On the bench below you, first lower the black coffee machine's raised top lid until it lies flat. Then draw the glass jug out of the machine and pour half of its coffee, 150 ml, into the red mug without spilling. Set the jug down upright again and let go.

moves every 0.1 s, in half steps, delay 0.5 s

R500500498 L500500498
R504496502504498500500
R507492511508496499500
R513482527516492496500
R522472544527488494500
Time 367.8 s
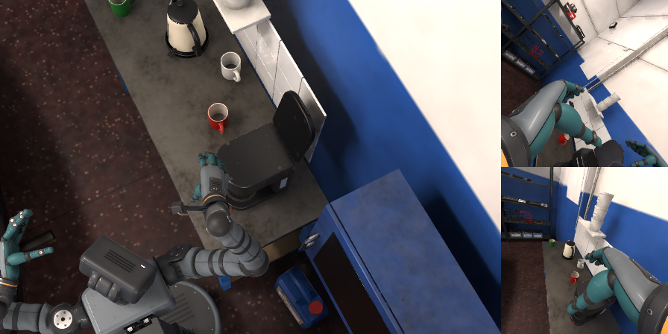C571 R475871366464588531519475595096t515488623i521606624m504606625r487607622l472604602e514895313 L373867328582490557558508419096t515512623i521394624m504394625r487393622l472396602e311929281

R531466555535486493500
R536464562539486492500
R543466560541488490500
R549468555543490488500
R554468549544492486500
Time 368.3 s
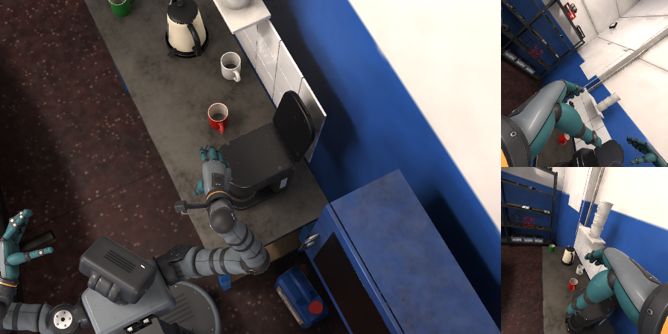C571 R478867373464585539512462592096t515488623i521606624m504606625r487607622l472604602e516897317 L373867328582490557558508419096t515512623i521394624m504394625r487393622l472396602e311929281

R556470545544494484500
R558474542544498484500
R561478538544500486500
R563480534544504486500
R565484532544508486500
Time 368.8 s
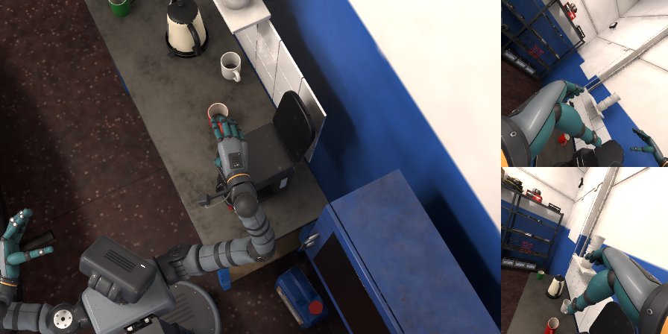C571 R489858389466570563498433574096t515488623i521606624m504606625r487607622l472604602e519903325 L373867328582490557558508419096t515512623i521394624m504394625r487393622l472396602e311929281

R565486530544510486500
R565490530542512486500
R566494528541514488500
R564494528541516490500
R561496530539520492500
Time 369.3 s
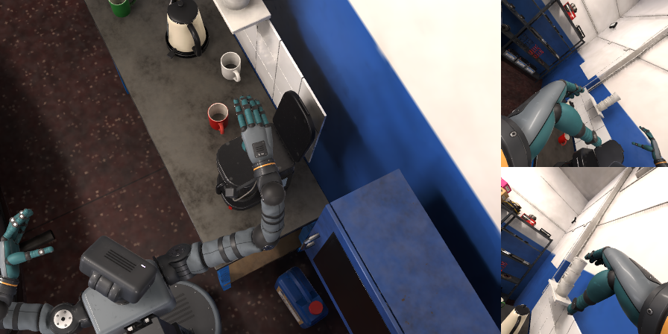C571 R506851402474543587486410541096t515488623i521606624m504606625r487607622l472604602e523914335 L373867328582491557557508419096t515512623i521394624m504394625r487393622l472396602e311929281

R557498530541522496500
R551498531538524498500
R547498535536528499500 L498500496
R541496534536530503500
R535494535533530507500
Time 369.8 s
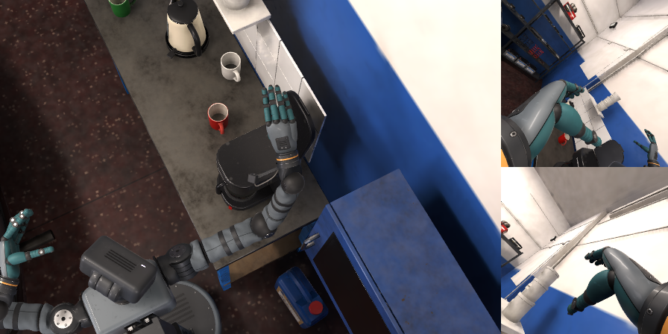C571 R526847412490508599478403505096t515488623i521606624m504606625r487607622l472604602e522927346 L373867328582491557557508419096t515512623i521394624m504394625r487393622l472396602e311929281

R525490538531532513500
R516484542526534519500
R502474542522532522500
R488460539518532526500
R477452534507530529500
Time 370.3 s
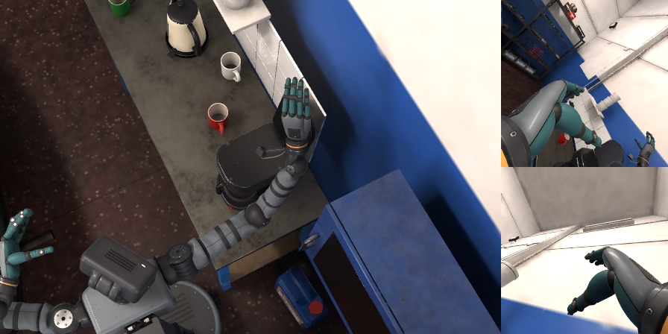C571 R540846422514473595476406476096t515488623i521606624m504606625r487607622l472604602e517936356 L373867328582491557558508419096t515512623i521394624m504394625r487393622l472396602e311929281

R469450529499524534500e423440545
R472456517495522536500e435438526
R472468515487516535500e449440511
R479486514481512536500
R483502512475510536500
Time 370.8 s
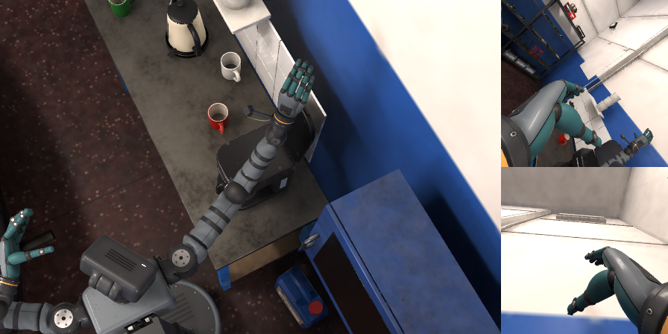C571 R543839435548462579487408463096t515488623i521606624m504606625r487607622l472604602e501933373 L373867328582490557558508419096t515512623i521394624m504394625r487393622l472396602e311929281

R487516511471510533500
R493530507471508533500
R500544504471508533500
R506556501471510533500
R508564497471512533500
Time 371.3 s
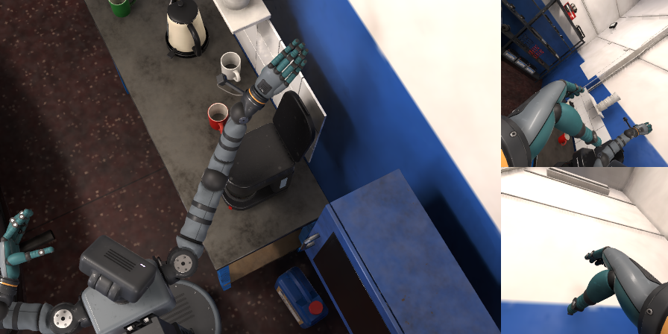C571 R537832442569492572514404475096t515488623i521606624m504606625r487607622l472604602e485916379 L373867328582490557558508419096t515512623i521394624m504394625r487393622l472396602e311929281

R511572493473514534500
R511576487473516532500
R512578481473516532500
R512580475475520532500
R511582471477522532500
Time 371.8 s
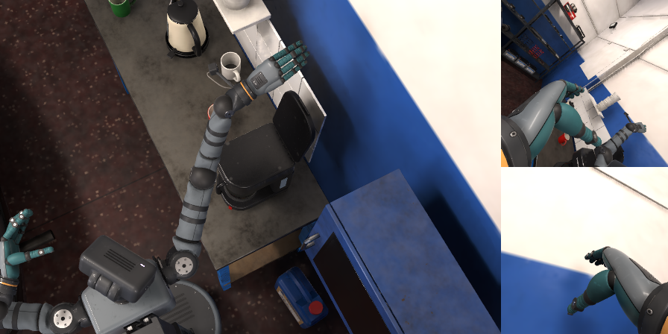C571 R536845444571534562544410500096t515488623i521606624m504606625r487607622l472604602e476906378 L373867328582490557558508419096t515512623i521394624m504394625r487393622l472396602e311929281

R511578467477522530500
R509572467479522526500
R509558473484520523500
R506538480489512515500
R501520484493506507500
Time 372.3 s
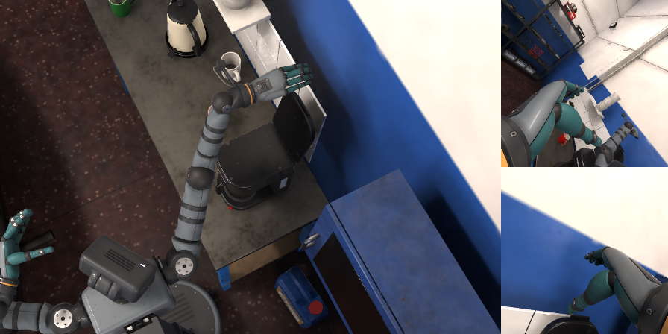C571 R539868439563568538570429511096t515488623i521606624m504606625r487607622l472604602e475904377 L373867328582490557557508419096t515512623i521394624m504394625r487393622l472396602e311929281

hold
hold
hold
hold
hold
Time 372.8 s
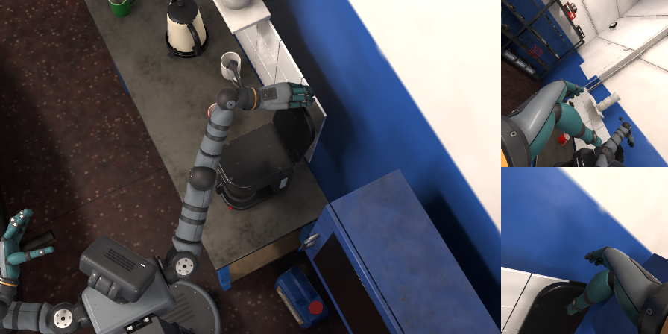C571 R541885433552584517584446508096t515488623i521606624m504606625r487607622l472604602e476903376 L373867328582490557557508419096t515512623i521394624m504394625r487393622l472396602e311929281

R499498492
hold
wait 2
R506510497500496502500t500505501i500495501m500495500r500495500l500497502
R513520495498492502500t500510501i500490501m500489500r500489500l500492504
R522534496498486502500t500511501i500488501m500488500r500488500l500491504
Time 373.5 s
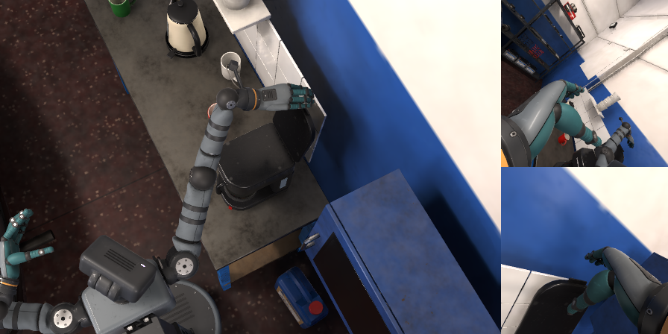C571 R541885432552584516584447508096t515488623i521606624m504606625r487607622l472604602e476904377 L373867328582490557557508419096t515512623i521394624m504394625r487393622l472396602e311929281

R528548497496482502500t500513500i500488500m500488500r500488500l501492504
R525556494496484500500t500512500i500489500m500488500r500488500l501494503
R515554493498490500500t500512500i500489500m500488500r500488500l500490502
R501546490t500505500i500498500m500499500r500494500
R487536487t500514499i500494500m500497500r500496500l500493500e501550508
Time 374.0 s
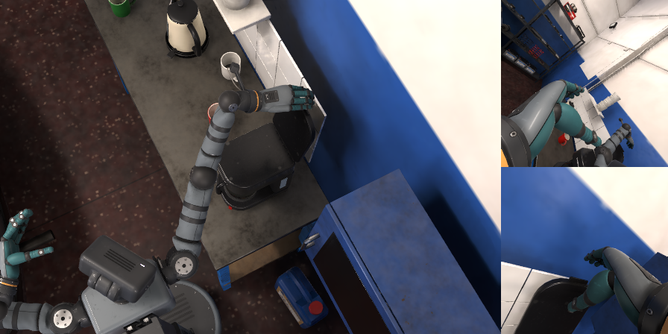C571 R543888432550585518584448512088t515495624i521597626m504598625r488598622l472599605e477911380 L373867328582490557558508419096t515512623i521394624m504394625r487393622l472396602e311929281

R473518483t500503500i500497500m500497500l500498500
R464500479t500505500i500496500r500499500
R456494474502502502500t500496500i500500499r500498500l500496501
R450490471506504503500t500497500i500501500m500499500
R445490467512508501500i500501500r500497500l499495501
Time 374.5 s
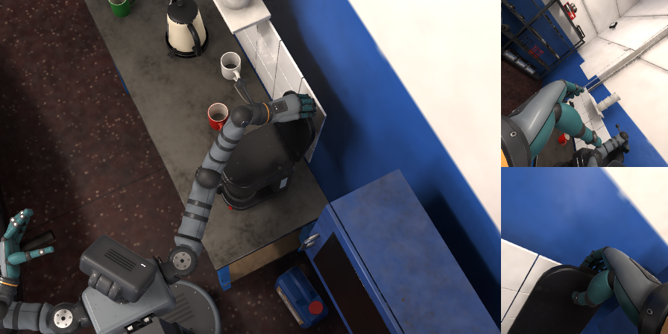C571 R548902431548585521583448522058t515511624i521583626m504584625r488583622l472585609e479925384 L374867328582491557557508419096t515512623i521394624m504394625r487393622l472396602e311929281

R439492462516512500500
R436496456520514498500r500498500l499497500
R434504450520512496500l499498500
R435516448517512494500r500501500l500501500
R437526448513510491500l500502500e480562494
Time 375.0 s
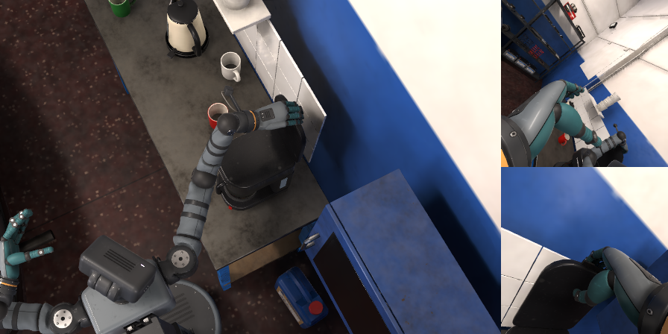C571 R536902425549584523583447518052t515514624i521581625m504581625r488582622l473584609e473934386 L373867328582490557558508419096t515512623i521394624m504394625r487393622l472396602e311929281

R438536450509508489500e471570489
R440546450507506487500e454576482
R444554457503504484500e442582472
R447560461500502484500e455588462
R451566469496498484500
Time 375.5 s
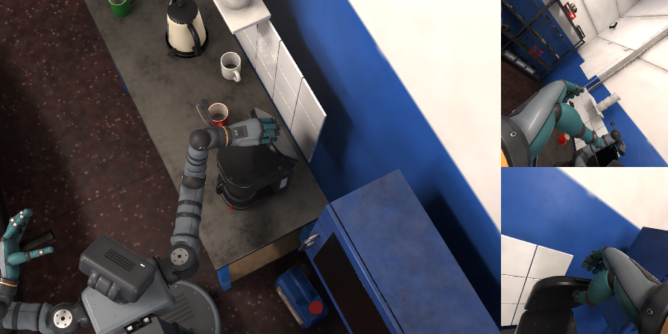C571 R518904413556577531581441500053t515513624i521581625m504581625r488580622l472582609e465947386 L373867328582490557557508419096t515512623i521394624m504394625r487393622l472396602e311929281

R456568476496496482500
R461570482494494481500
R467568487492492481500
R473566489492492481500t500501500
R476560494492492483500e529556430
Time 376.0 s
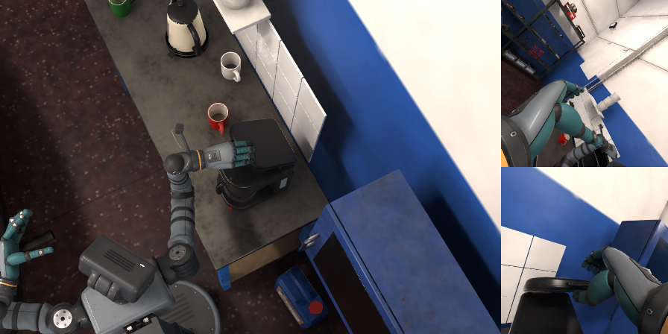C571 R503918402568566533571430495053t515513624i521581625m504581625r488581622l472582609e455971377 L373867328582490557557508419096t515512623i521394624m504394625r487393622l472396602e311929281

R482550494493494489500e525538444
R489540493497496494500
R490530495
R492522495
R494518495
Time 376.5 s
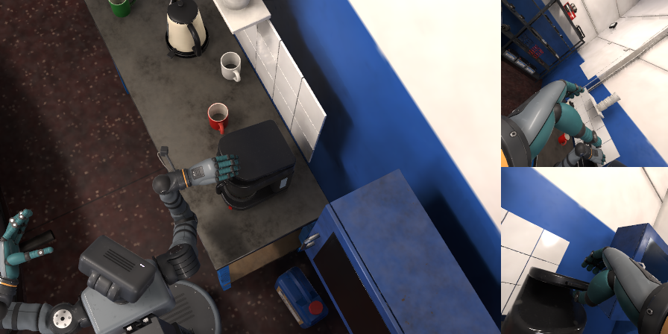C571 R493936398577554534556418504053t515513624i521581625m504581625r488581622l472582609e460992356 L373867328582490557557508419096t515512623i521394624m504394625r487393622l472396602e311929281

R496514496
R498510496
R500508498
R500506498
R500504496
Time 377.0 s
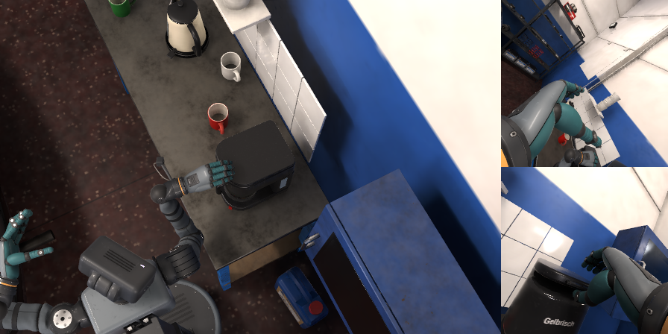C571 R490945397578551535552415507053t515513624i521581625m504581625r488581622l472582609e462997348 L373867328582490557557508419096t515512623i521394624m504394625r487393622l472396602e311929281

R500504496t500501500
R500504496
R496504496e506500503
R491504493e507498507
R479498488500500498500e495498506
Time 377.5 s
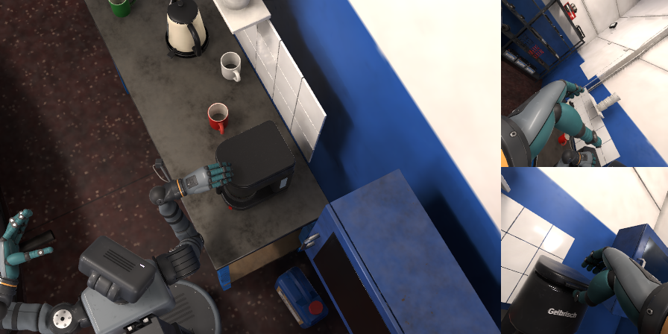C571 R489948397578552535552415508053t515513624i521581625m504581625r488581622l472582609e462998345 L373867328582490557558508419096t515512623i521394624m504394625r487393622l472396602e311929281

R468492481500500496500t500499500e480498504
R456488476503502492500e478500500
R454484474505502486500
R464486479505502484500
R477492486503502486500
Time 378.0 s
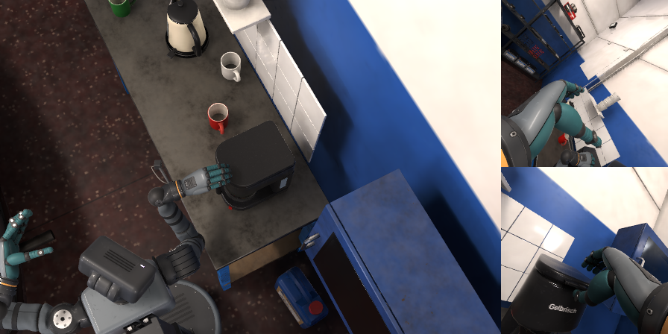C571 R488949396578552535552415508052t515514624i521581625m504581625r488581622l472582609e463998345 L373867328582490557558508419096t515512623i521394624m504394625r487393622l472396602e311929281

R493496493503502492500
R500500498
hold
hold
hold
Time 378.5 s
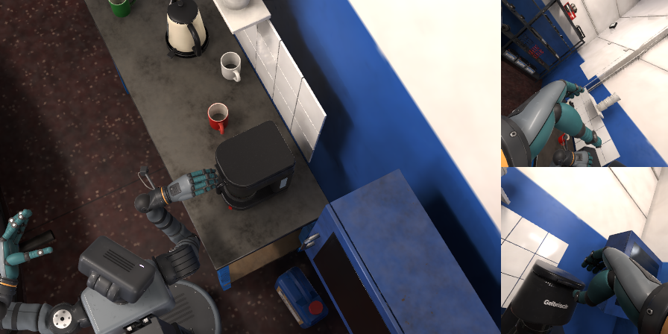C571 R477945390583543535544410504053t515513624i521581625m504581625r488581622l472582609e459998345 L373867328582490557558508419096t515512623i521394624m504394625r487393622l472396602e311929281

hold
R506500501
R508500503
hold
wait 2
Rt502501500i500502500
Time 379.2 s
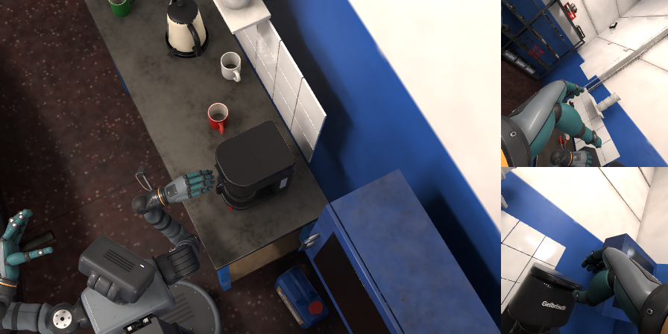C571 R475945389585539535541409503053t515513624i521581625m504581625r488581622l472582609e459999344 L373867328582490557558508419096t515512623i521394624m504394625r487393622l472396602e311929281

Rt524514500i501512500m500508502r500503500l500501500
Rt547536489i502533493m500527502r499517500l498507499
Rt550557472i504549481m500549493r497537495l494517494
Rt526567457i504544476m500559477r495553480l490530484
Rt493558460m500542477r496543477l491529481
Rt483536474i502512489
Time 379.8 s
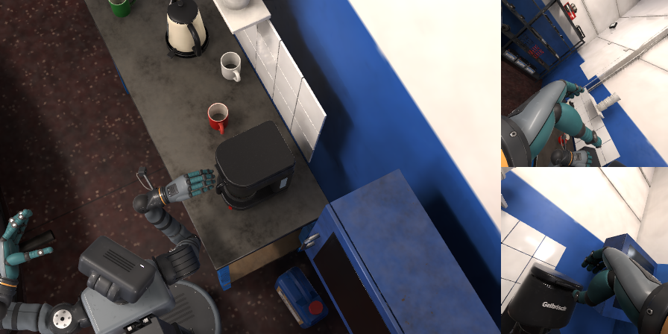C571 R476945390585539535541409503053t522516625i521585626m504583626r488582622l472583609e460999344 L373867328582490557558508419096t515512623i521394624m504394625r487393622l472396602e311929281

Rt494511491i501504496l498507494
Rt500500499i500489507m501494505r500499500l499501499
Rt502497503i498464514m501472515r501484511l501493505
Rt500498503i497448507m501448512r503461514l504476510
Rt502496504i498457496m500447500r503450505l506461506
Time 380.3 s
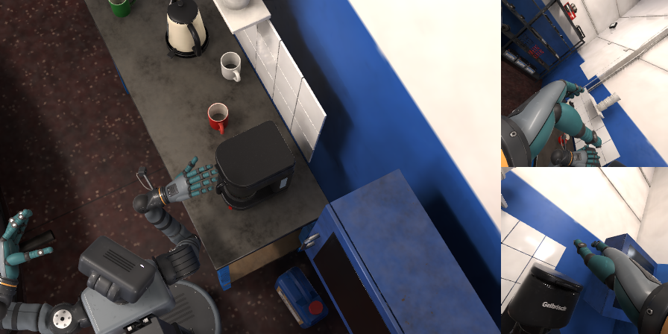C571 R476945390585539535541409503030t562600576i526640601m504651605r483642601l462618590e460999344 L373867328582490557558508419096t515512623i521394624m504394625r487393622l472396602e311929281

Rt504496503i499478494m500466494r503456495l505462496
Rt501498501i500493497r501476493l503475493
Rt501498501i500497498m500494497r501490496l501490495
Rr500497499l501496498
Rl500496502
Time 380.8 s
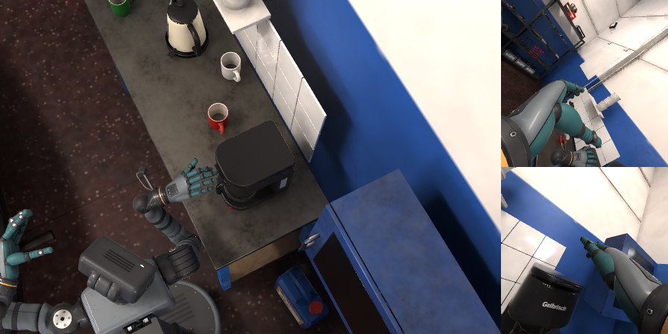C571 R476945390585539535541409503000t562600577i524595611m505609620r485613613l464602598e460999344 L373867328582490557558508419096t515512623i521394624m504394625r487393622l472396602e311929281

Rl501496502
Rl502496502
Rl502496502
Rl501496502
Rl500496502
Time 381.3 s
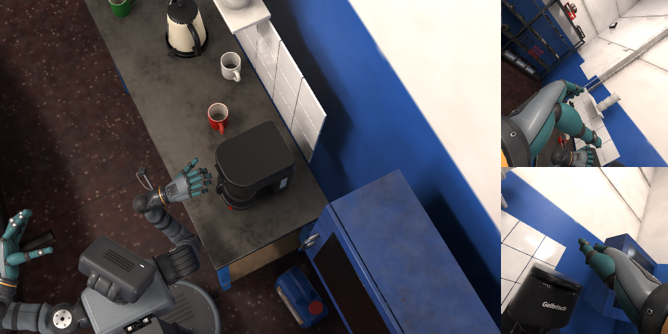C571 R476945390585539535541409503000t564596580i523581605m505584612r487579606l469569591e460999344 L373867328582490557558508419096t515512623i521394624m504394625r487393622l472396602e311929281

Rl500496502
Rl501496502
Rl501496501
Rl501496501
Rl500497502
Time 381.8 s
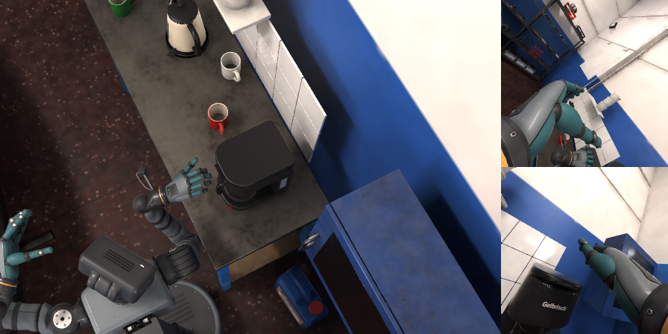C571 R476945390585539535541409503000t565595580i523581605m505584611r487579606l470562596e460999344 L373867328582490557558508419096t515512623i521394624m504394625r487393622l472396602e311929281

Rl500499502
Rl500501502
R502502498l500502502
R502504500504498502500l500502502
R502508502510496503500l500502502
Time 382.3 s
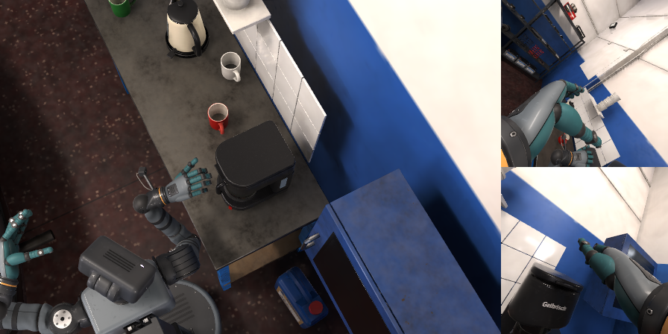C571 R476945390585539535541409503000t565595580i523581605m505584611r487579606l472556599e460999344 L373867328582490557558508419096t515512623i521394624m504394625r487393622l472396602e311929281

R502516504518494506500l500502502
R501524506525494508500l499502502
R501532506531494511500l499503502
R504538502533496513500l499503502e509510471
R504544496535498515500l500503502e504512462
R505548492535498515500l500503502
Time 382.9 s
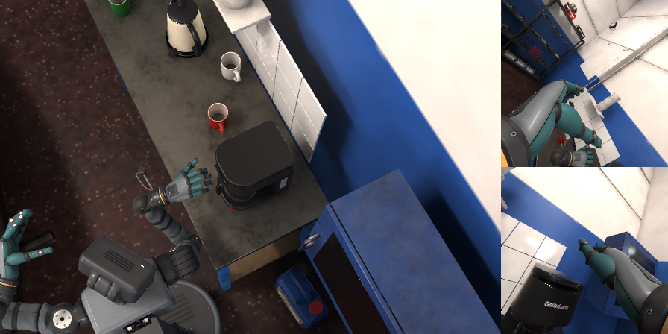C571 R476946390584539538542409500000t565595580i523581605m505584611r487579606l472558602e461999344 L373867328582490557558508419096t515512623i521394624m504394625r487393622l472396602e311929281

R505550490535500515500l500503502
R505552488537500516500l500503501
R505552488537500516500l499503501e493508463
R505550488535500515500l499503501e482508460
R505550488535502515500e477506462
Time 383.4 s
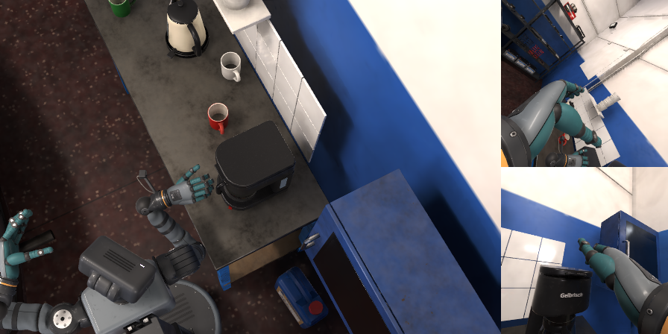C571 R476955392578534552552418477000t565595580i523581605m505584611r487579606l471563606e464999337 L373867328582490557558508419096t515512623i521394624m504394625r487393622l472396602e311929281

R505552488535502515500l500503501e479504466
R505552488535500517500l500503501e477502466
R507552491535500517500l500503501e479500470
R505552490535500515500l500503501e484500476
R505552490537500516500l500503501
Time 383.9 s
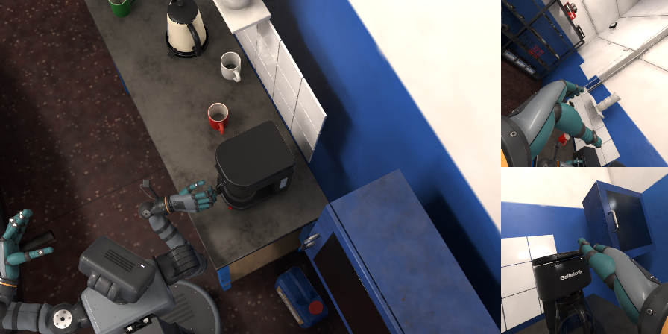C571 R476969390574525563562438452000t565595580i523581605m505584611r487579606l470568608e465999327 L373867328582490557558508419096t515512623i521394624m504394625r487393622l472396602e311929281

R505554490537500516500l499503501
R505550490533502515500l499504500
R505542490529502515500l499504500
R505532494523500512500l499504500
R504522496515500507500
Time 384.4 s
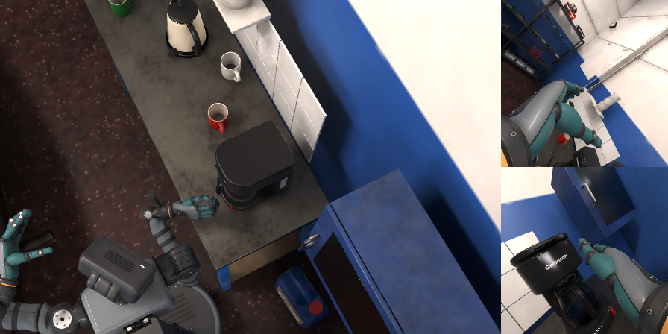C571 R477983387572513569568467435000t565595580i523581605m505584611r487579606l470573610e460999318 L373867328582490557557508419096t515512623i521394624m504394625r487393622l472396602e311929281

R502514496508500505500l500503500
hold
Rl500503500
R502500500500500500500
Rl499503500
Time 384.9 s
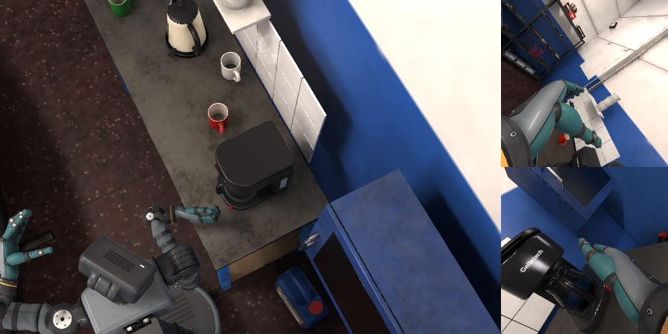C571 R478995385571501570570496429000t565595580i523581605m505584611r487579606l469579610e460999316 L373867328582490557558508419096t515512623i521394624m504394625r487393622l472396602e311929281

Rl499503499
R504500500500502500500l499504499
R509500509500508500500l499504499
R514500517500518500500l500501500
R521500528500526500500l500502500e461496551
R525500534500530500500e450492558
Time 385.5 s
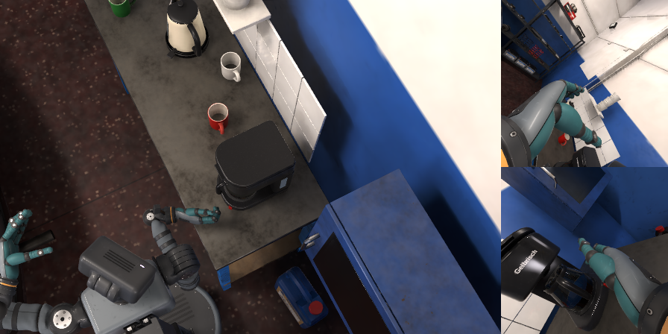C571 R478997385571500570570500429000t565595580i523581605m505584611r487579606l468585610e459999315 L373867328582490557558508419096t515512623i521394624m504394625r487393622l472396602e311929281

R525500532500530500500e456488564
R525500531500524502500e472488560
R526500527500514502500e494490546
R524500522e509494533
R522498522
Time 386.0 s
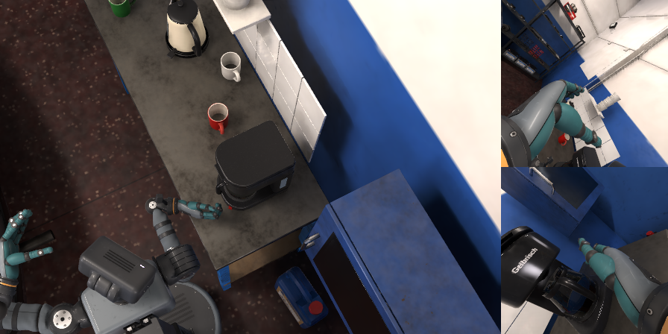C571 R482997391583499556556500417000t565595580i523581605m505584611r487579606l467589609e452999326 L373867328582490557558508419096t515512623i521394624m504394625r487393622l472396602e311929281

R518498524
R510500523
R504500522e488490521
R502500516
R501500508
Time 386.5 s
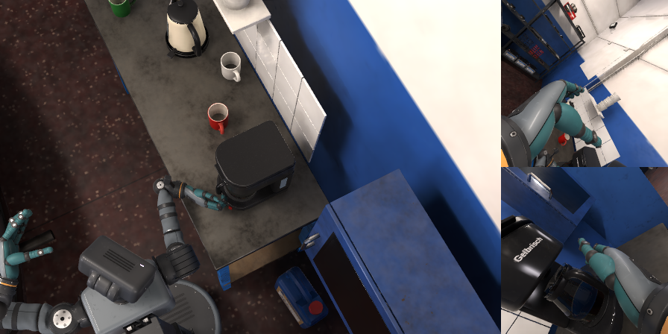C571 R488997397589500545545500411000t565595580i523581605m505584611r487579606l468588609e450999336 L373867328582490557558508419096t515512623i521394624m504394625r487393622l472396602e311929281

hold
R502500500
hold
hold
R506498501i499488494m500487493r501487493l501491499
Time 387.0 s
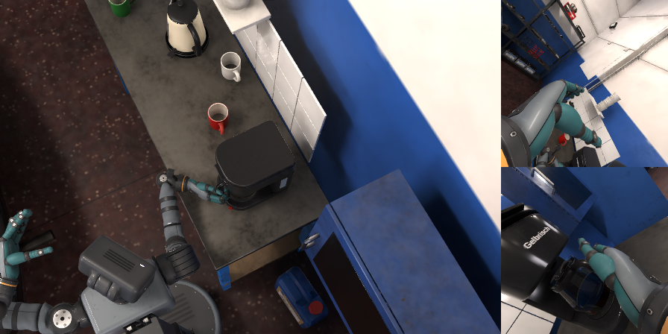C571 R490997403589500545545500411000t565595580i523581605m505584611r487579606l468588609e449998342 L373867328582490557558508419096t515512623i521394624m504394625r487393622l472396602e311929281

R510498503i499487493m500486492r501486492l501483490
R512500503i499487492m500487491r501487492l500482481
R512500503i500490491m500489490r500489490
R510500501i500491491m500490490r500491490
R510500499i500492490m500491489r500492489l500500498
R512500499i500494490m500493489r500494489
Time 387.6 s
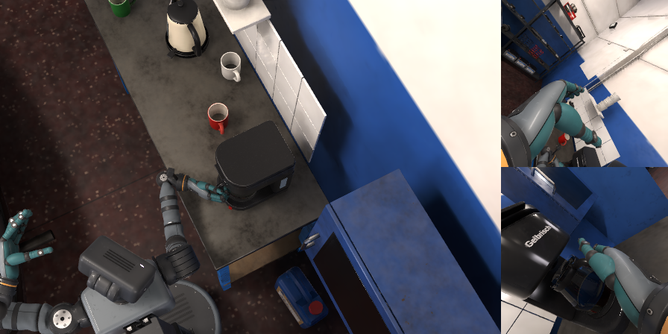C571 R491997404589500545545500411000t565595580i523571600m505573605r487568600l469578608e449998342 L373867328582490557558508419096t515512623i521394624m504394625r487393622l472396602e311929281

R512500499i500494490m500493489r501494489
R510500497i500501502m500493488r500494489
R508500497m500493488r500494488
Ri500502503m500495490r500496490l500498498
Rt499501500m501500500r500501500l501496497
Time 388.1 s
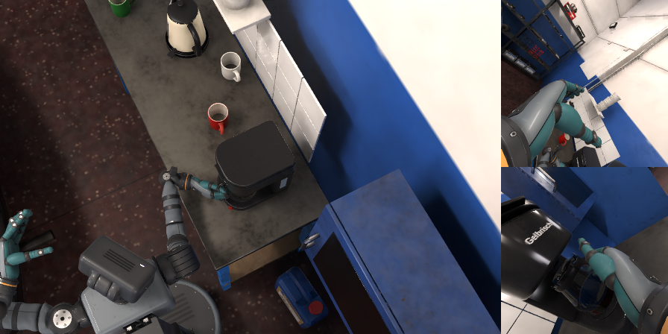C571 R493997405589500545545500411000t565595580i522558586m505559591r487555586l468568591e450998343 L373867328582490557558508419096t515512623i521394624m504394625r487393622l472396602e311929281

Rt498501500m500500499r500501500l501496497
Rt496502499i500499498l501496498
Rt496502499i500498497r500500499l500496498
R502500498t495502499m500500498r500500499l500496498
Ri499495501m500496498r502496498l499496502
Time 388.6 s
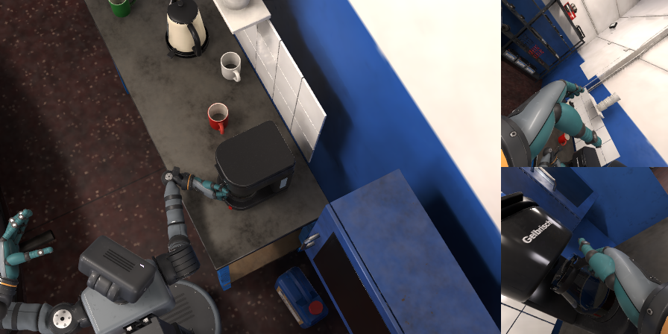C571 R495997405589500545545500411000t564595580i522557585m505549574r488546569l469566589e451999343 L373867328582490557557508419096t515512623i521394624m504394625r487393622l472396602e311929281

Ri500497494m501495499r502495499l500494496
Ri500497494m501494499r502496498l500494496
Ri500497494m500496496r501497497l501494496
Ri499498495m500498495r500498496l501495495
Ri499498495m500498494l502496495
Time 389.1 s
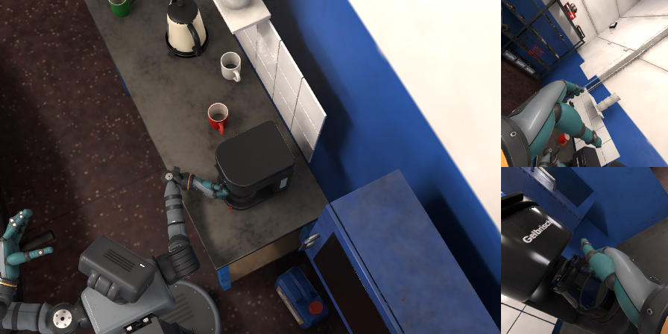C571 R495997405589500545545500411000t559598579i522554582m505549573r488547569l469560585e452999343 L373867328582490557558508419096t515512623i521394624m504394625r487393622l472396602e311929281

Ri500498495m500498495l502496495
Ri500498495l501496495
Ri500499495l501497495
Ri500499495l501497495
Ri500498495r500499499l501498495
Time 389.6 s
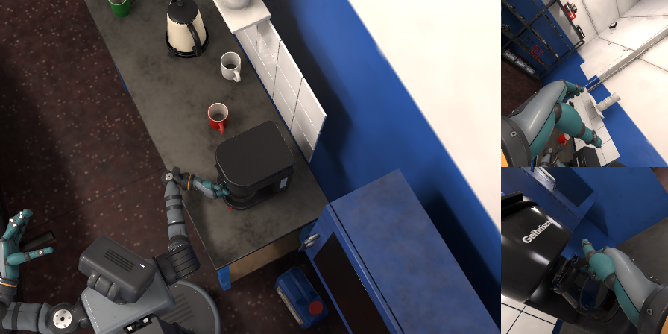C571 R495997405589500545545500411000t557599579i521549574m506542568r490541565l470551580e452999343 L373867328582490557558508419096t515512623i521394624m504394625r487393622l472396602e311929281

Ri500498496l502498495
Ri500497496l502498495
Ri499497497l502499495
Rt507497501i501501501m500501502r498501502l499499498
Ri501501501m500501501r498501501l498500500
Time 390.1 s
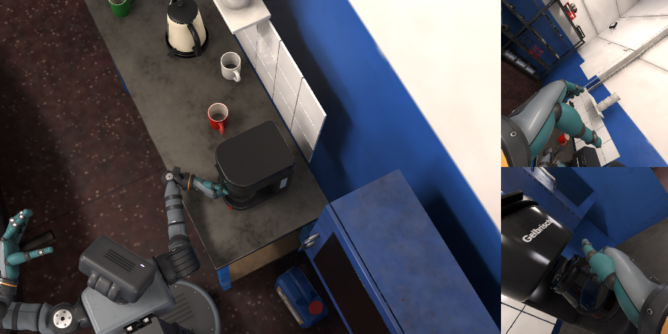C571 R495997405589500545545499411000t557599579i521546568m506540564r490541564l472546572e452999343 L373867328582490557557508419096t515512623i521394624m504394625r487393622l472396602e311929281

R500498498l498500500
Rm500501500r500501500
Rt498501500m500501499r500501499
Rt495503499
R500496498502500500500t494503499i500500498m500500497r500500498l500500499
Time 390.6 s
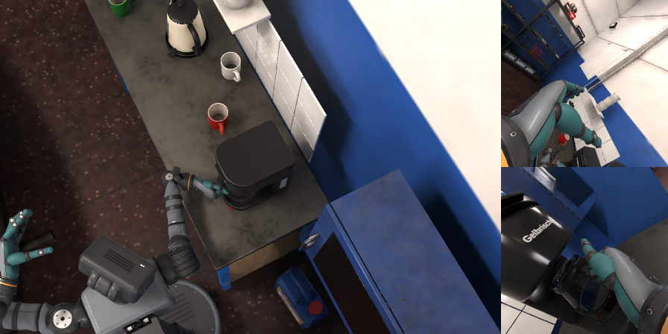C571 R495997405589500545545499411000t561597579i521543566m506541565r489540564l473544566e452999342 L373867328582490557558508419096t515512623i521394624m504394625r487393622l472396602e311929281

R500494498502500498500r500500498
R500492498502500498500t497501499i501500498r500500498
R500490498502500496500t497501500i501500498m500500497r500500498
R498488496505500494500t497501500i500500498r500500498l500500499
R498488496505500494500i500500498r500500498
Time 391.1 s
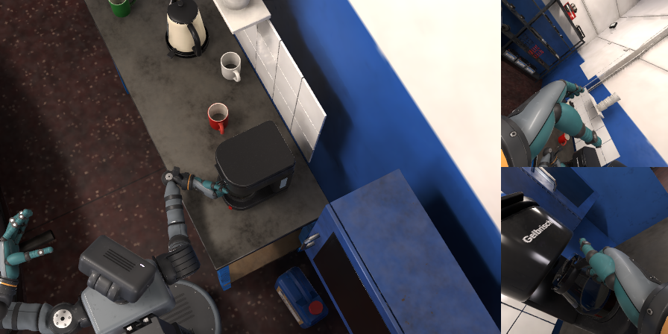C571 R495997405589500545545499411000t561598579i522543566m506542564r488541564l472544566e452999342 L373867328582490557558508419096t515512623i521394624m504394625r487393622l472396602e311929281

R498488498505500494500t498501499i500500498m500501498r500500498
R494488499502498496500i500500498m500501498l500500499
R486488503502492496500i500500498m500501498r500500498
R469490509503482494500t499500500m500501498
R452492518501474492500m500501498r500500498l500500499
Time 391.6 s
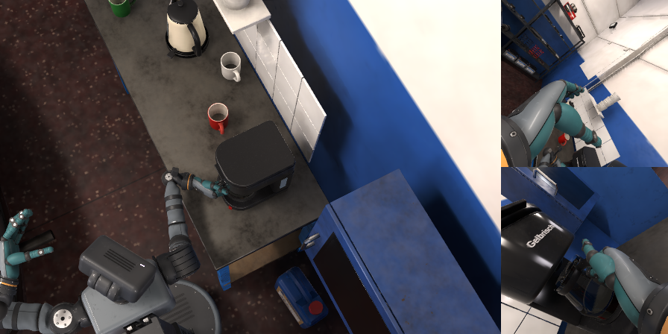C571 R495995405589495545545500411000t556599579i522542564m506541561r488541561l472544565e452999342 L373867328582490557557508419096t515512623i521394624m504394625r487393622l472396602e311929281

R444494521501470492500i500500498m500501498
R440494522501466494500m500501498r500501498
R442494523499466494500i500500498m500501498l500500499
R446496521499468494500i500500498m500501498r500501498e509504493
R460496516501476494500i500500498m500501498e518502502
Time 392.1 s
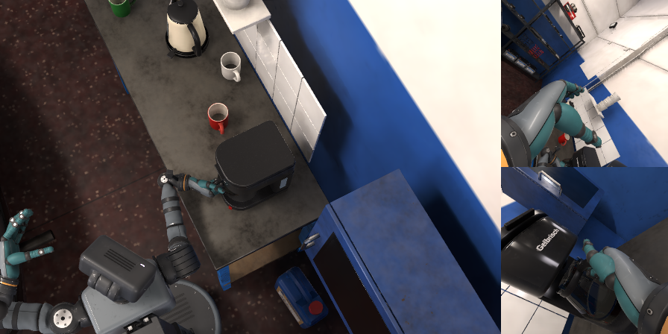C571 R489993407584490553554499416000t554600578i523542563m506542558r488541558l472544564e451999341 L373867328582490557558508419096t515512623i521394624m504394625r487393622l472396602e311929281

R477496510500484496500i500500498m500501498r500501498l500500499e514502505
Ri500500498m500501498
R498498500r500501498
Ri500501498l499500499
R502496498
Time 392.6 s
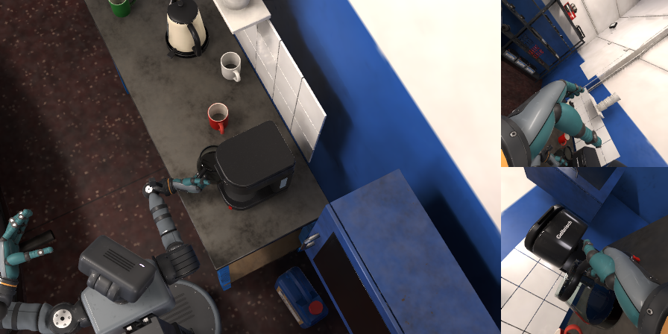C571 R472992414564487576576495435000t554600578i523542561m506542556r488541555l472544562e450999336 L373867328582490557558508419096t515512623i521394624m504394625r487393622l472396602e311929281

R502496498i500501498r500501498
R502492504500498500500l500500499
R499488514496496502500i500501498
R495480530489494505500r499501498
R492474541483492508500l500500499
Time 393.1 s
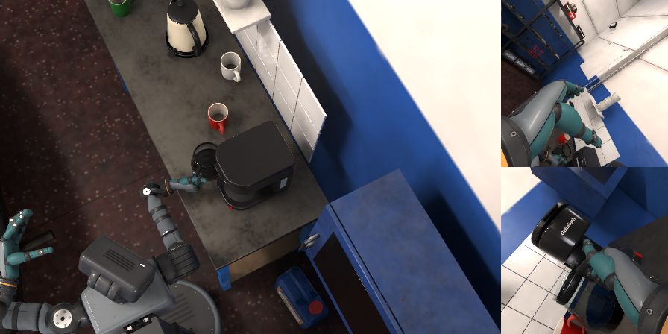C571 R470992416560487579579494439000t554600578i523542560m506541554r488541553l471544561e452999337 L373867328582490557558508419096t515512623i521394624m504394625r487393622l472396602e311929281

R491468553479488512500i500501498
R490464563477486514500r500501498
R488462565475484514500e483478549
R490462563473484513500l500500499e495474554
R499464556473486512500r500501498e505472555
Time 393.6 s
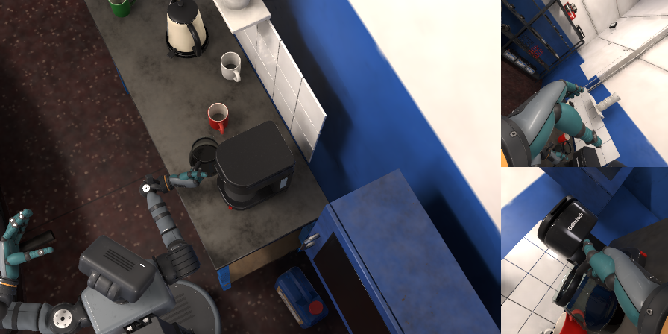C571 R469990421557494582581492442000t554600578i522542559m506541554r488540552l471543560e451999338 L373867328582490557558508419096t515512623i521394624m504394625r487393622l472396602e311929281

R508470547473486510500e513474549
R517476536471484509500e522478540
R524480524469484509500e519482532
R529484517469486509500e514484525
R529486513471488507500l500500499
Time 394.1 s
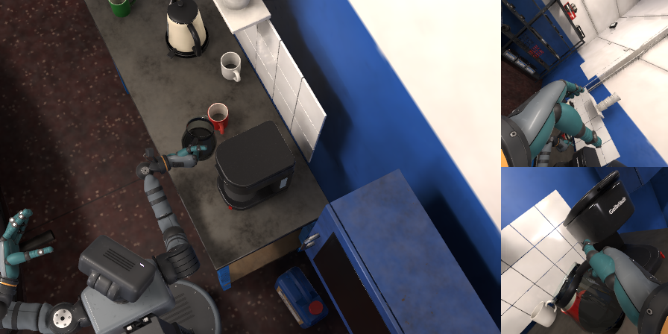C571 R466981440544524587590490457000t554600578i522542558m506541553r488540550l471543559e448993352 L373867328582490557558508419096t515512623i521394624m504394625r487393622l472396602e311929281

R527488513471488505500
R523490510469490505500
R517492508471492505500
R514494505478494504500
R510494501484496502500
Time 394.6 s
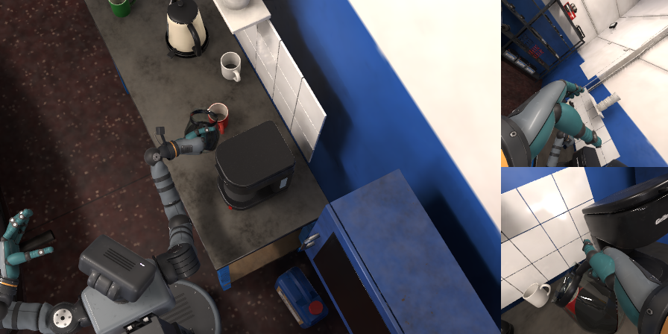C571 R471978448531549581595488472000t554600578i522542558m506541553r488540550l471543559e452990359 L373867328582490557558508419096t515512623i521394624m504394625r487393622l472396602e311929281

R504494498490498503500
R502496498494498501500
hold
hold
hold
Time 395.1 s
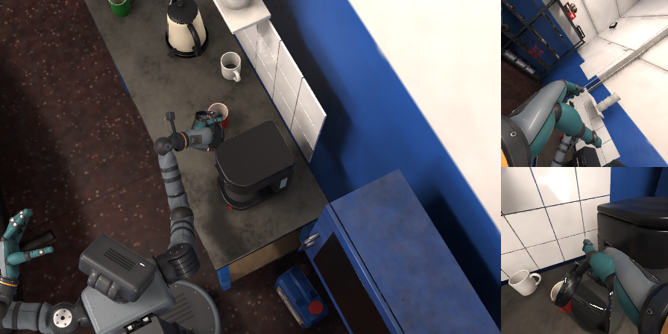C571 R476978451522570568598486483000t554600578i522542558m506541553r488540550l471542559e454984366 L373867328582490557558508419096t515512623i521394624m504394625r487393622l472396602e311929281

hold
R499494494
R497492494
hold
hold
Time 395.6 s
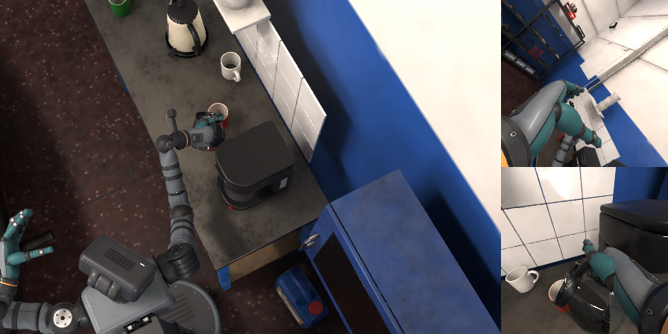C571 R476978451521572566598486485000t554600578i522542558m506541553r488540550l471542559e454983367 L373867328582490557558508419096t515512623i521394624m504394625r487393622l472396602e311929281

hold
hold
hold
hold
hold
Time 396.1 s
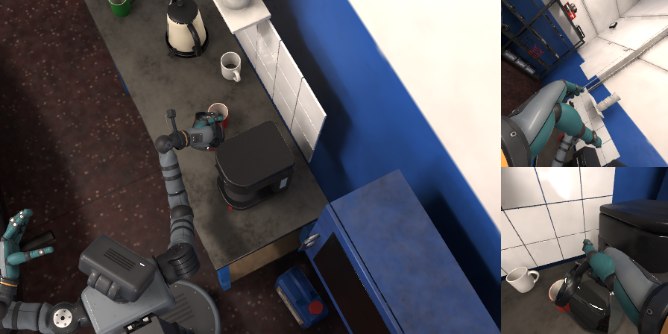C571 R476978451521572566598486485000t554600578i522542558m506541553r488540550l471542559e454983367 L373867328582490557558508419096t515512623i521394624m504394625r487393622l472396602e311929281

hold
hold
hold
R504496498494500499500
R508498501488498499500
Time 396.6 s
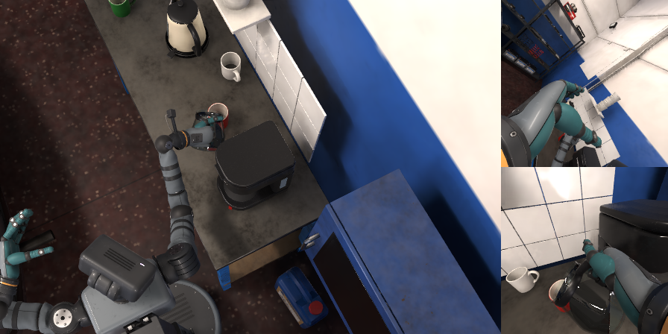C571 R476978451521572566598486485000t554600578i522542558m506541553r488540550l471542559e454983367 L373867328582490557557508419096t515512623i521394624m504394625r487393622l472396602e311929281

R516500505482496500500
R523502508476496500500
R525502512474496498500
R521504512474494498500
R515502509478496498500
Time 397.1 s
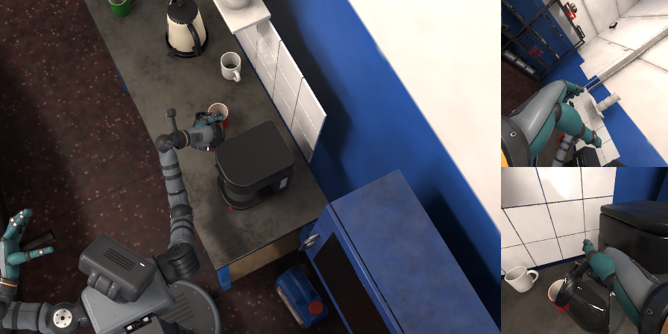C571 R476978451521574564598485485000t554600578i522542558m506541553r488540550l471542559e454983367 L373867328582490557558508419096t515512623i521394624m504394625r487393622l472396602e311929281

R509498507482498498500
R504494504486500499500
R500492502488500501500
R498492502488500501500
R498494502488500501500
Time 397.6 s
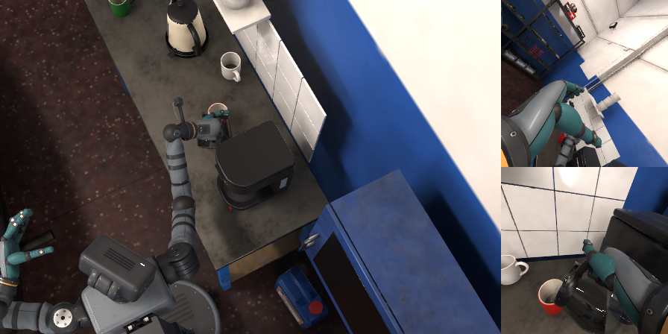C571 R482981454520587546598481494000t554600578i522542558m506541553r488540550l471542559e456976374 L373867328582490557558508419096t515512623i521394624m504394625r487393622l472396602e311929281

R500494504488500501500
R500492504490500501500
R500490502492500499500
R500490500492500499500
R500490502490500501500
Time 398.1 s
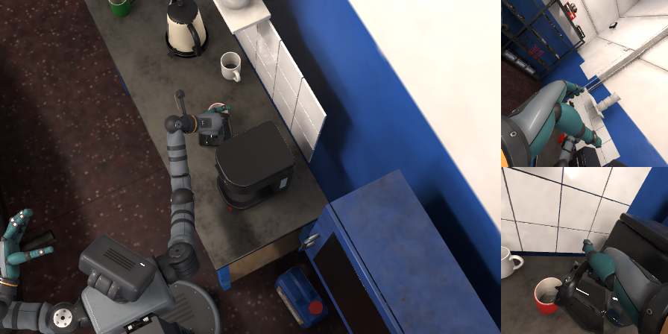C571 R483981456520591537598480496000t554600578i522542558m506541553r488540550l471542559e455971377 L373867328582490557558508419096t515512623i521394624m504394625r487393622l472396602e311929281

R500492502490500501500
R500492502492500501500
R498492500492500501500
R498490500494498499500
R498492498496498500500
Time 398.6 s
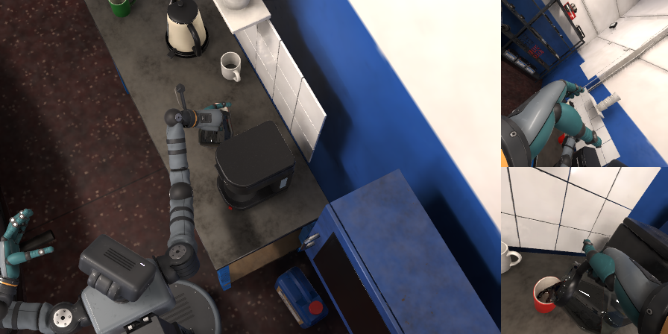C571 R483980458520594529598480498000t554600578i522542558m506541553r488540550l471542559e455965380 L373867328582490557558508419096t515512623i521394624m504394625r487393622l472396602e311929281

R500494496496500500500
R500494496
R498494496496500502500
R498494496
R498494496
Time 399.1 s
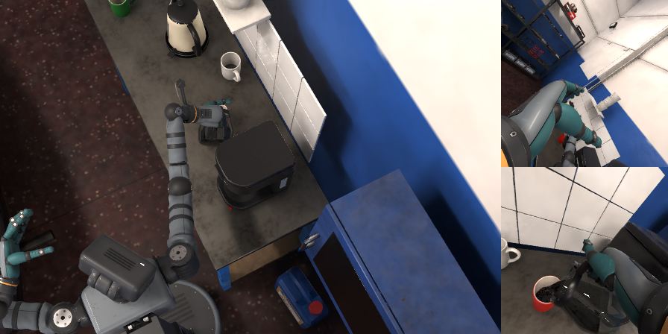C571 R483980459520595523598480499000t554600578i522542558m506541553r488540550l471542559e454958383 L373867328582490557558508419096t515512623i521394624m504394625r487393622l472396602e311929281

R500494496498500500500
R500494496496500500500
hold
R498492496
R498494496496500500500
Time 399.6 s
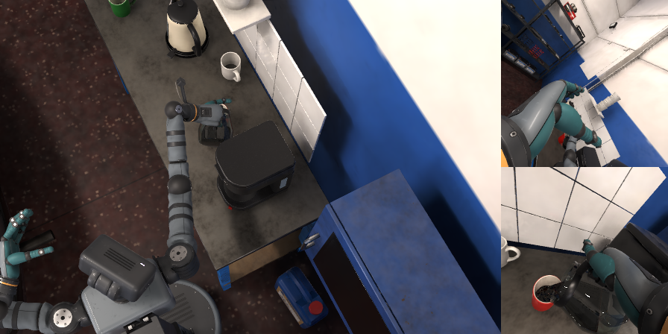C571 R483980460519596521598480500000t554600578i522542558m506541553r488540550l471542559e454956384 L373867328582490557558508419096t515512623i521394624m504394625r487393622l472396602e311929281

hold
R501494494
R501494494496500502500
R501494494
R501494494498500500500
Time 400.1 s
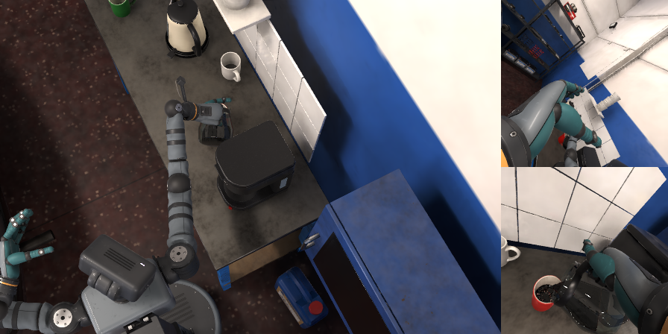C571 R483979460520596519598480500000t554600578i522542558m506541553r488540550l471542559e454954384 L373867328582490557558508419096t515512623i521394624m504394625r487393622l472396602e311929281

hold
R499496492502500500500
R499498486508500501500
R498502478516500500500
R499502472522500500500
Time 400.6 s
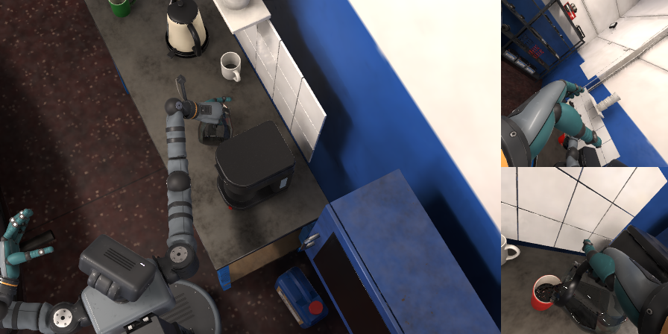C571 R483979461519597517598480500000t554600578i522542558m506541553r488540550l471542559e454950385 L373867328582490557557508419096t515512623i521394624m504394625r487393622l472396602e311929281

R497502470528500501500e511576467
R497498472530502499500e512566463
R493494471530504499500e503552466
R486490475530506499500e497540470
R486492479522506500500
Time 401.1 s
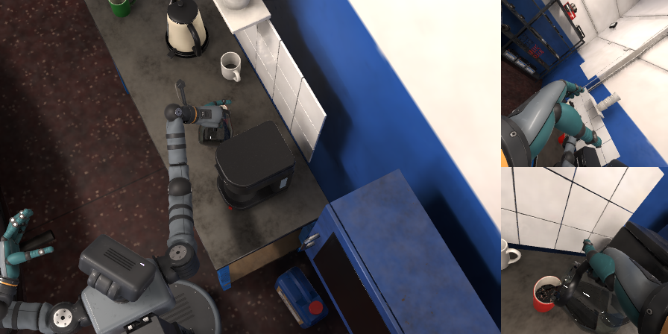C571 R483980459520594526598480498000t554600578i522542558m506541553r488540550l471542559e454959382 L373867328582491557557508419096t515512623i521394624m504394625r487393622l472396602e311929281

R489492485512506499500
R495494491506504501500
R498494496
Rr500501498
hold
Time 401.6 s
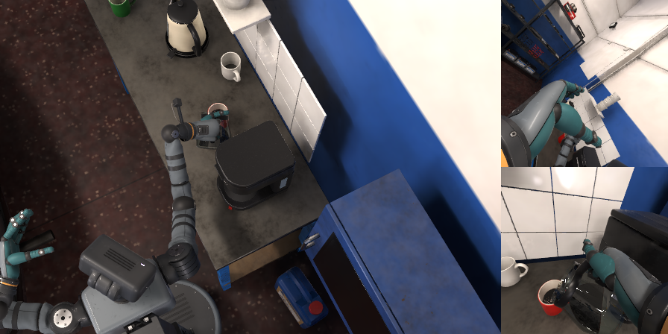C571 R480980452522582553598481489000t554600578i522542558m506541553r488540550l471542559e456979371 L373867328582490557557508419096t515512623i521394624m504394625r487393622l472396602e311929281

hold
hold
hold
hold
hold
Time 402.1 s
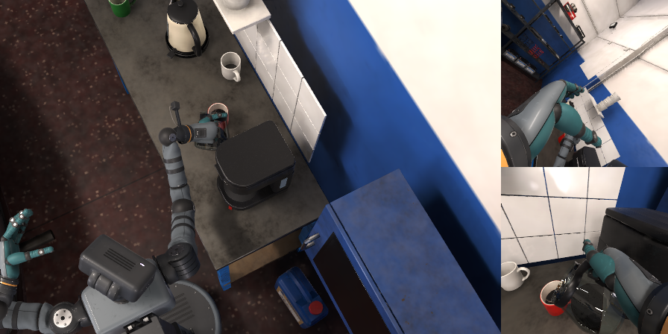C571 R480979452523580555597481487000t554600578i522542558m506541553r488540549l471542559e455979371 L373867328582490557557508419096t515512623i521394624m504394625r487393622l472396602e311929281

hold
hold
hold
hold
hold
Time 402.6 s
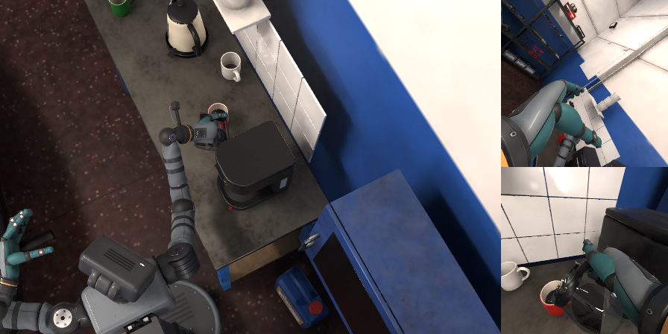C571 R480979452523580555597481487000t554600578i522542558m506541553r488541549l471542559e455979371 L373867328582490557558508419096t515512623i521394624m504394625r487393622l472396602e311929281

hold
hold
R497496494502500498500
R491496489508500499500
R485498485516500500500
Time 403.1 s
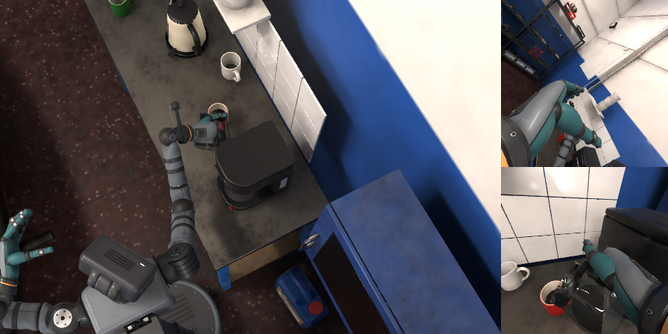C571 R480979452523580555597481487000t554600578i522542558m506541553r488541549l471542559e455979371 L373867328582490557558508419096t515512623i521394624m504394625r487393622l472396602e311929281

R480498480522502498500
R472500475528502497500
R470502473533502495500
R470508473533502495500
R470512473535502495500e514528463
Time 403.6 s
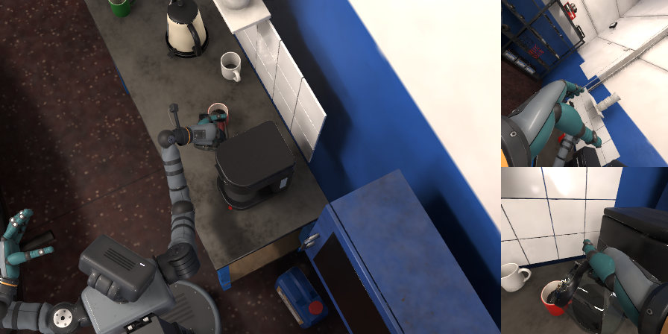C571 R478979451524576560597481485000t554600578i522542558m506541553r488541549l471542559e455982368 L373867328582490557557508419096t515512623i521394624m504394625r487393622l472396602e311929281

R470518473534502497500e525526466
R474522473534502497500e519522468
R474526475534500497500l500500499e517518469
R474528475534500497500e518514476
R474530473536500497500e510512477
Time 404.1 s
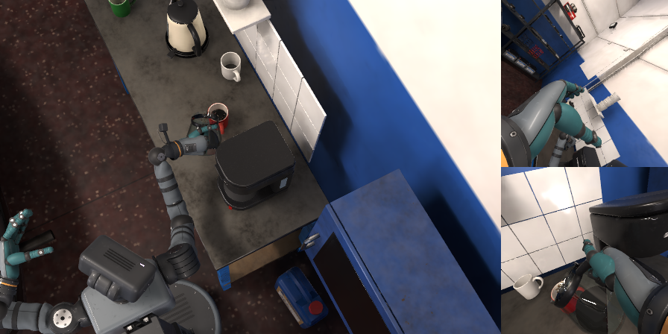C571 R471980446527556578596482479000t554600578i522542558m506541553r488541549l471542559e454990359 L373867328582490557557508419096t515512623i521394624m504394625r487393622l472396602e311929281

R474530475536500497500
R474532477534500497500l500500499
R476534480534500497500
R478538482532498499500
R481538486526498500500
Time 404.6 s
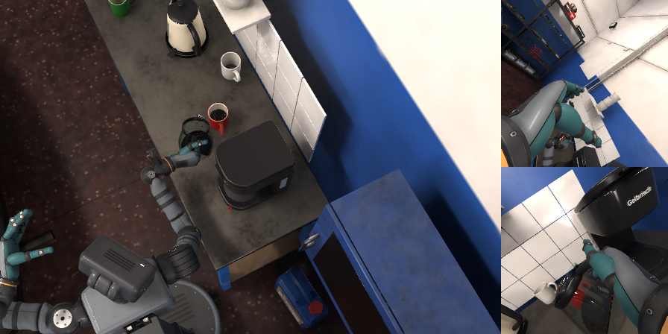C571 R463987440530526592595487473000t554600578i522542558m506541553r488540549l471542559e460996350 L373867328582490557557508419096t515512623i521394624m504394625r487393622l472396602e311929281

R487534491520498500500
R493532493512500499500l500500499
R498528496506500501500
R502520496
R502512498
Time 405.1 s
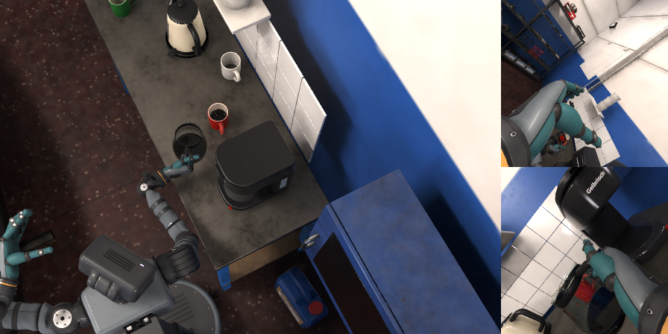C571 R456997434529494595595494471000t554600578i522542558m506541553r488540549l471542558e457998345 L373867328582490557558508419096t515512623i521394624m504394625r487393622l472396602e311929281

R502508498
R500504498
R500504498
hold
hold
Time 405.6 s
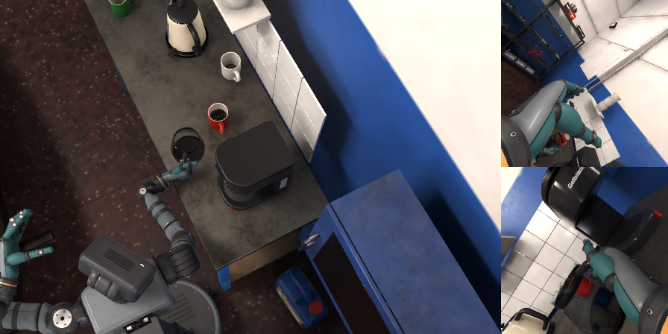C571 R455999434529488595595495471000t554600578i522542558m506541553r488540549l471542558e454998346 L373867328582490557558508419096t515512623i521394624m504394625r487393622l472396602e311929281

R502502496i500501499m499501499
R501502494t503499500i500502509m499499513r500498512l500501506
R497502488t507497501i499512533m499509538r501506536l499511524
R494502483t510496502i500533544m500538554r499532553l498523530
R494498483t507497502i500537535m501544542r498536541l497522522
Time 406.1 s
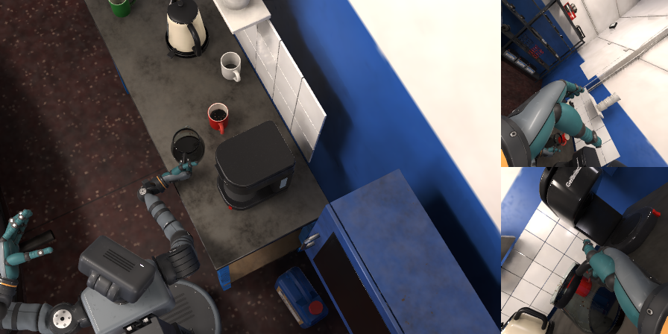C571 R454999434529487595595495471000t554600578i522541557m506541553r488540549l471542558e453997346 L373867328582490557558508419096t515512623i521394624m504394625r487393622l472396602e311929281

R495498485t504498501i500526513m501530518r498529519l498514509
R500500484i502513503m499512504r500512505l499508503
R505500484i501505501m499505501r500507502
R516498483i501502501
R524500482e525506490
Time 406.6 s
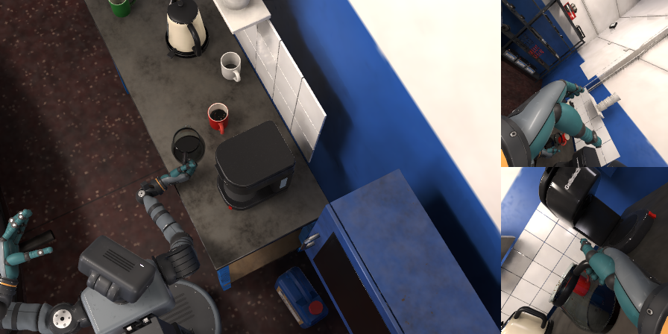C571 R453999431529488595595495471000t562597579i521561597m505560602r488555596l470556586e453998345 L373867328582490557558508419096t515512623i521394624m504394625r487393622l472396602e311929281

R524500478
R519498472
R512494457
R505490444
R493482441
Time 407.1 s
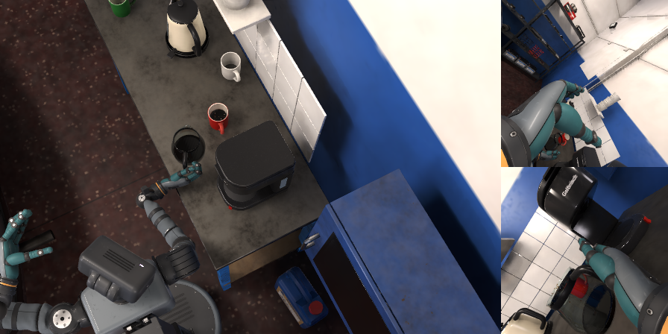C571 R454999427529488595595495471000t564596580i523581605m505583611r487578606l468568591e455999341 L373867328582490557557508419096t515512623i521394624m504394625r487393622l472396602e311929281

R483472442
R475460447
R470454453e496502482
R475462464
R486476477
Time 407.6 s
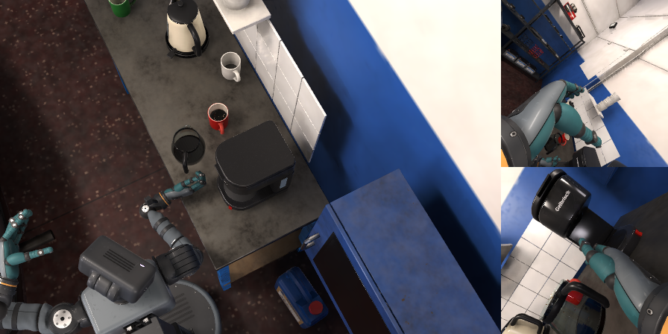C571 R457999416529488595596495471000t564596580i523580605m504584611r487578606l468568591e462999333 L373867328582490557557508419096t515512623i521394624m504394625r487393622l472396602e311929281

R495488489
R500496496
hold
hold
hold
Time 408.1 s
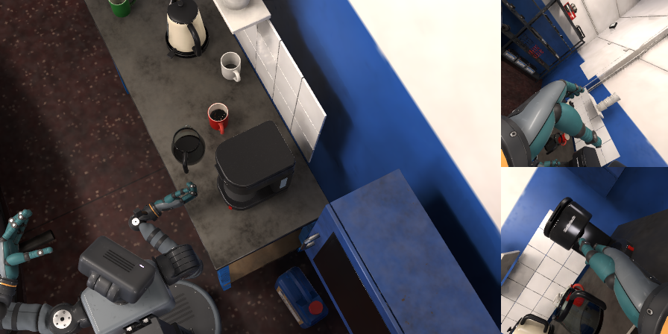C571 R450993403529488595595495471000t564596580i523580605m504584611r487578606l468568591e462999325 L373867328582490557557508419096t515512623i521394624m504394625r487393622l472396602e311929281

hold
R504500500
R504502502
hold
hold
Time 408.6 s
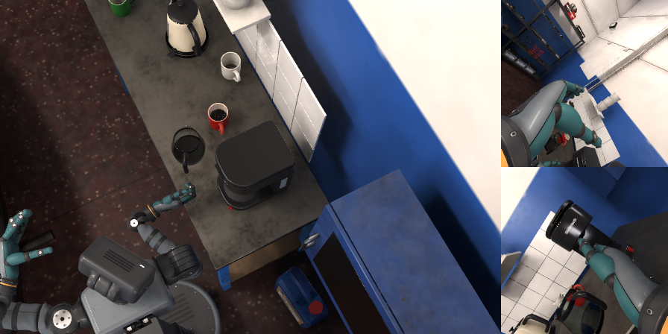C571 R449993403529488595595495471000t564596580i523580605m504584611r487578606l468568591e462999325 L373867328582490557557508419096t515512623i521394624m504394625r487393622l472396602e311929281

hold
hold
hold
R504500498
hold
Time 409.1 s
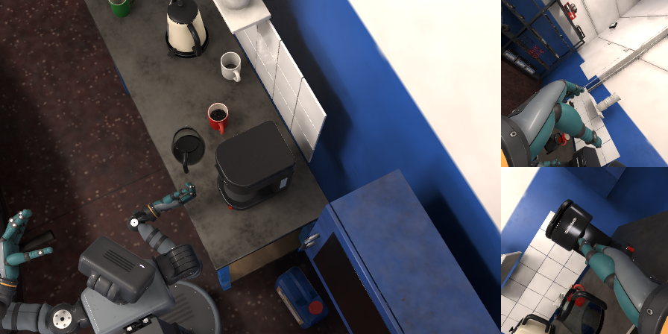C571 R450993403529488595595495471000t564596580i523580605m504584611r487578606l468568591e462999325 L373867328582490557558508419096t515512623i521394624m504394625r487393622l472396602e311929281

hold
hold
hold
hold
hold
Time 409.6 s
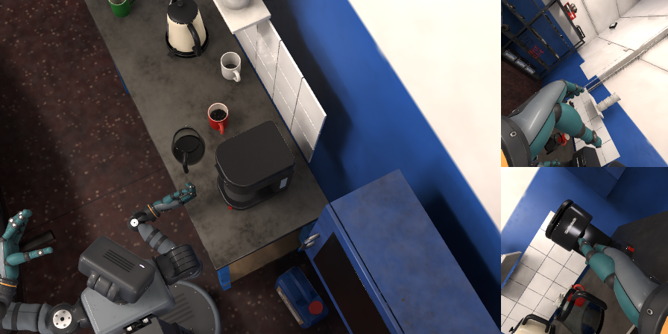C571 R450993403529488595595495471000t564596580i523580605m504584611r487578606l468568591e462999325 L373867328582490557558508419096t515512623i521394624m504394625r487393622l472396602e311929281

hold
hold
hold
hold
hold
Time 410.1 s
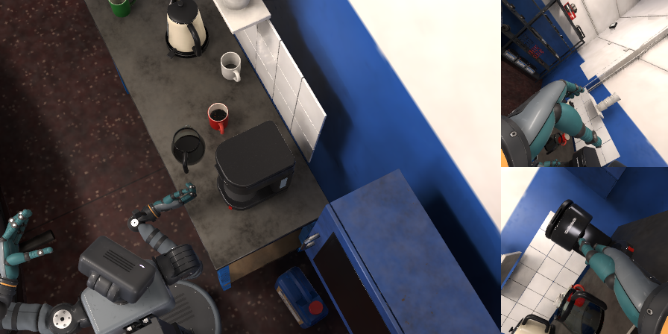C571 R450993403529488595595495471000t564596580i523580605m504584611r487578606l468568591e462999325 L373867328582490557558508419096t515512623i521394624m504394625r487393622l472396602e311929281

hold
hold
hold
hold
hold
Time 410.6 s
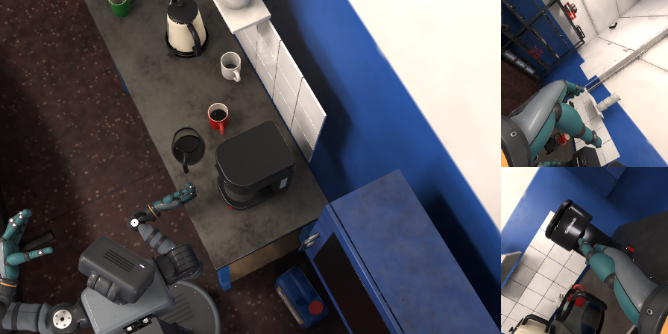C571 R450993403529488595595495471000t564596580i523580605m504584611r487578606l468568591e462999325 L373867328582490557558508419096t515512623i521394624m504394625r487393622l472396602e311929281

done
